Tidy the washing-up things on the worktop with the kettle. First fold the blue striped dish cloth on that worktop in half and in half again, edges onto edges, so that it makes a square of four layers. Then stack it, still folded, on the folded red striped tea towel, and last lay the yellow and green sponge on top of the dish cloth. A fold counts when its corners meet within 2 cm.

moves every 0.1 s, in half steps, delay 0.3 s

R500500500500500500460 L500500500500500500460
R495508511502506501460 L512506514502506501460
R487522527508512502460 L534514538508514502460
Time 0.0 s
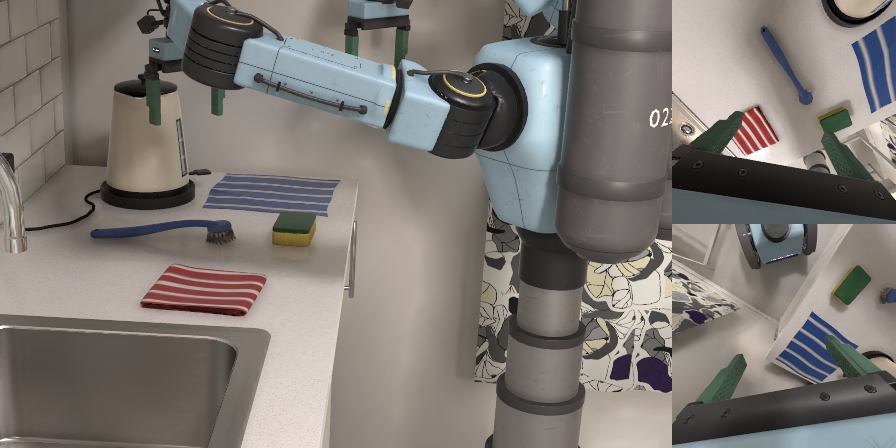C519 R522601760500600499425499434110e595557769 L443610694501600500575500567110e464567624

R478536544511520504460 L555524561511520504460
R473544554513524504460 L566530577513526506460
R471552560513526506467 L575534584515530507472e502502542
R470558562513528506500 L578536585517532505500
R472562558515528507500 L577538584517532505500
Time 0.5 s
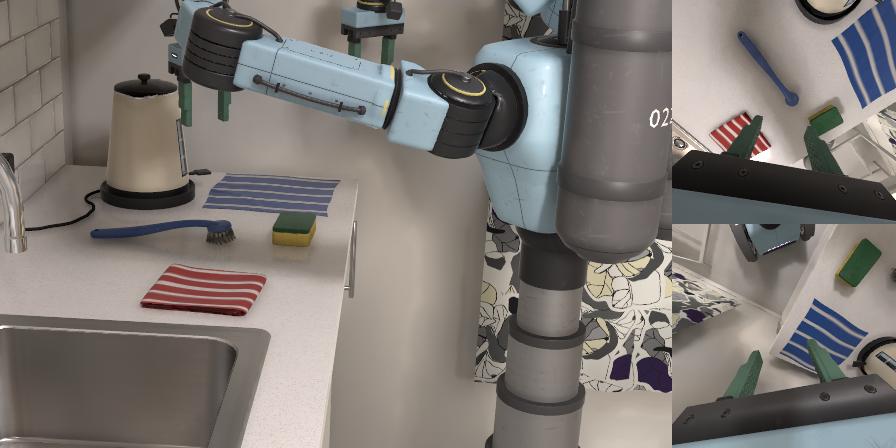C519 R518608768498600506417502445048e593560769 L454614706498600507583498555044e464568629

R473566554517530505500 L575544584517530505500
R475570553519534506500 L573552581517530505500
R476572551520536508500 L570558578517532505500e508524555
R480572546520536508500 L567564575517532505500e511524554
R481574542519534508500 L566570573517532505500
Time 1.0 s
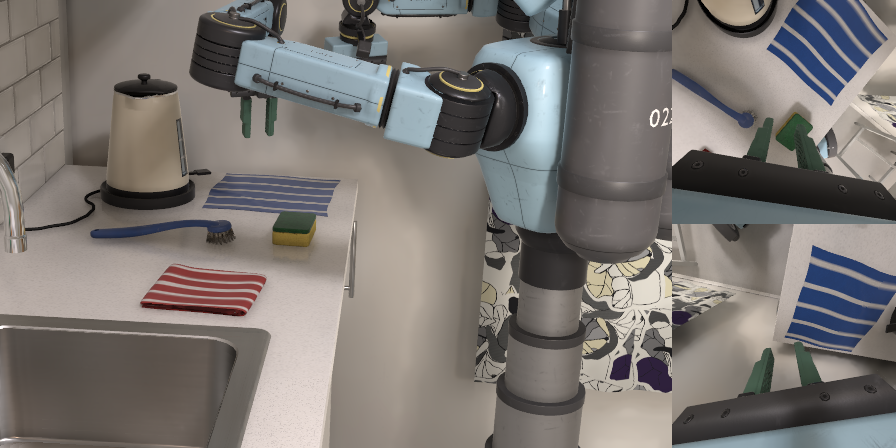C519 R510625783498598521405504470030e586568767 L474626728497597522596496529031e465573642

R482574538517532505500 L564572570515530505500
R484570537517528505500 L561570567515530507500
R486560531515524507500 L553562558515526507500
R490548524511520505500 L544552547513522504500
R493530515508512502500 L528534532510514503500
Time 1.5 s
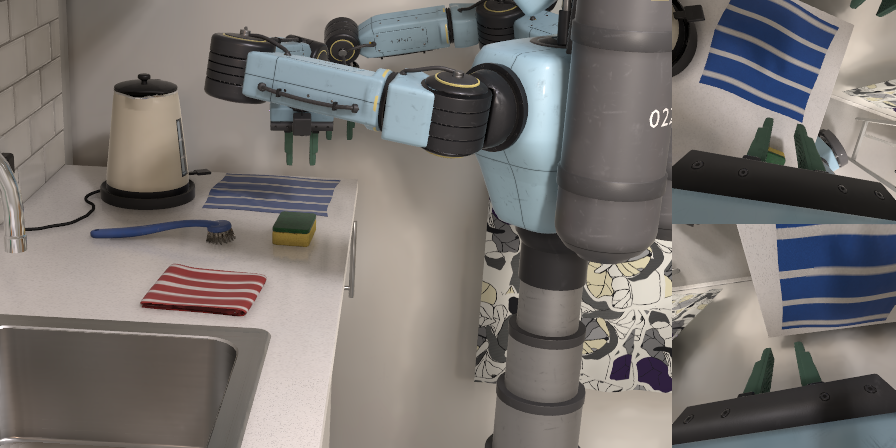C519 R505645795501593537400501501030e578580763 L492644748501593536600499499031e469582657

R496512505 L510516514
R499502502
hold
hold
hold
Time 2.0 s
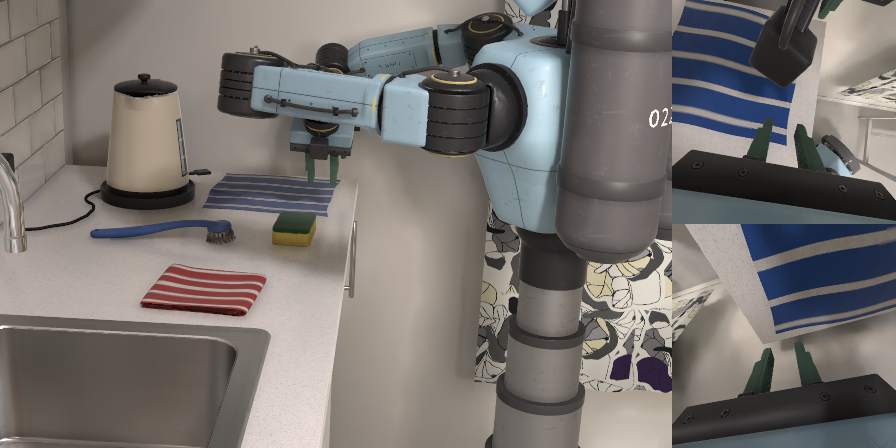C519 R504652798503591542401498511030e574586759 L499652755503591542599502489031e472588663

R500504500 L500504500
R503520497 L503520499
R504536495 L503536497
R503532490 L504542495
R502522486 L503536497500498500500
R504516489 L503532497
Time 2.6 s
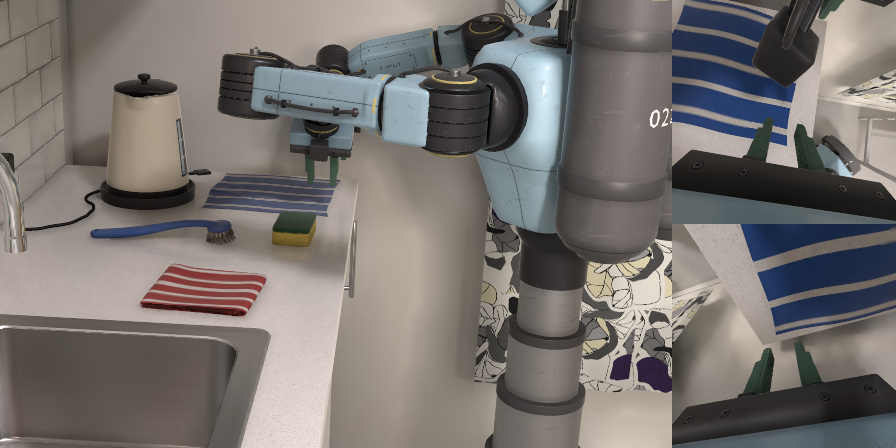C519 R504655798503591542401498511030e574588759 L499655754503591542599502489031e472590663

R502516494500498500500 L503526499
R501512498 L502522501
R501508498 L499516502
R501504498 L499510502
L499506502
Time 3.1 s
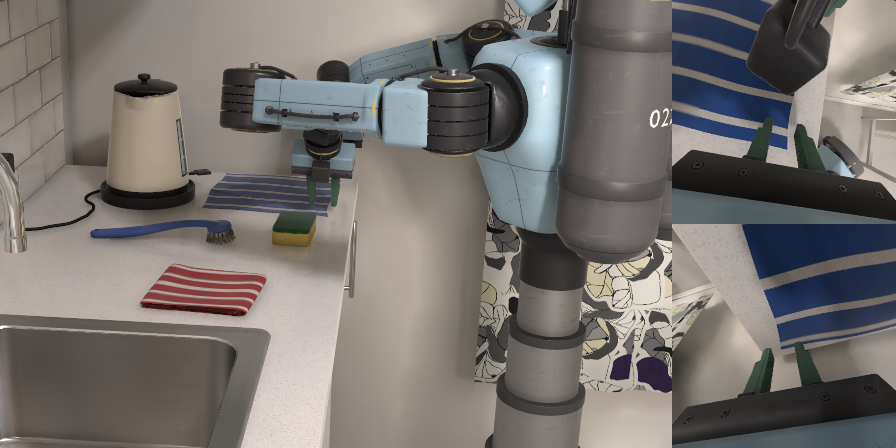C519 R505660796503591542401498510030e574589760 L500664754503591542599502490031e472595663

R500502500 L501504503
R499504502 L501504503
hold
L500506500
hold
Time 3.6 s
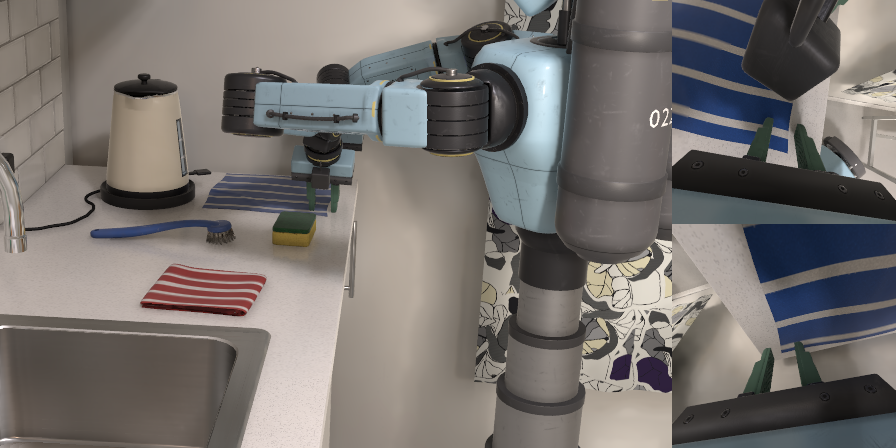C519 R505661795503591542401498510030e574590760 L500665754502591542599502490031e473595664

hold
hold
R501502503
R501504503
hold
L500506500
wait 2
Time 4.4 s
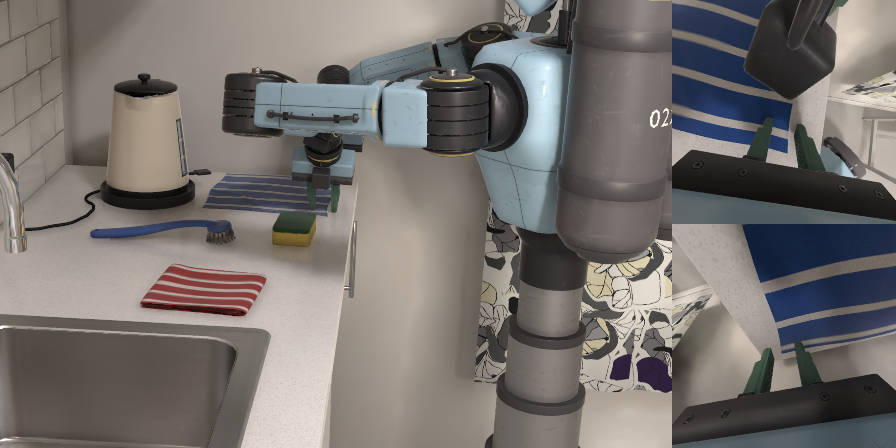C519 R505662796503591542401498510030e574590760 L500666754502590543599502490031e473596664

R499502502
hold
R499504502
hold
R499504502
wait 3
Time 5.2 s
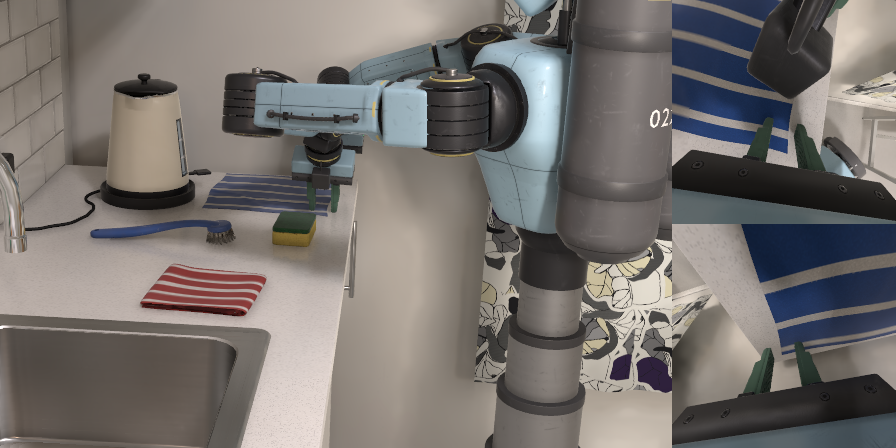C519 R505662796503591542401499510030e574591759 L500666754502590543599502490031e473596664

R499502502
R499504502
R499504502
R499504502
R499504502
R499504502
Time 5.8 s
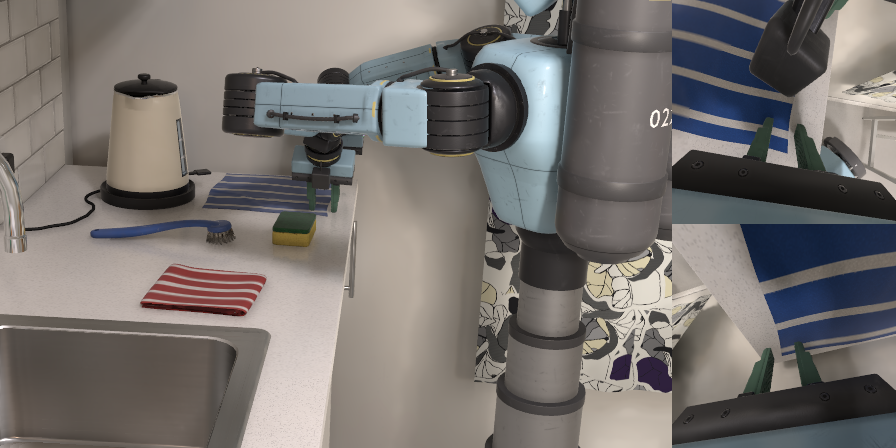C519 R505663796503591542401498510030e574591759 L500666754502590543599502490031e473596664

hold
R499504502
hold
hold
hold
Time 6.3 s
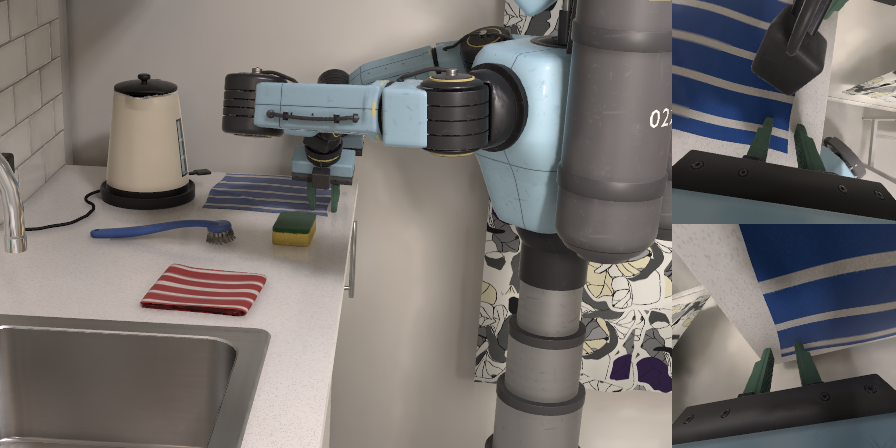C519 R505664797503591542401498510030e574592759 L500666754502590543599502490031e473596664

R499504502
R499508504
R499508504
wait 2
R501504503
hold
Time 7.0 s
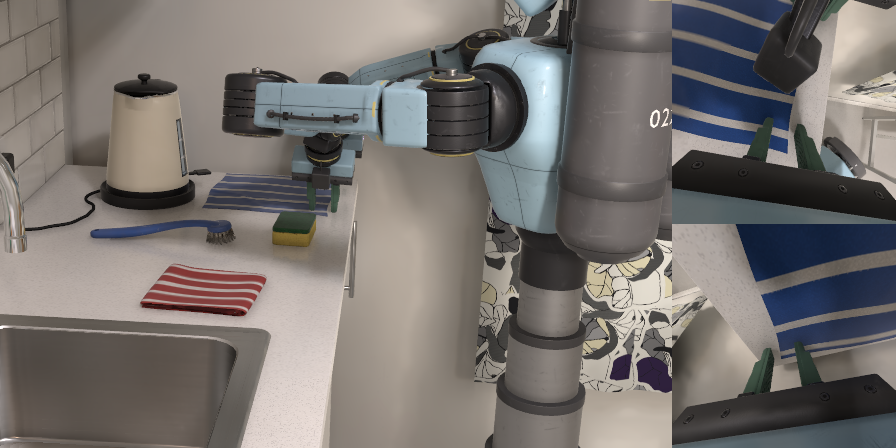C519 R505665797503591542401498510030e573593758 L500666754502590543599502490031e473596664

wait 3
R499504502
R499506502
hold
L499508502
R499506502
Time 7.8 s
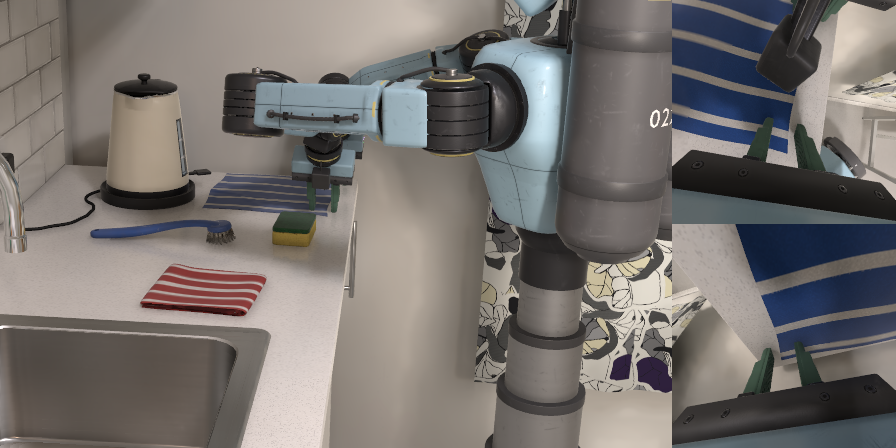C519 R505666798503590542401498510029e573594758 L500666754502590543599502490031e473596664

L500506500
hold
hold
R500506500500500500470 L500506500498500499470
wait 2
R502506501 L503508499
hold
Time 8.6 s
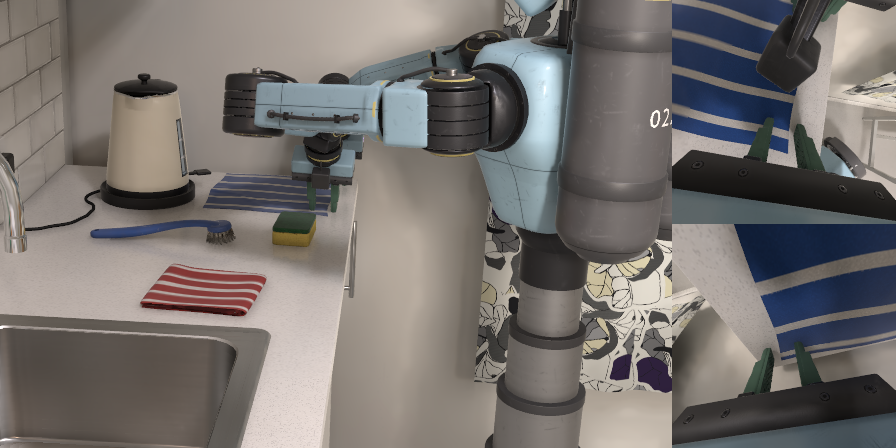C519 R505666798502590543401498510023e573594759 L500665755502591542599503490015e473595664

hold
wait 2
R506484495497500501500 L508486494499500496500
R514460488495500503500 L516462488500500492500
R520440483494500505500 L522440484503500490500
R524434476494500505500 L524432476502500488500
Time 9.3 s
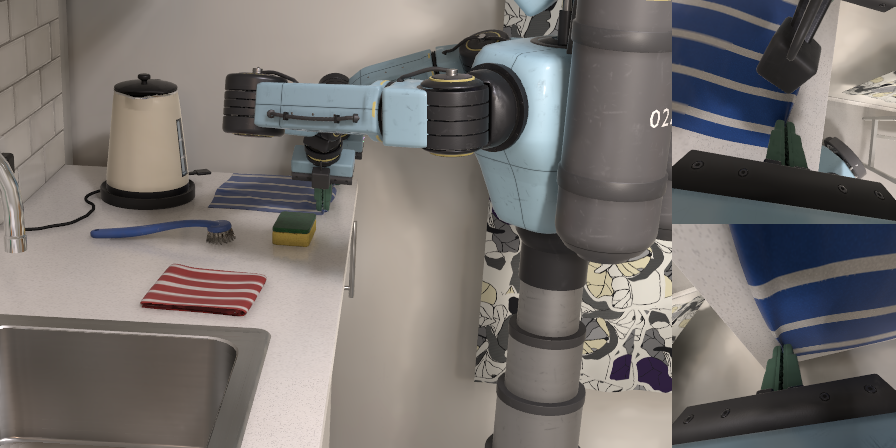C519 R505666798502590543401498510002e574592760 L500665754502591542599502490002e473595664

R526434470494500505500 L528434471502500488500
R530438470494500505500 L528438469502500488500e485468472
R533446468496500505500 L531444468502500488500
R530454470496500505500 L528450469501500490500
R517474480 L517472480
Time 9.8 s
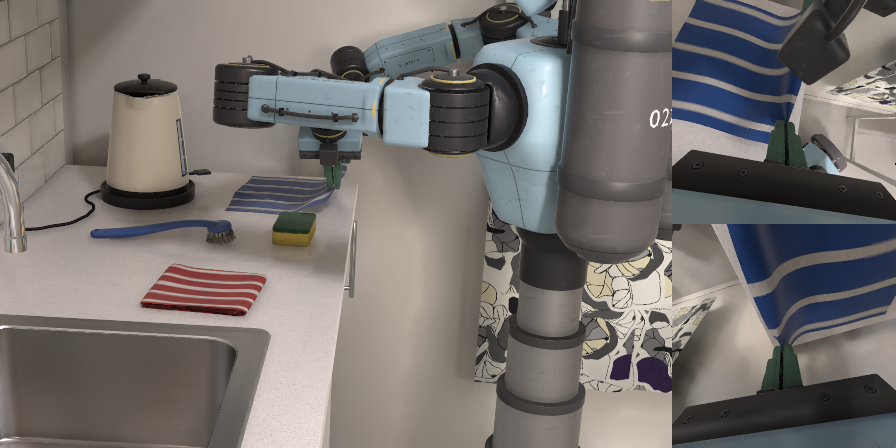C519 R511649792498592539401494510002e586578769 L506649748511589544599493490002e469588657

hold
hold
R499500502
hold
hold
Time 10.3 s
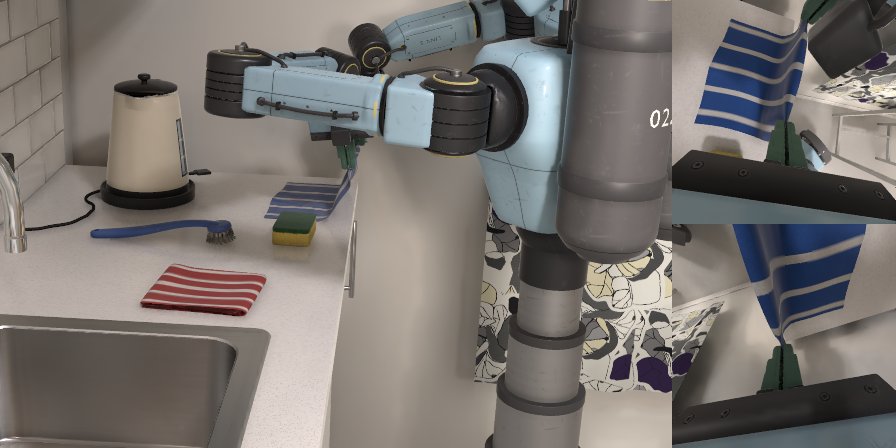C519 R516642787495593537401491510002e591573772 L511641743516588545599487490002e467585653

hold
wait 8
R496502501 L496502501501500498500
R479512502502502507500 L479510502501500490500
R457524504504504516500 L457520504501502482500
R439532506504504520500 L439530506503504478500
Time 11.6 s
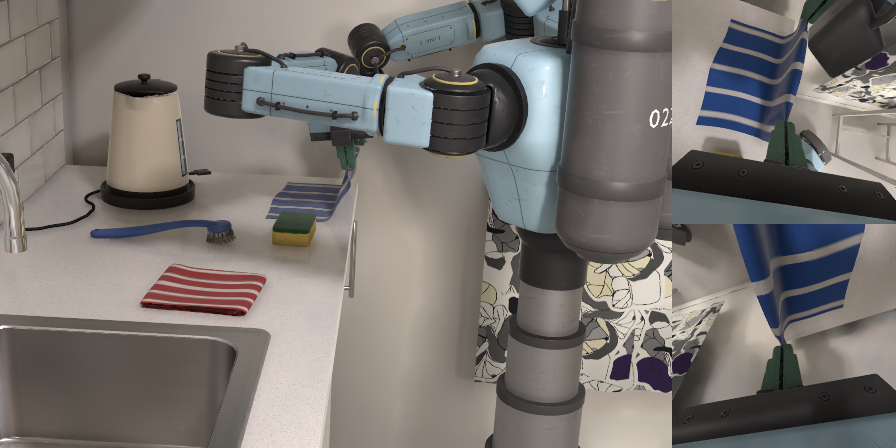C519 R516641787495593537401491510002e591573771 L511641743516588545599487490002e467585653

R431538508504504522500 L433536508503502476500
R428540509504502520500 L431540508503500478500
R431540508503500518500 L433542508500500481500
R435538507502500513500 L434542509498500485500
R441536509503500511500 L441538507500500487500
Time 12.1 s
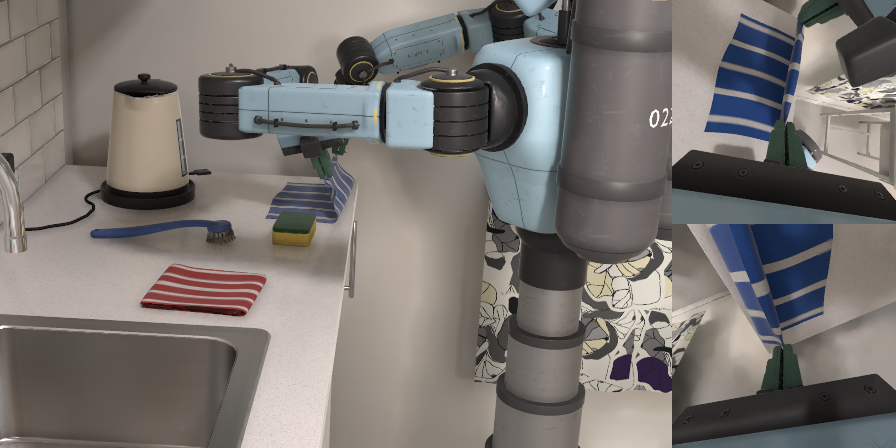C519 R502649788483590540404477513002e583581767 L497648745532583546595470488002e465596647

R452530506503500509500 L452532506500500492500
R465522504502500507500 L465524504500500494500
R482510503 L482512503
hold
R500500500 L500498500
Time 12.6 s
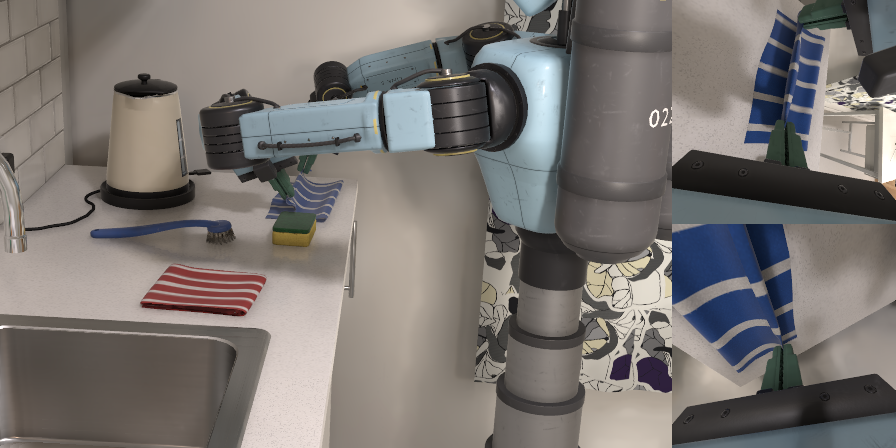C519 R487659790475587541407467513002e572592758 L482658747542579545590459488002e468604649

hold
hold
R500500500500500500528 L500500500500500500528
hold
hold
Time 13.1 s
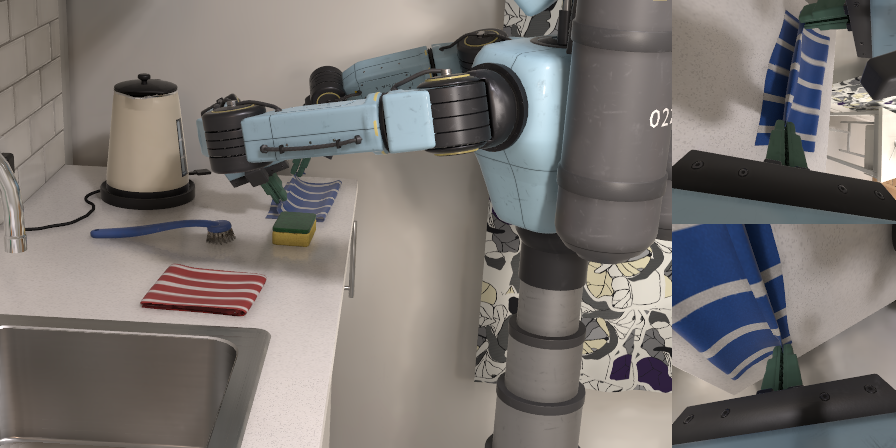C519 R485659790474587542407466513002e572592757 L480659747543578545590458488002e468605650

hold
L498500499
R492500500 L491500501
R483500501 L484500504
R477494501 L480494504
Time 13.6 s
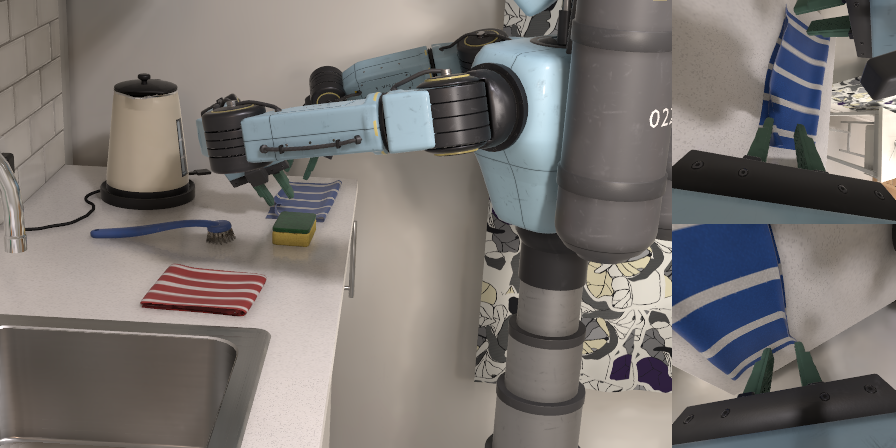C519 R486659791474587542407466513030e572592757 L480659747543578545590458488030e468605649

R478482504 L477484501
R490460497 L480474498e496478501
R505442491497502501500 L487468494e493476496
R516442495492514504500 L487462488
R521456500483530507500 L484460483
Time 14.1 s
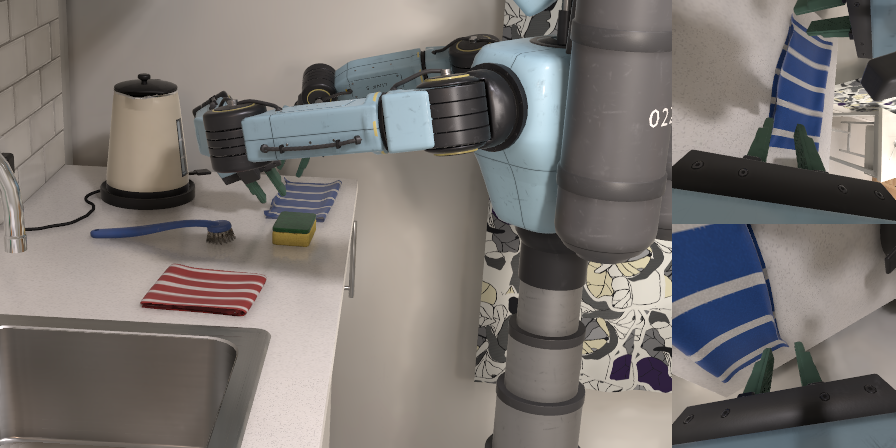C519 R481657791474587541407466513030e567593751 L476657748543578545590458488030e468603651

R520472502473542513500 L475460473497500501500
R518486503468550515500 L466464467494500505500
R517496505468554515500 L460474460492498506500
R515500505468554515500 L455486455489498507500
R515502507468554515500 L452496452489498507500
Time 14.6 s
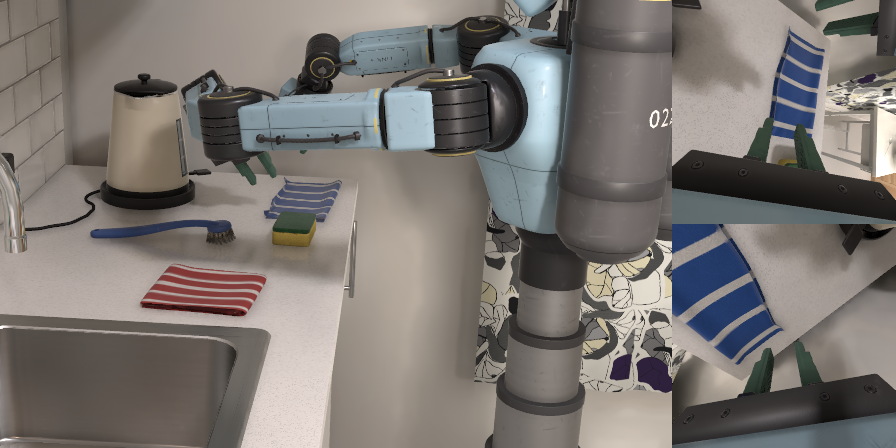C519 R485645790477591534416463540030e571586757 L470647743542579544590458489030e465597646

R516504509468554515500 L453500454491498508500
R519506508466554515500 L455506457491498508500e495484475
R517508507466554515500 L457510457491498508500
R516510509468554515500 L460510460494498506500
R516512509468554515500 L466512467494500505500
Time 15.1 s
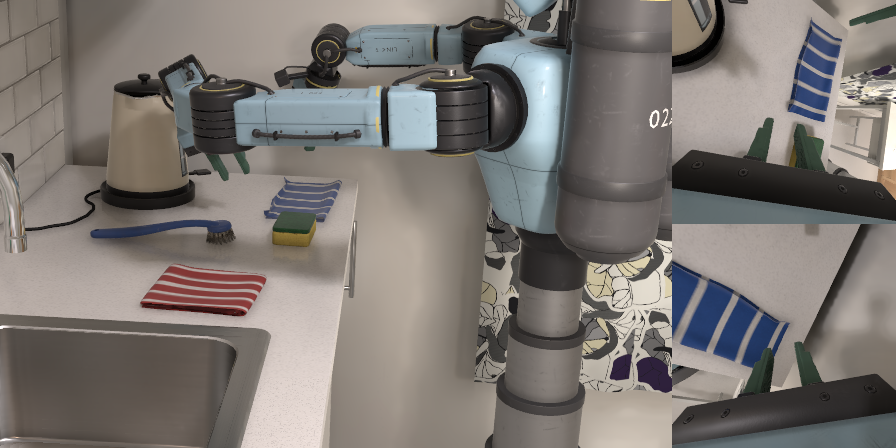C519 R490645792477596517454473584030e574588760 L458644731536585538593464494030e463593639

R518514510468554515500 L471512472495500503500
R514514509471550514500 L479510479495500503500
R508510507481532509500 L487506488
L495502494
hold
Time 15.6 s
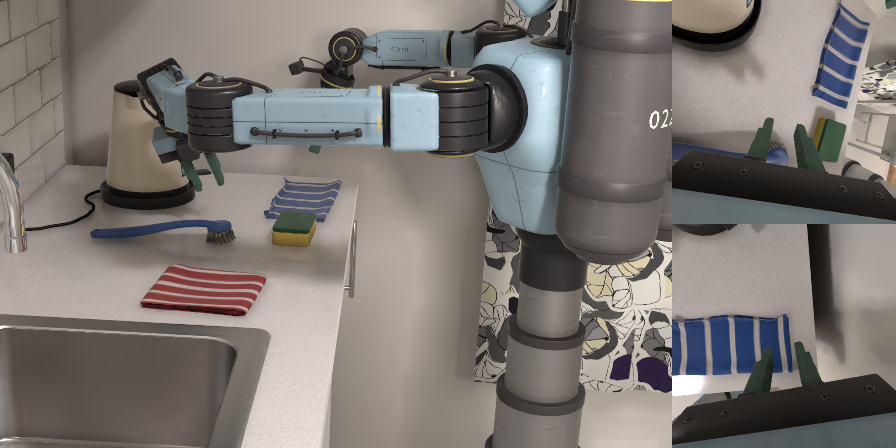C519 R494648794468595502504499600030e582591767 L449647722531589534595468496030e463593635

hold
R500504500
R500524500
R498546499
R498554499
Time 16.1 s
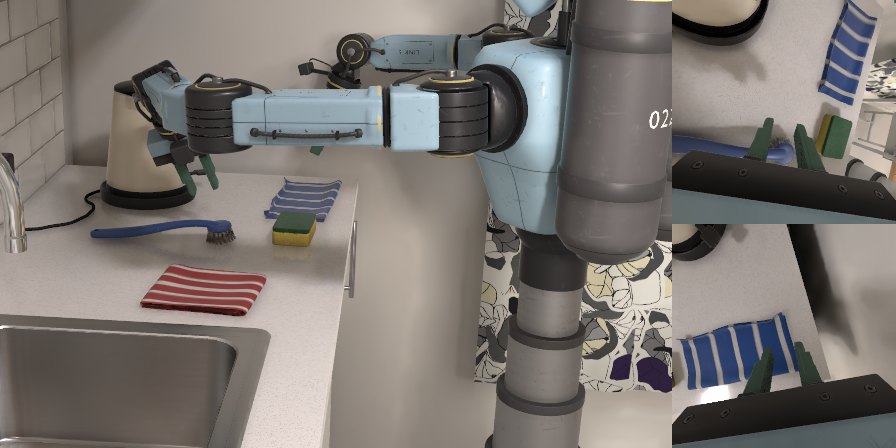C519 R495649795466594500513505599030e583592768 L448647720531589533595469497030e463593635

R498550499
R500542500
R497534501
R498528499
R496520499
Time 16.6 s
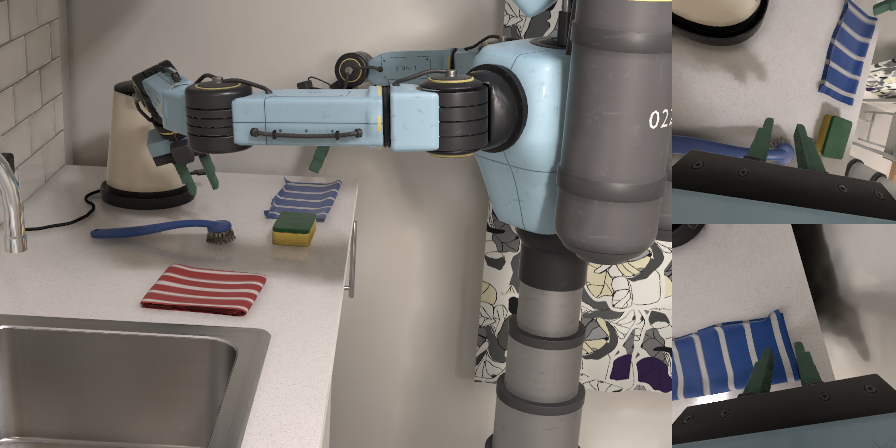C519 R494661795466594500513505599030e581598765 L448647721531589533595469497030e463593635

R497514501
R498508499
R498508499
hold
hold
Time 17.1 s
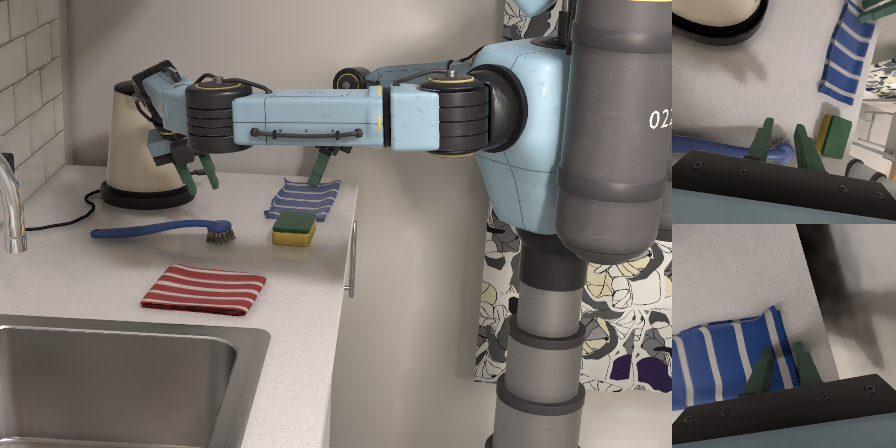C519 R494666795465594500513505599030e579601763 L448647720531589533595469497030e463593635

R500508500500500500470
hold
hold
hold
R502508501
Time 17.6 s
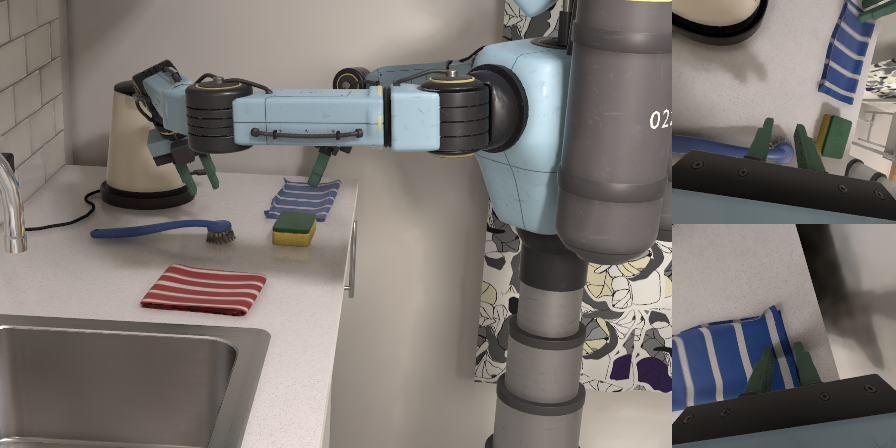C519 R494666795465594499513505599014e579601763 L448647720531589533595469497030e463593635

hold
hold
hold
R500492494504500499500
R500474487509500499500
R498458479511500497500
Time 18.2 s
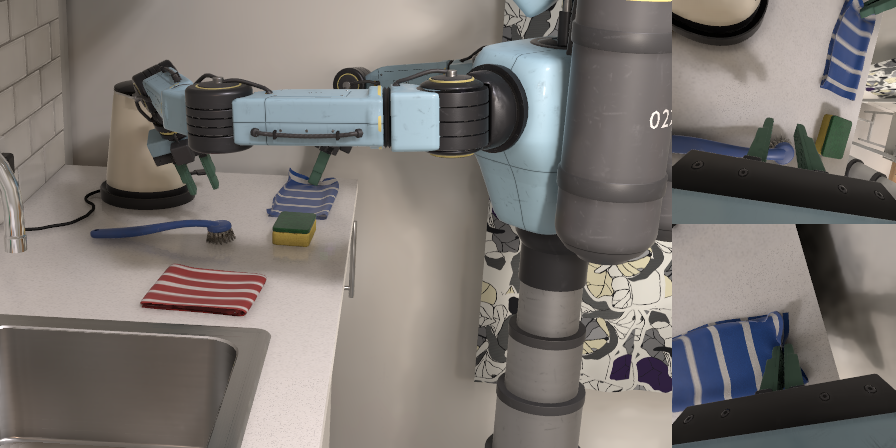C519 R494666795465594500513505599004e579601763 L448647720531589533595469497030e463593635

R496450472511500497500
R495450467513500498500
R496454465515500498500
R496458465513500498500
R495466467511500499500
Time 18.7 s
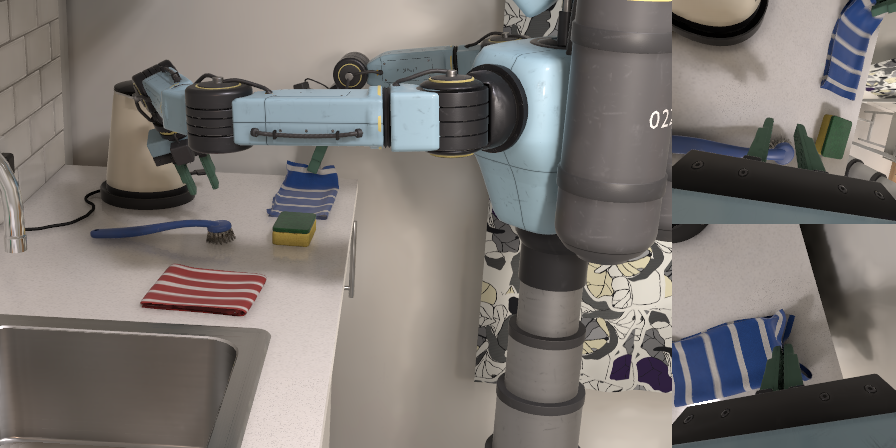C519 R493655789467594509513495599003e584593768 L448647720531589533595469497030e463593635

R498480480507500498500
R500494494
hold
hold
hold
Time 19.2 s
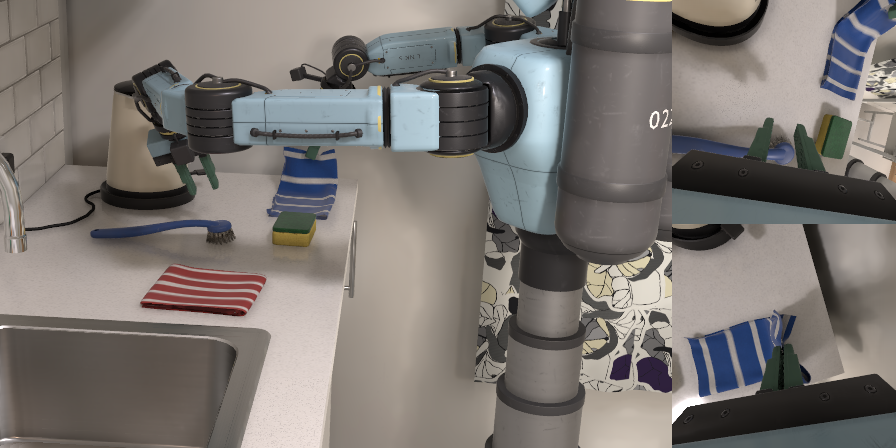C519 R492648782468593517513487598003e584587768 L448647720531589533595469497030e463593635

R499502477506500500500
R496502453513498500500
R494502438517498499500
R494506431518498497500
R495512429520498496500
R493518429520498498500
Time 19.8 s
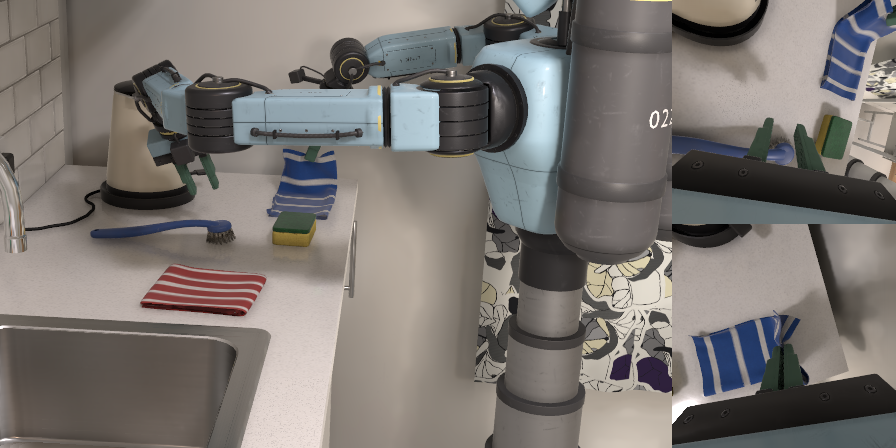C519 R492648776468592522512481597003e583585767 L448647721531589533595469497030e463593635

R493524429517498499500
R494530431513500498500
R494536439511500497500
R493536448511500499500
R496530457508500500500
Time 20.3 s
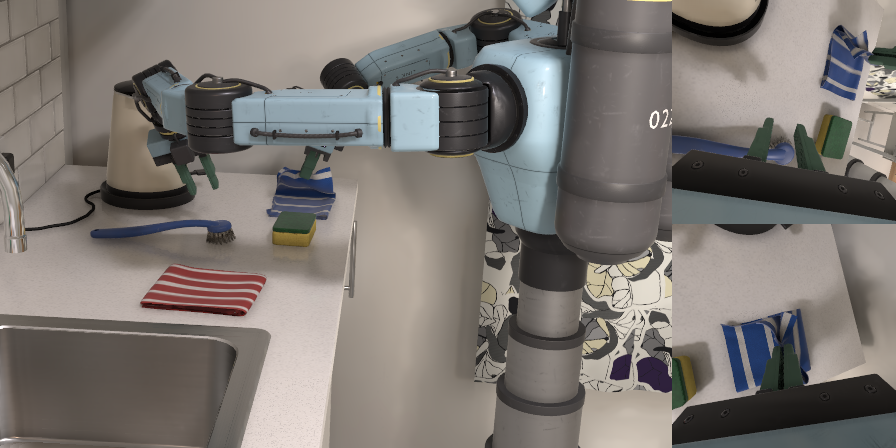C519 R490653756469588537510465593003e574584759 L448647720531589533595469497030e463593635

R497522470506500500500
R498512485
R499504496
hold
hold
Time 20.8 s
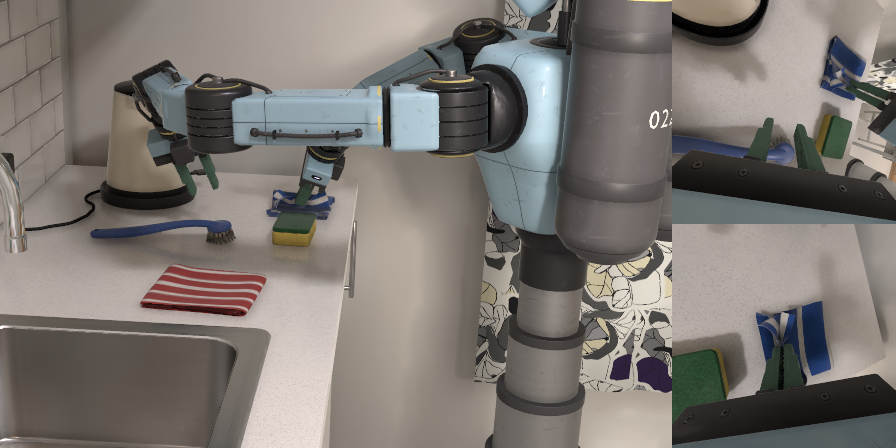C519 R489661745470585543510458590003e568588753 L448647720531589533595469497030e463593635

R500500500500500500527 L500500500500500500512
hold
hold
hold
hold
hold
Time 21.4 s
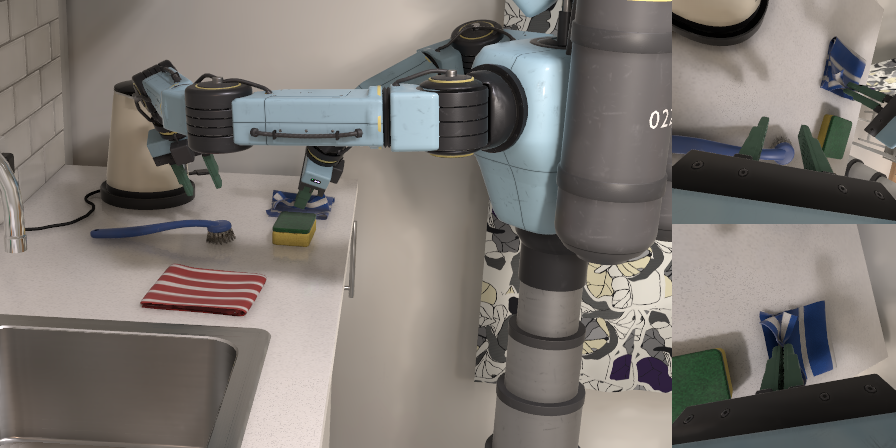C519 R489661745470585543510458590003e568588753 L448647721531589533595469497042e463593635

hold
hold
R499500496
R500500487
R498496480
R497488476
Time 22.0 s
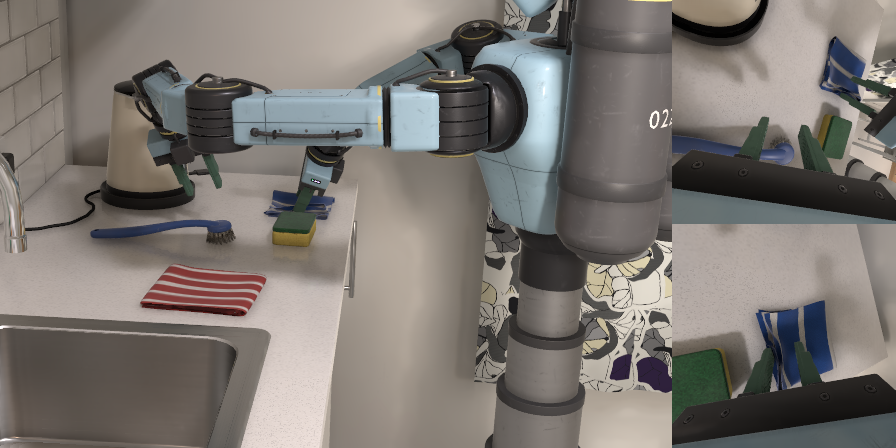C519 R489661745470585543510458590030e568588753 L448647721531589533595469497042e463593635

R503472476 L507500511497492501500
R513450479 L523498528494476505500
R536438490e519446520 L538494545491464508500
R568440498e540442541 L548492555489454509500
R593454504 L553490560489448509500
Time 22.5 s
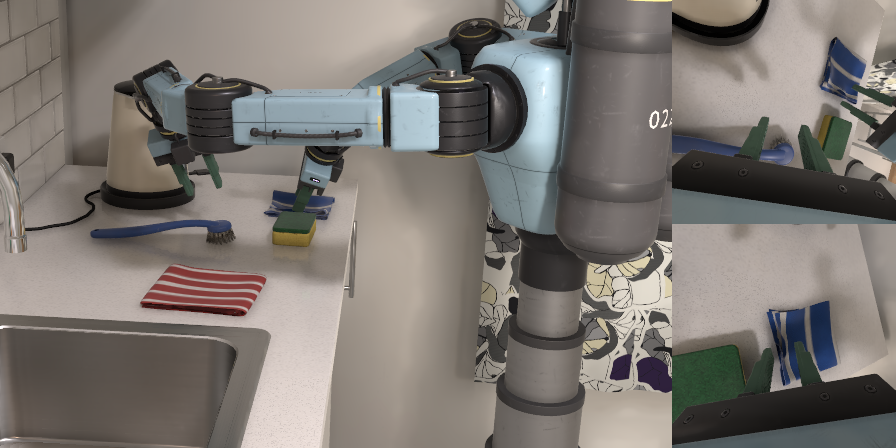C519 R489657739470585543510458590030e567584752 L449647722529590533595469502042e463593636

R608470510 L555492561487446509500
R613486514 L553494560486444510500
R614498516 L551496558486444510500
R614506516 L552498556486444510500e535470584
R611512513 L555500559489444509500
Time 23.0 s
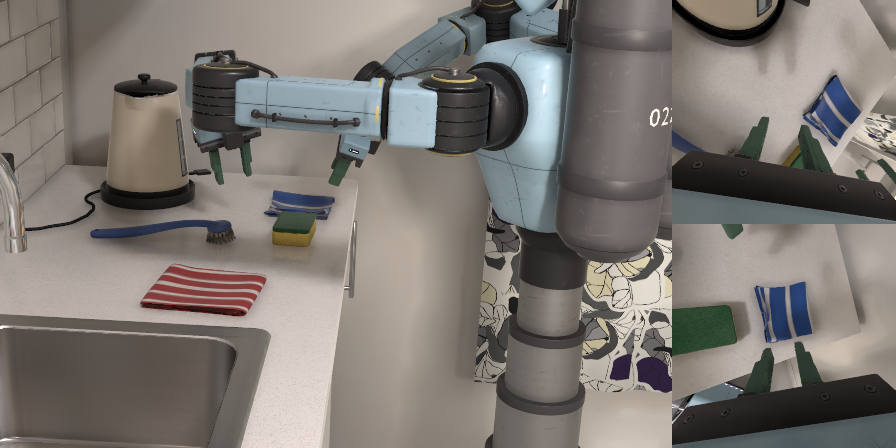C519 R510644739470585543510458590030e582573765 L462645737506595530587480546042e465586648

R599518512 L558502562489446509500
R581518510e549500525 L560508563486446510500
R554512508 L559512560486446510500
R524506503 L558512558489448509500
L550512549489454509500
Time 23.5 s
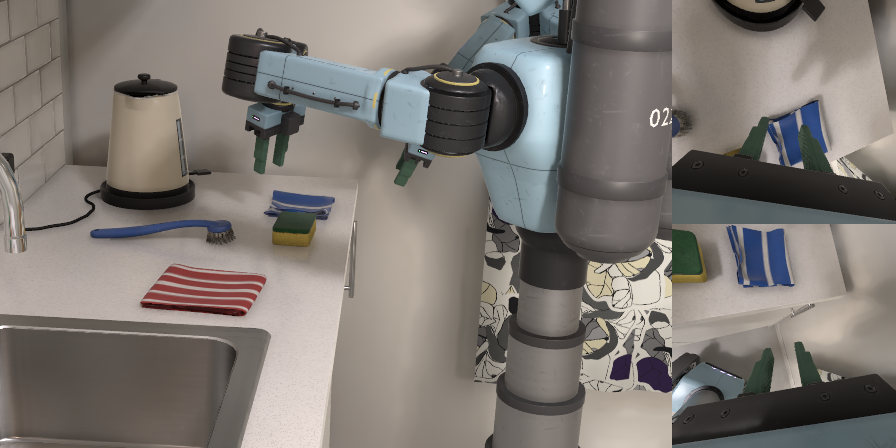C519 R539646743470585543510458590030e599572775 L477646753484598515553495584042e479582674

L542510540491462508500
L530506526494474505500
L513502512
hold
hold
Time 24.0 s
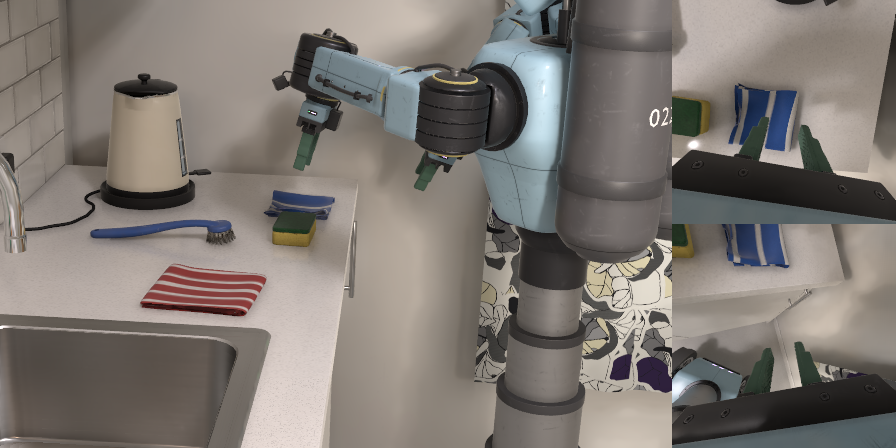C519 R544647744470585544510457590030e600572776 L491648766474596496514508599042e504586695

hold
L500512500499500502500
L497536501501500504500
R500500500 L497552503
L499552504501500503500
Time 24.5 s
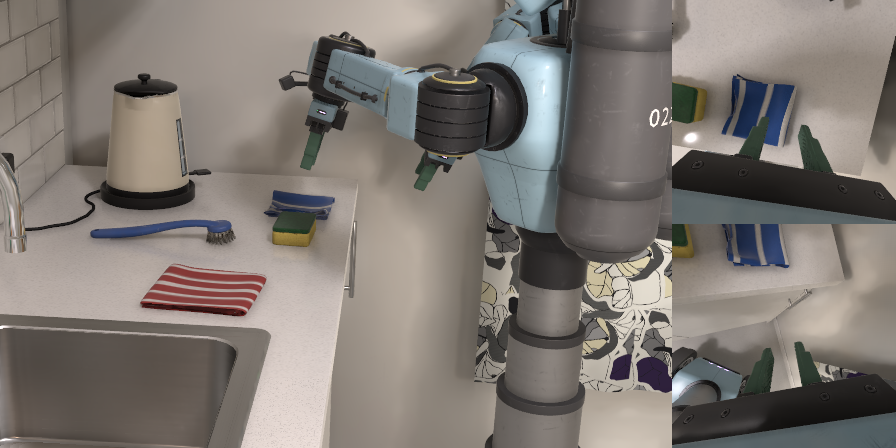C519 R544647744470585544510457590030e600572776 L491649767473596495512509599042e506587696

L499546502501500504500
L499540502
L497532501
L497522501
L498516499
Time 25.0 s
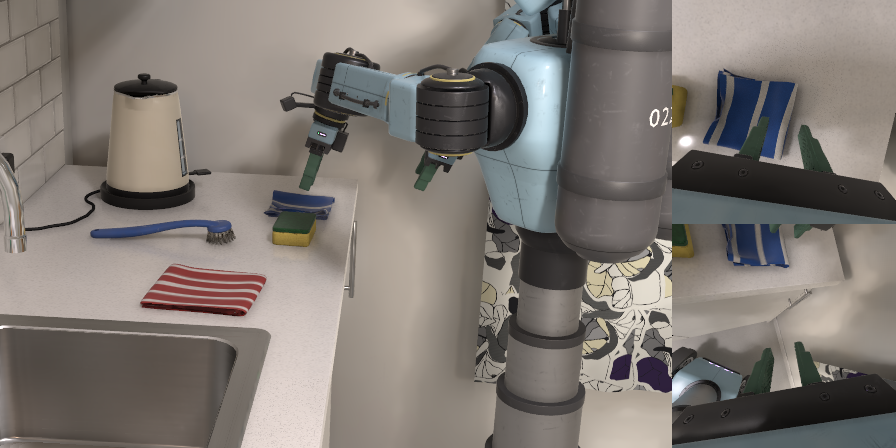C519 R544647744470585544510457590030e600572776 L491661768470595495511509599042e509595697

L500510500
L498508499
hold
hold
hold
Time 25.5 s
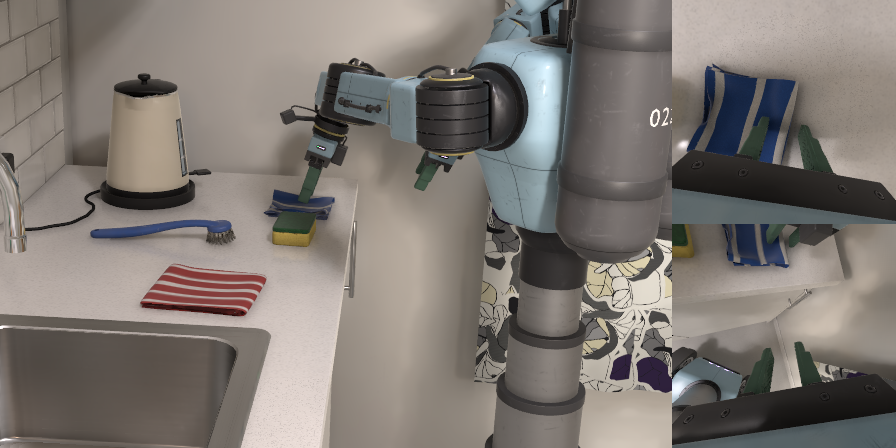C519 R544647743470585544510457590030e600572776 L491666768470595495511508599042e510597697

L498506499498500499460
L498506499498500499460
L498506499498500499462
L499504497
L503506499500500500500
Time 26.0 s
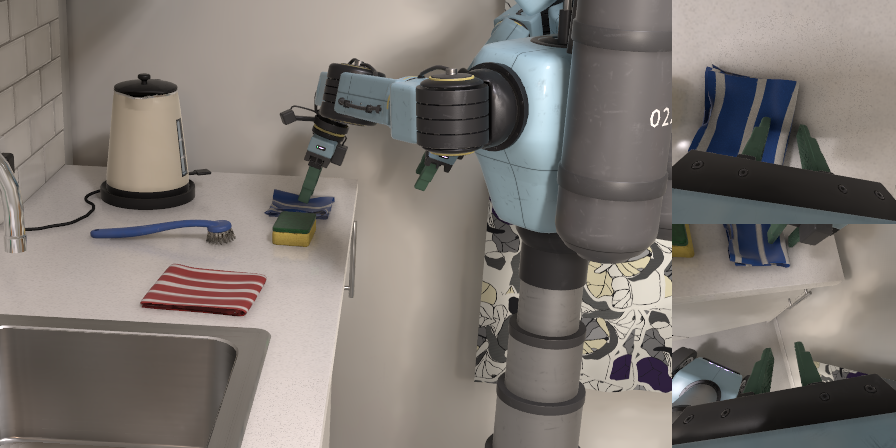C519 R544647744470585544510457590030e600572776 L491666768470595495511508599024e511598698

hold
hold
hold
hold
hold
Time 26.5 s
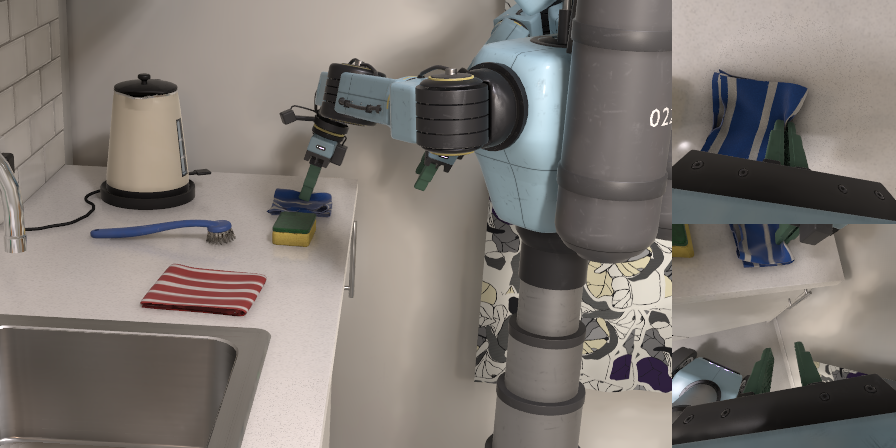C519 R544647743470585544510457590030e600572776 L490666768470595495511509599003e511597698

L500482494
L500456487
L495428482
L497412476498502499500
L496398472
L494394467e460428473
L490400451498500499500
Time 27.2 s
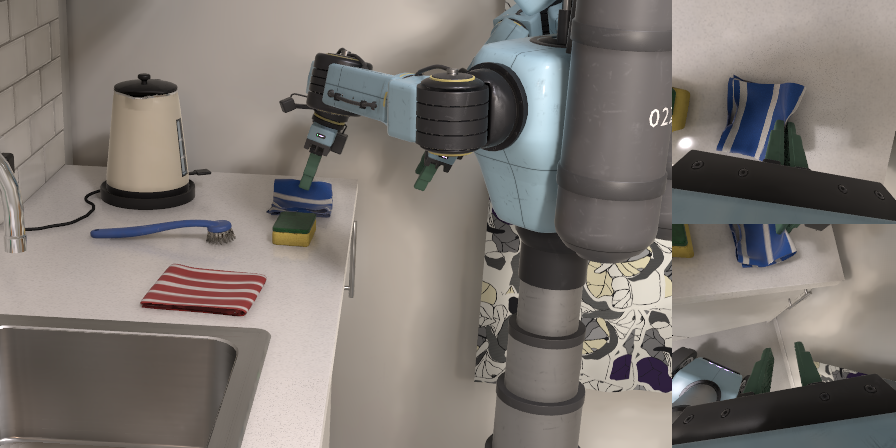C519 R544647744470585544510457590030e600572776 L490655765470595495512509599003e501588693

L486414431496500501500
L479438412
L473464397496500499500
L471484391496502499500
L470494388e438486403
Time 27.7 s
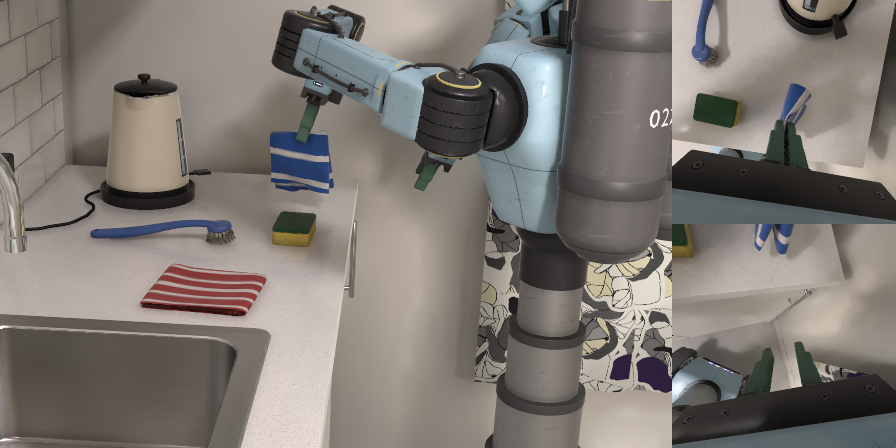C519 R544647744470585543510458590030e600572776 L487629751469595494513510599003e486572680

L470498388e447488402
L470498386496500499500
L470500386
L470500388
L470498388496500501500
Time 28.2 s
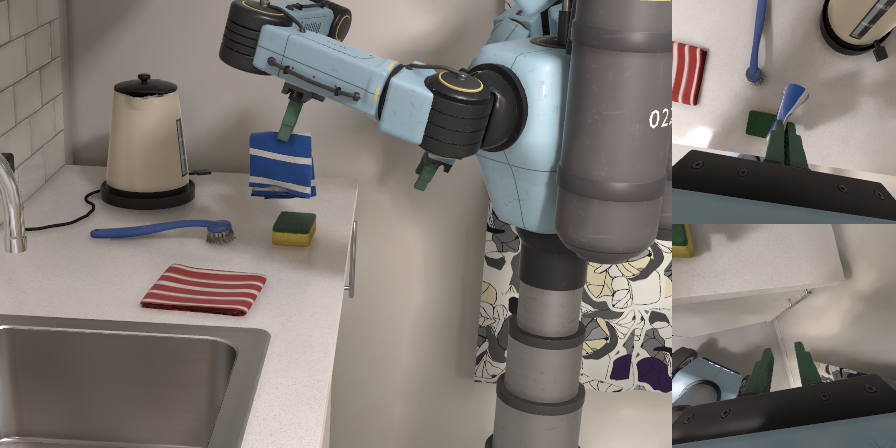C519 R544647744470585543510458590030e600572776 L479625722469595493514511598003e469569653

L470498388e484504388
L470500386e492508383
L470500386498502499500e501514381
L470500388
L470498388496500499500
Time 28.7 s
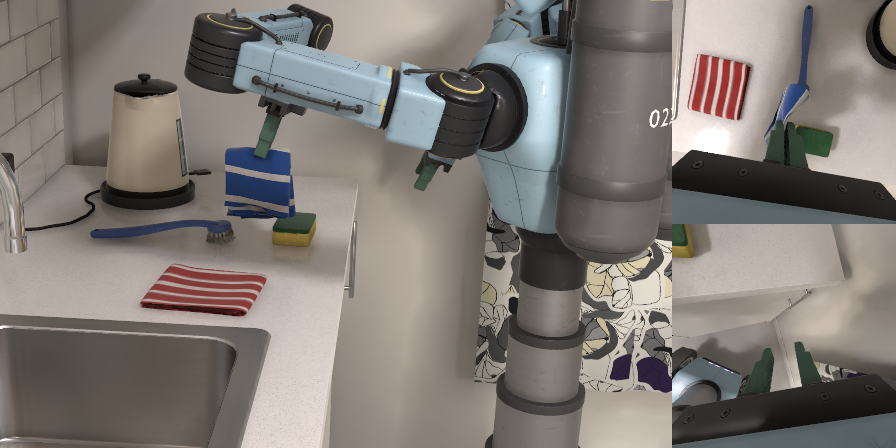C519 R544647744470585543510458590030e600572776 L471625692469595492514513598003e463571623

L470498388496500501500
L470498388
L470500388
L470504388496502501500
L472508389
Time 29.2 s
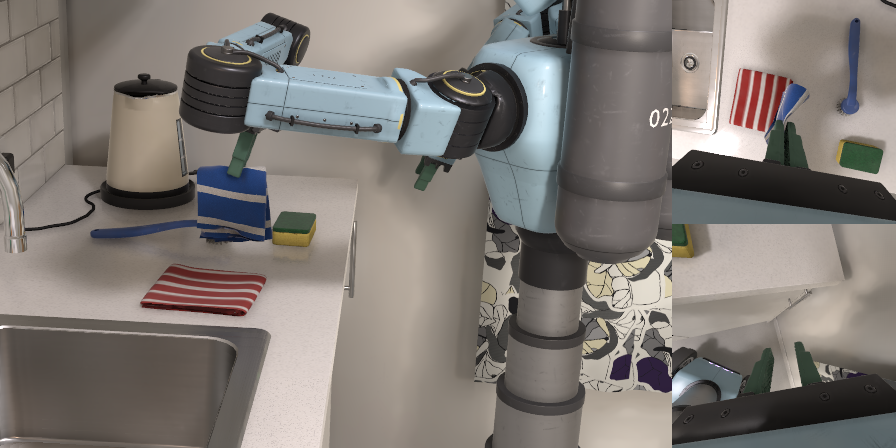C519 R544647744470585543510458590030e600572776 L463625662469595491516515598003e469579590

L471510391
L472514393e577550425
L474518400
L478518416497500501500
L483514434e553510464
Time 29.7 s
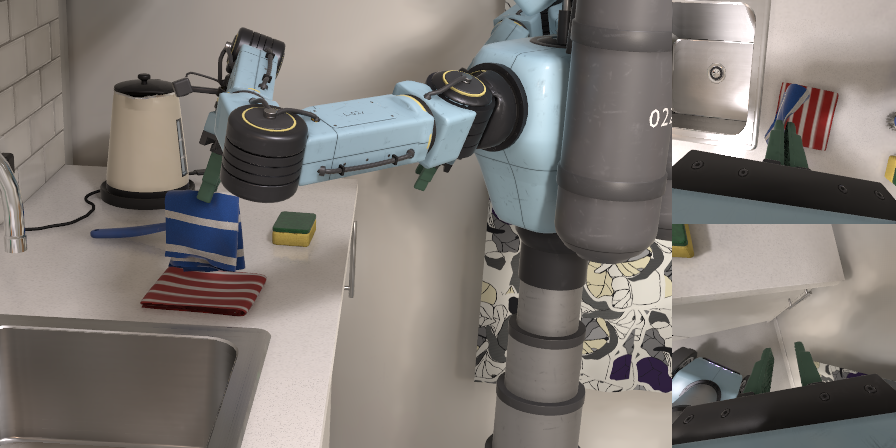C519 R544647744470585543510458590030e600572776 L455626632468594490517516597003e488592564

L490508464
hold
L500500500
hold
hold
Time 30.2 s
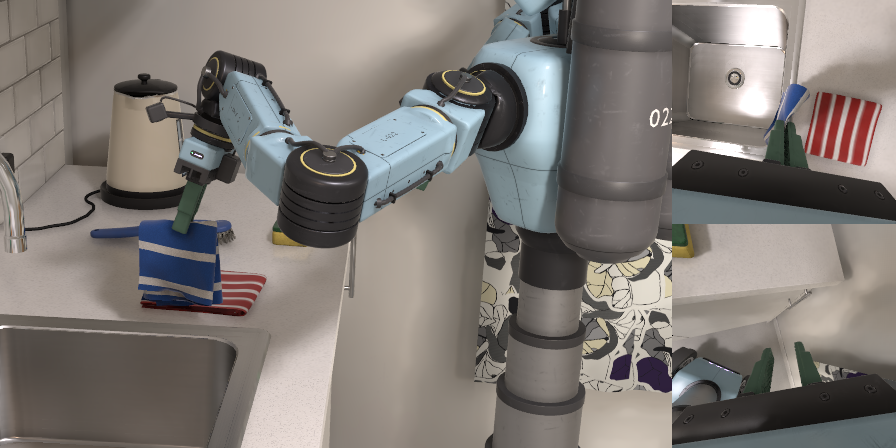C519 R544647743470585544510457590030e600572776 L451630615468594489517517597003e500597556

hold
hold
hold
hold
hold
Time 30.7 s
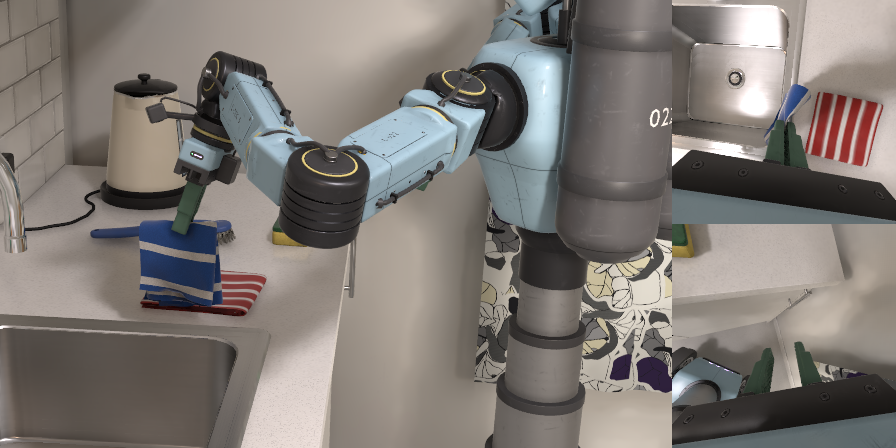C519 R544647743470585544510457590030e600572776 L451630615468594489516517597003e500597556

hold
hold
hold
hold
hold
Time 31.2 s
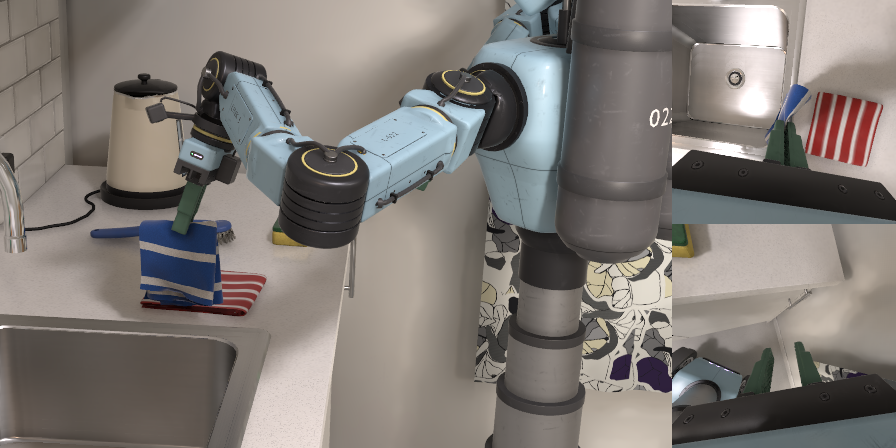C519 R544647744470585544510457590030e600572776 L451630615468594489516517597003e500597556

hold
hold
hold
hold
hold
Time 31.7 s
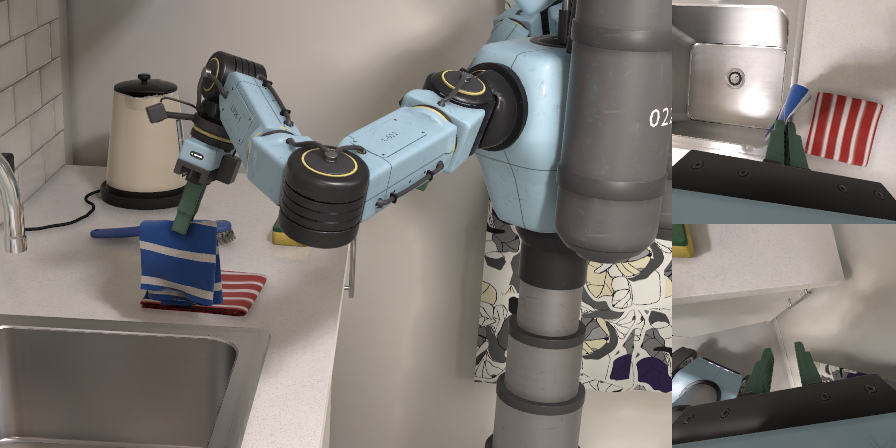C519 R544647744470585544510457590030e600572776 L451630615468594489516517597003e500597556

hold
hold
hold
L503518518494500500500
L506536535489500501500
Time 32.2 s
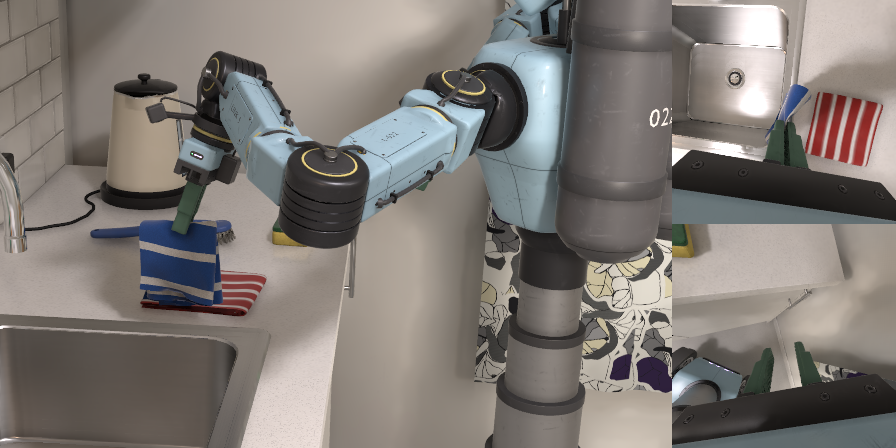C519 R544647744470585544510457590030e600572776 L451630615468594489516517597003e500597556

L507540552482502503500
L510538562480502504500
L512534569478500504500
L514530571478500504500
L512530571480500502500
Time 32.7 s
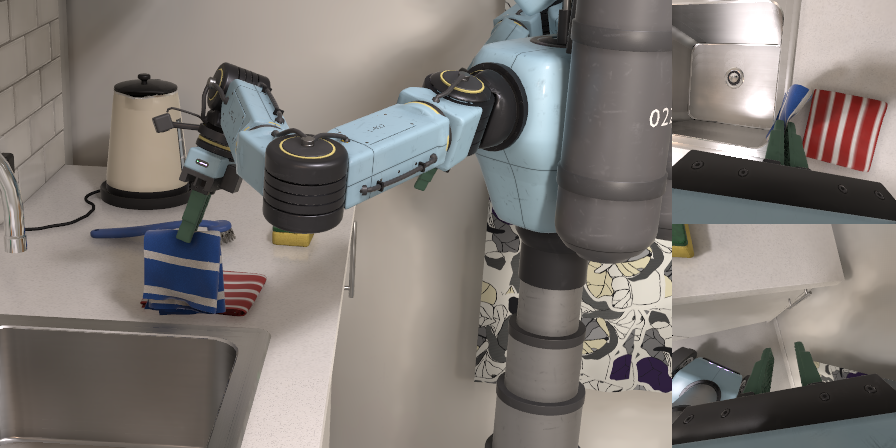C519 R544647743470585544510457590030e600572776 L452637623467592480517527595003e488591565

L512534571485500502500
L513540567485500502500
L512544564487500502500
L510548557491500501500e467504592
L507548550496500501500e476506576
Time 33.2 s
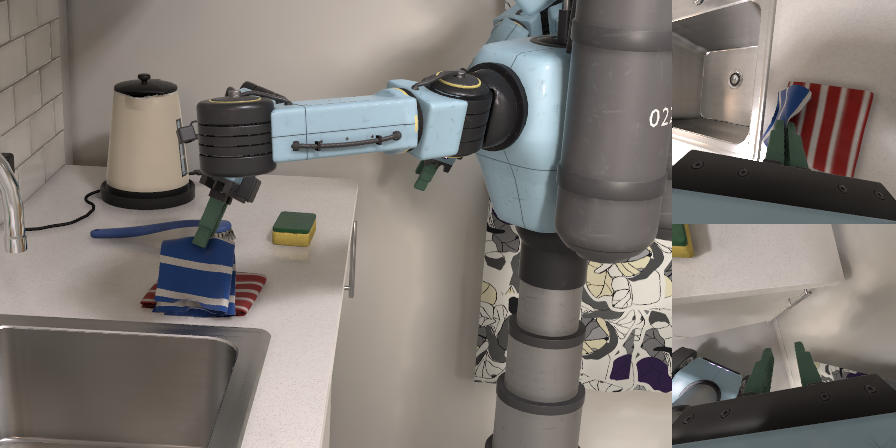C519 R544647744470585544510457590030e600572776 L456646642464586463515544588003e468586592

L507542538e487508555
L506532523
L503518511500502500500
hold
hold
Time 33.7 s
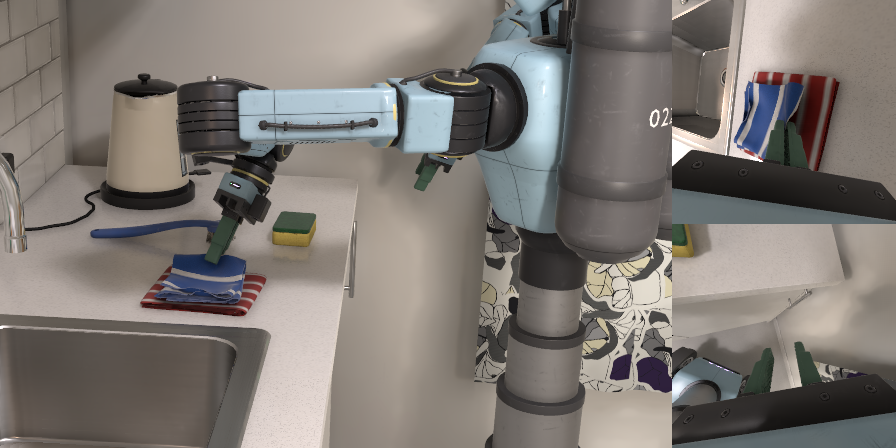C519 R544647744470585544510457590030e600572776 L458658655463583458514550585003e463588610

hold
L499500496
L499500491
L497500489
L497502491
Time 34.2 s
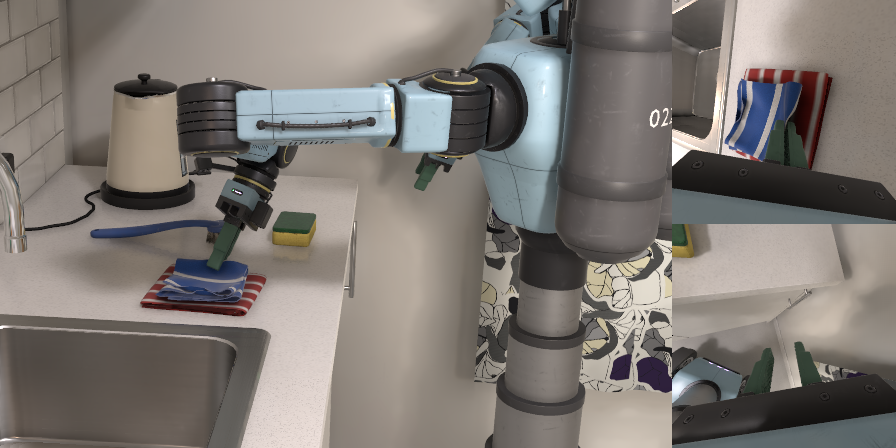C519 R544647744470585544510457590030e600572776 L458659656463583458515550585003e463589610

hold
L501500498
hold
hold
L503500499500492500500
L504500499500484500500
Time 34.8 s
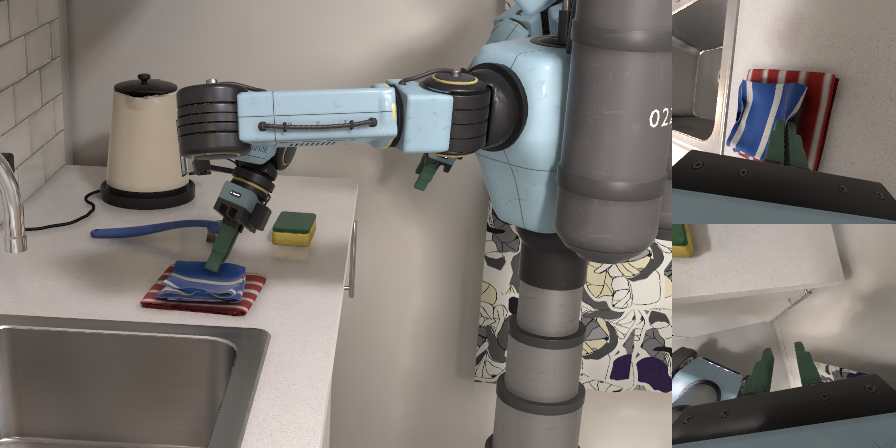C519 R544647744470585544510457590030e600572776 L458659654463583458515550585003e463589608

L504500501500480500500
L504500501498482499500
L502500501498490499500
L502500501500496500500
hold
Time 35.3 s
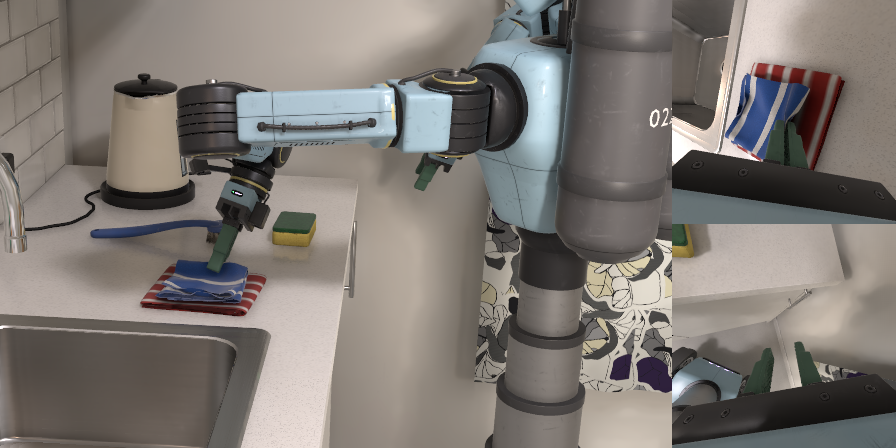C519 R544647744470585544510457590030e600572776 L459659654468583453504550586003e463589610

hold
L505500497
L512500495
L514500494
L514500496
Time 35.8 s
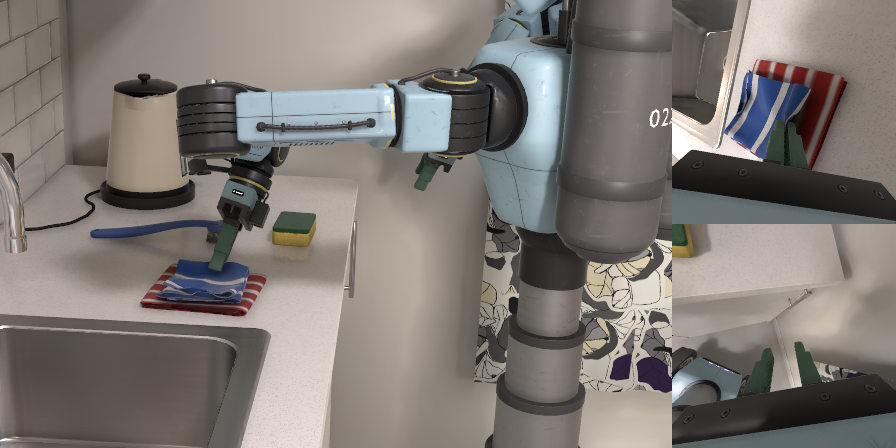C519 R544647744470585544510457590030e600572776 L459659654469583453503550586003e463589610

L509500497
hold
hold
hold
L500502494
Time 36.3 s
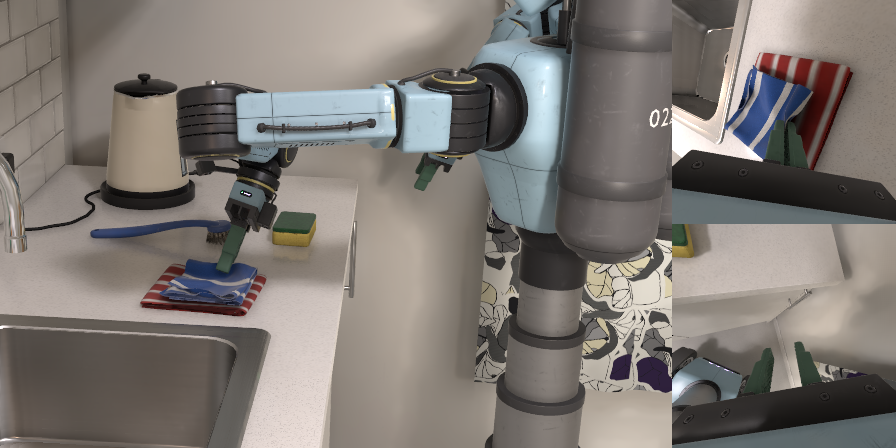C519 R544647744470585544510457590030e600572776 L462659653469583453503550586003e463590610

L504502489
L503502490
hold
hold
hold
L500490500500500500540
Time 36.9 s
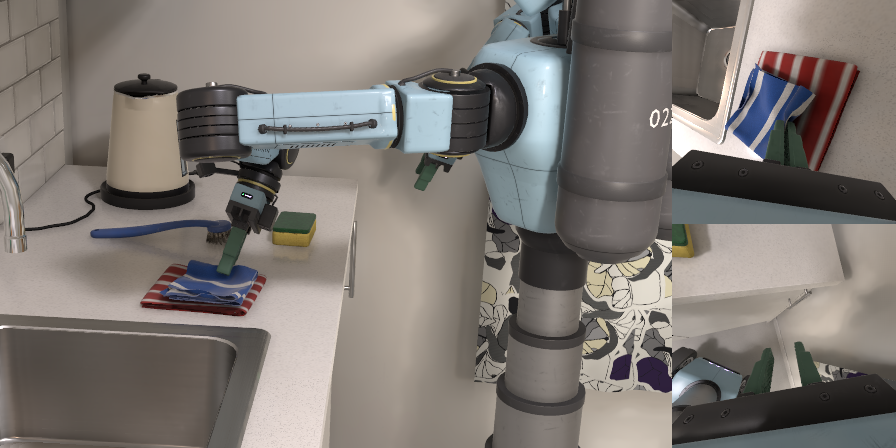C519 R544647744470585544510457590030e600572776 L462660651469583453503550586003e463590608

L500478500502500501540
L499468502506500500540
L503460505511500497540
L504448514520500496540
L509440526525502495534
L516450545520518489500e503476497
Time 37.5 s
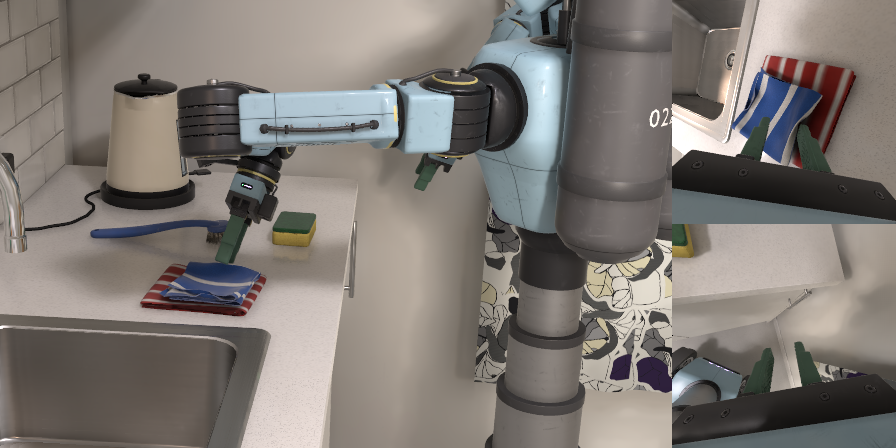C519 R544647744470585544510457590030e600572776 L463653652470585457503546589054e464588605

L523466561515534486500
L525480568507550483500
L524490566501562482500
L527496569500566481500
L531498576500566481500
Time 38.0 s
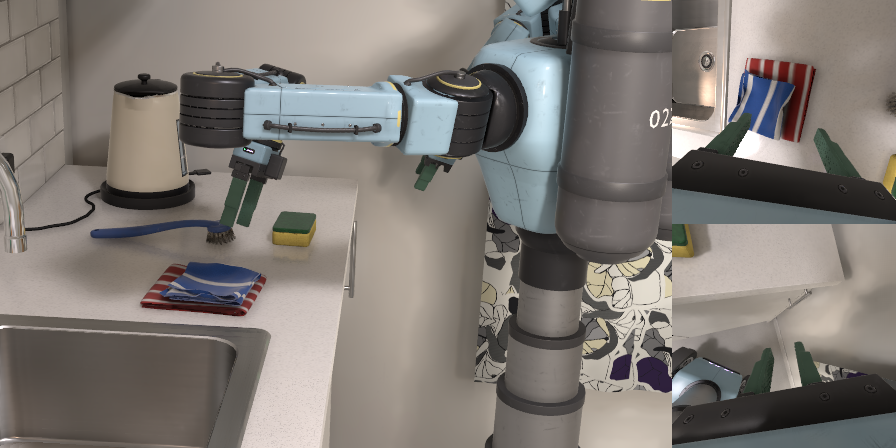C519 R544647744470585544510457590030e600572776 L467642664473594478528530591088e464583605

L533502583501566482500e492492558
L534504586501566482500e495488563
L537508589500566481500
L541512592500568481500
L540516594502568480500
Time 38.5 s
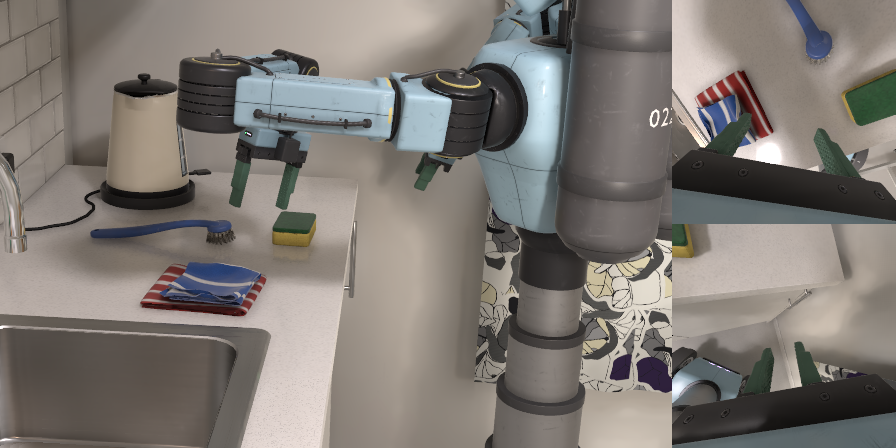C519 R544647744470585544510457590030e600572776 L475642685481598492580520556088e462580619

L539518590501564482500
L535518578501558484500
L529516563500550485500
L516508536500528492500
L505504512501510498500
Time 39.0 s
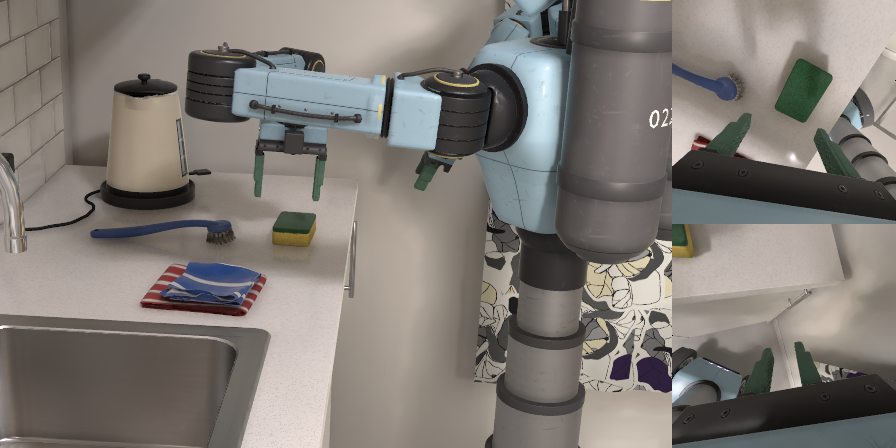C519 R544647744470585544510457590030e600572776 L486646709496600499600504500088e463583639

L500500500
hold
hold
hold
L499524504
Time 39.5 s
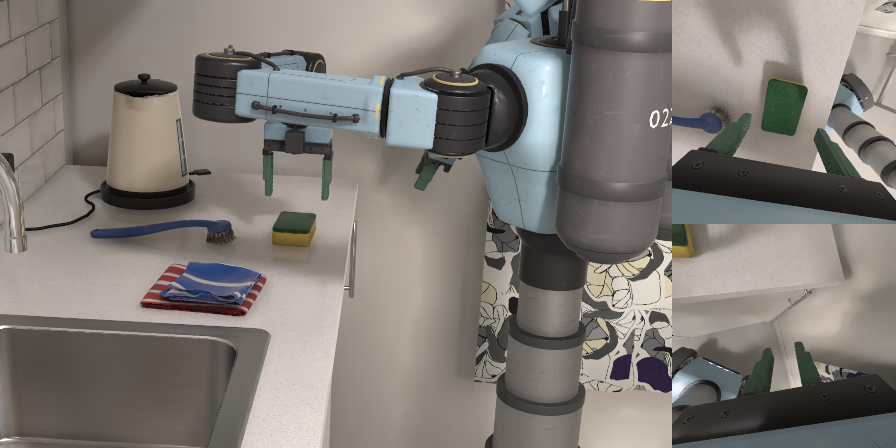C519 R544647744470585544510457590030e600572776 L488647714500600500599500487088e464585644

L498548508e501518509
L497564510e503522511
L498564508
L501556503
L500540500
L500522500
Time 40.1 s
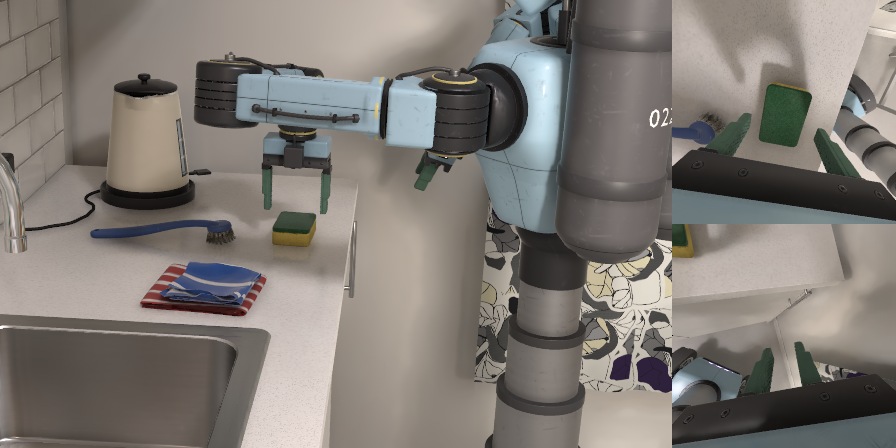C519 R544647744470585544510457590030e600572776 L488658715500600499599500487088e465590646

hold
hold
L500500500
L498500499500500500460
hold
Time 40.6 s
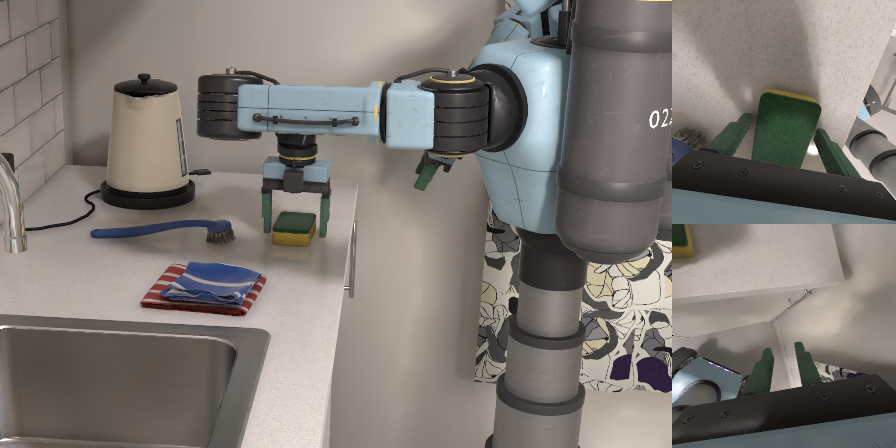C519 R544647744470585544510457590030e600572776 L488665715500600500599500487088e465593647

L500500500
hold
hold
hold
hold
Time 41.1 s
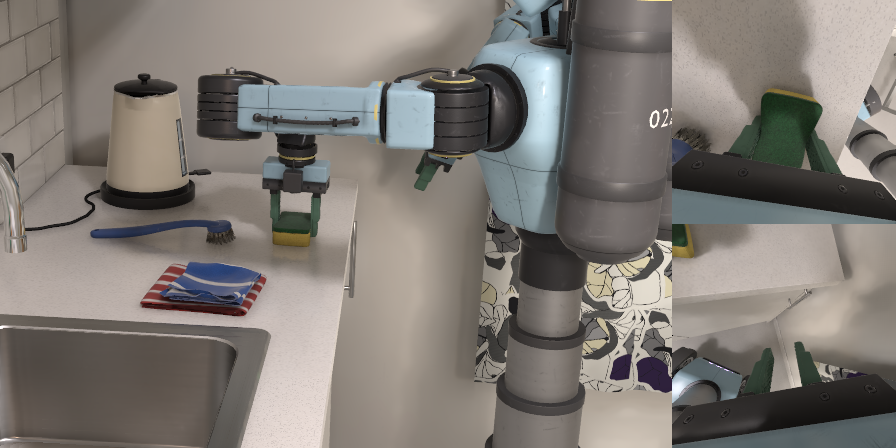C519 R544647744470585544510457590030e600572776 L488665715500600500599500487050e465593647

hold
L497470491500488500500
L491440481500474500500
L484422464500466500500
L480422450501462498500
L473434437501458498500e490466430
L471454432500456500500
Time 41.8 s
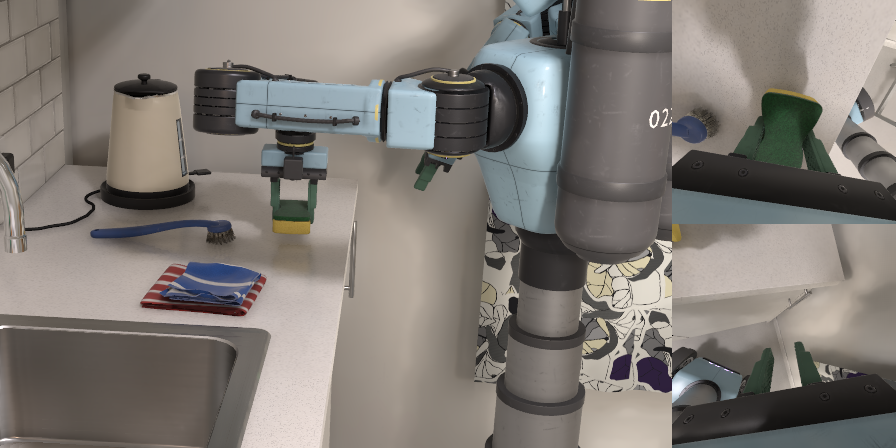C519 R544647744470585543510457590030e600572776 L486654711500600500600500503049e463588641

L474474435500452500500
L476488440500450500500
L470494428498452499500
L462496413498452499500
L459496404500452500500
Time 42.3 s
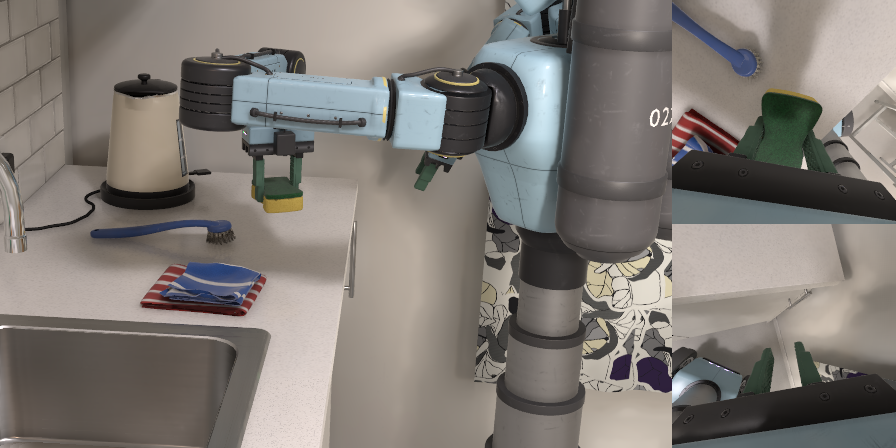C519 R544647744470585543510457590030e600572776 L479643694500600501590500544049e462583622

L460498404500452500500
L467498419500450500500
L472500435498450499500
L472504435498454499500
L469508425500460500500
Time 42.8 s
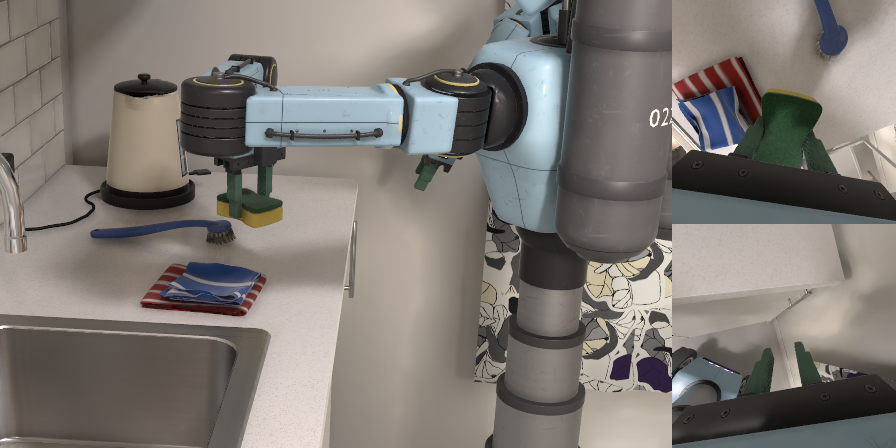C519 R544647743470585544510457590030e600572776 L469642671500600501561500579049e467585596

L466512414500466500500
L463518411500470500500
L467522423500472500500
L475522440500476500500
L485514466498486499500
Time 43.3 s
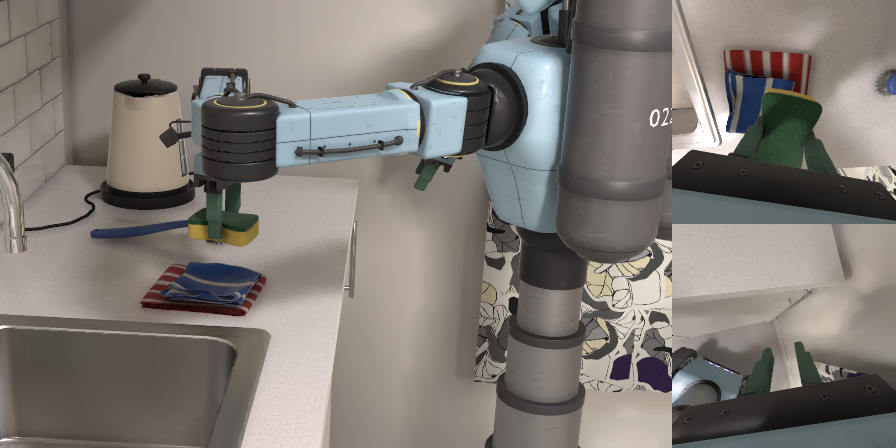C519 R544647743470585544510457590030e600572776 L460645650500600500529500596049e477587577

hold
L500500500
hold
L500502500
L498518499
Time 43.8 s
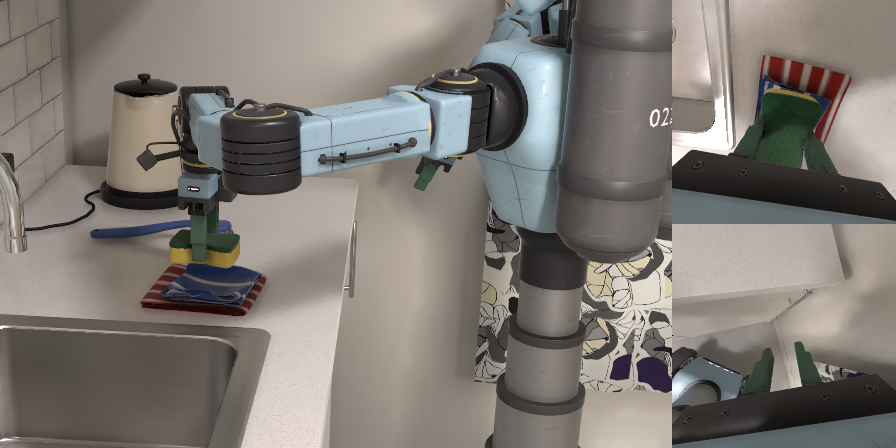C519 R544647744470585543510457590030e600572776 L457648642500600500517500598049e481588572

L499534497
L499540496
L500538494
L500532494
L499524496
L499512496
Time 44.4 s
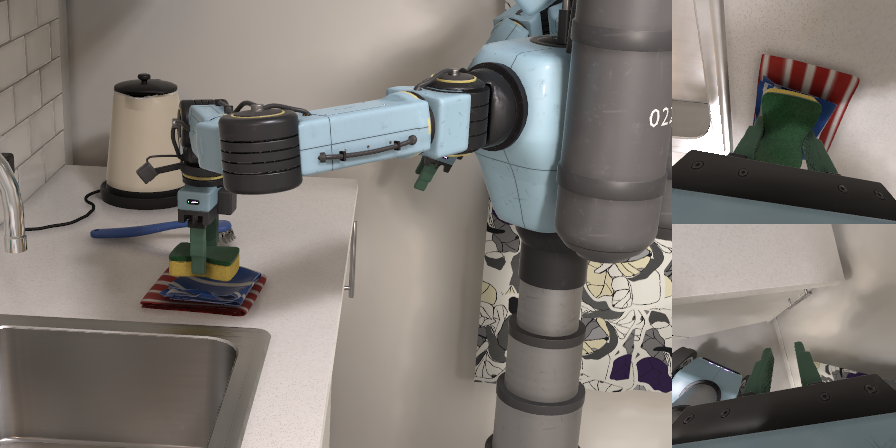C519 R544647744470585544510457590030e600572776 L456655641500600500517500598049e481588572

hold
hold
hold
L500500500500500500533
hold
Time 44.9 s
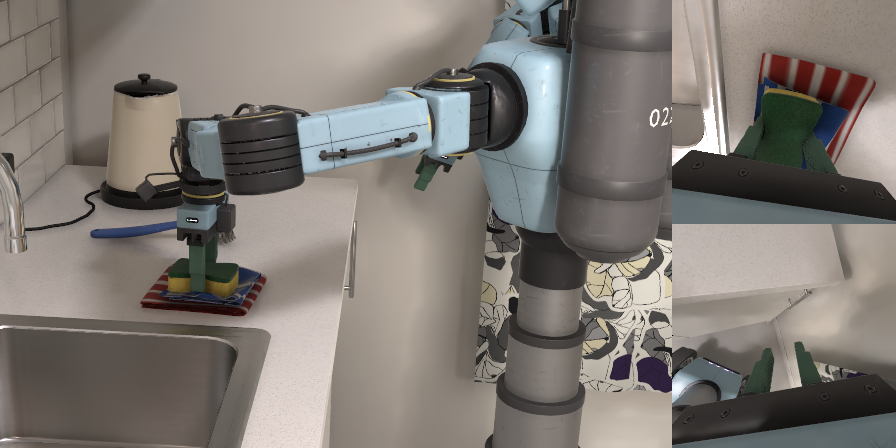C519 R544647744470585544510457590030e600572776 L456659640500600500517500598049e481588571

hold
hold
hold
hold
hold
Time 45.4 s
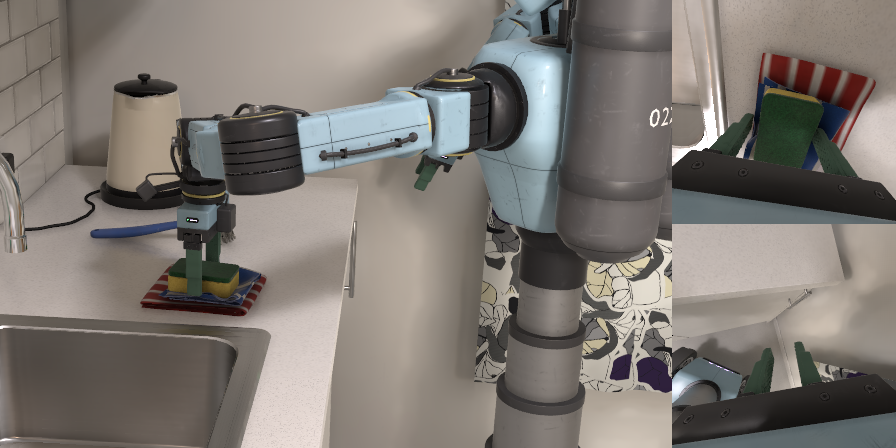C519 R544647744470585544510457590030e600572776 L456659640500600500517500598082e481588571

hold
L500490500
L500472500
L499448502
L500426500e506502494
L500410500e504500495
L500402500e500496500
L500408500e496492505
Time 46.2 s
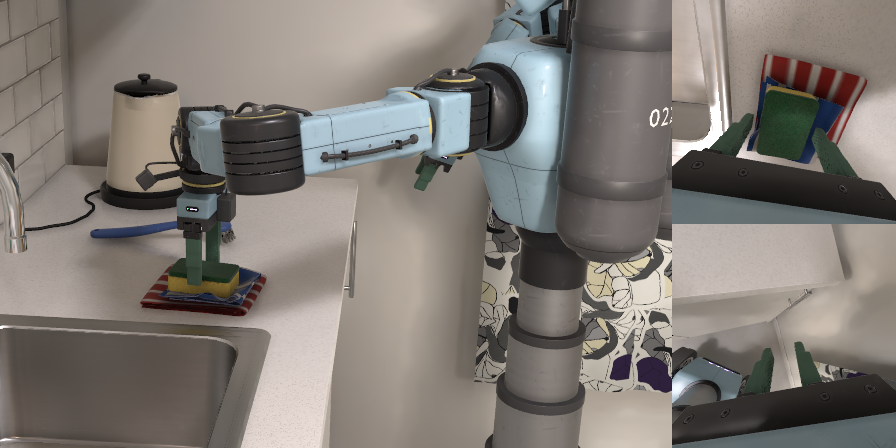C519 R544647744470585544510457590030e600572776 L456651640500600500517500598082e482588570

L500424500e494494506
L500450500500498500500e494496506
L500478500e497498503
Le498500499
hold
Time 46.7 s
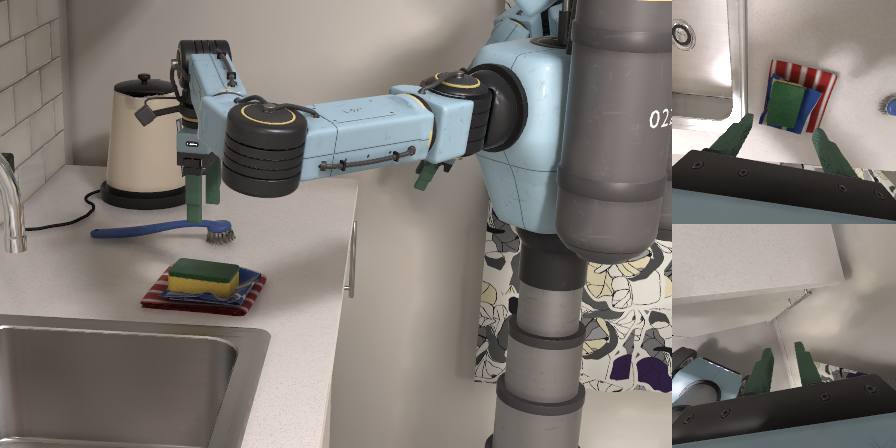C519 R544647744470585544510457590030e600572776 L456628640500600500517500598082e481587571

hold
hold
hold
hold
hold
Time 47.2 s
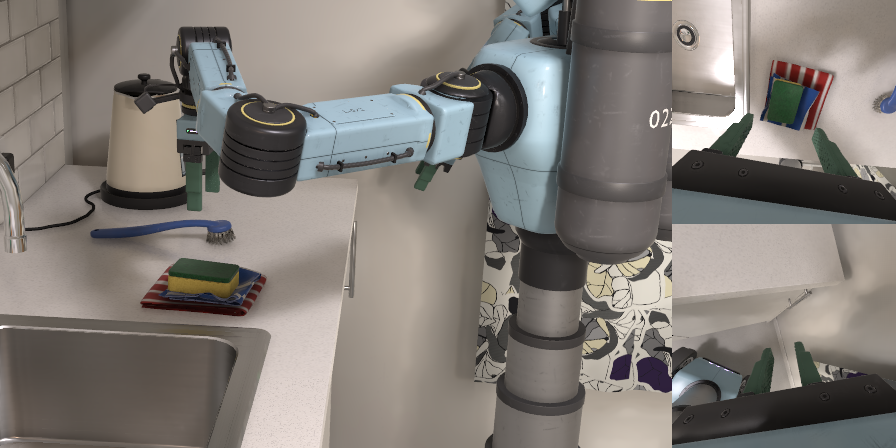C519 R544647744470585544510457590030e600572776 L456626640500600500517500599082e481587571

hold
hold
hold
hold
hold
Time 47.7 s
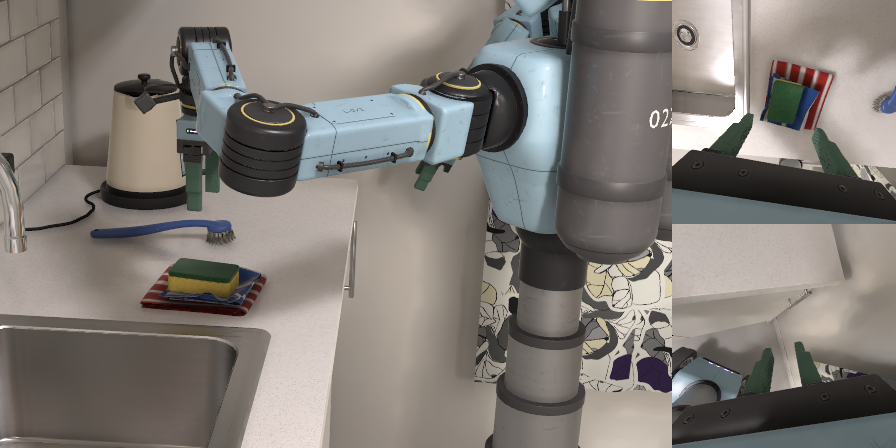C519 R544647744470585544510457590030e600572776 L456627640500600500517500599082e481587571

done
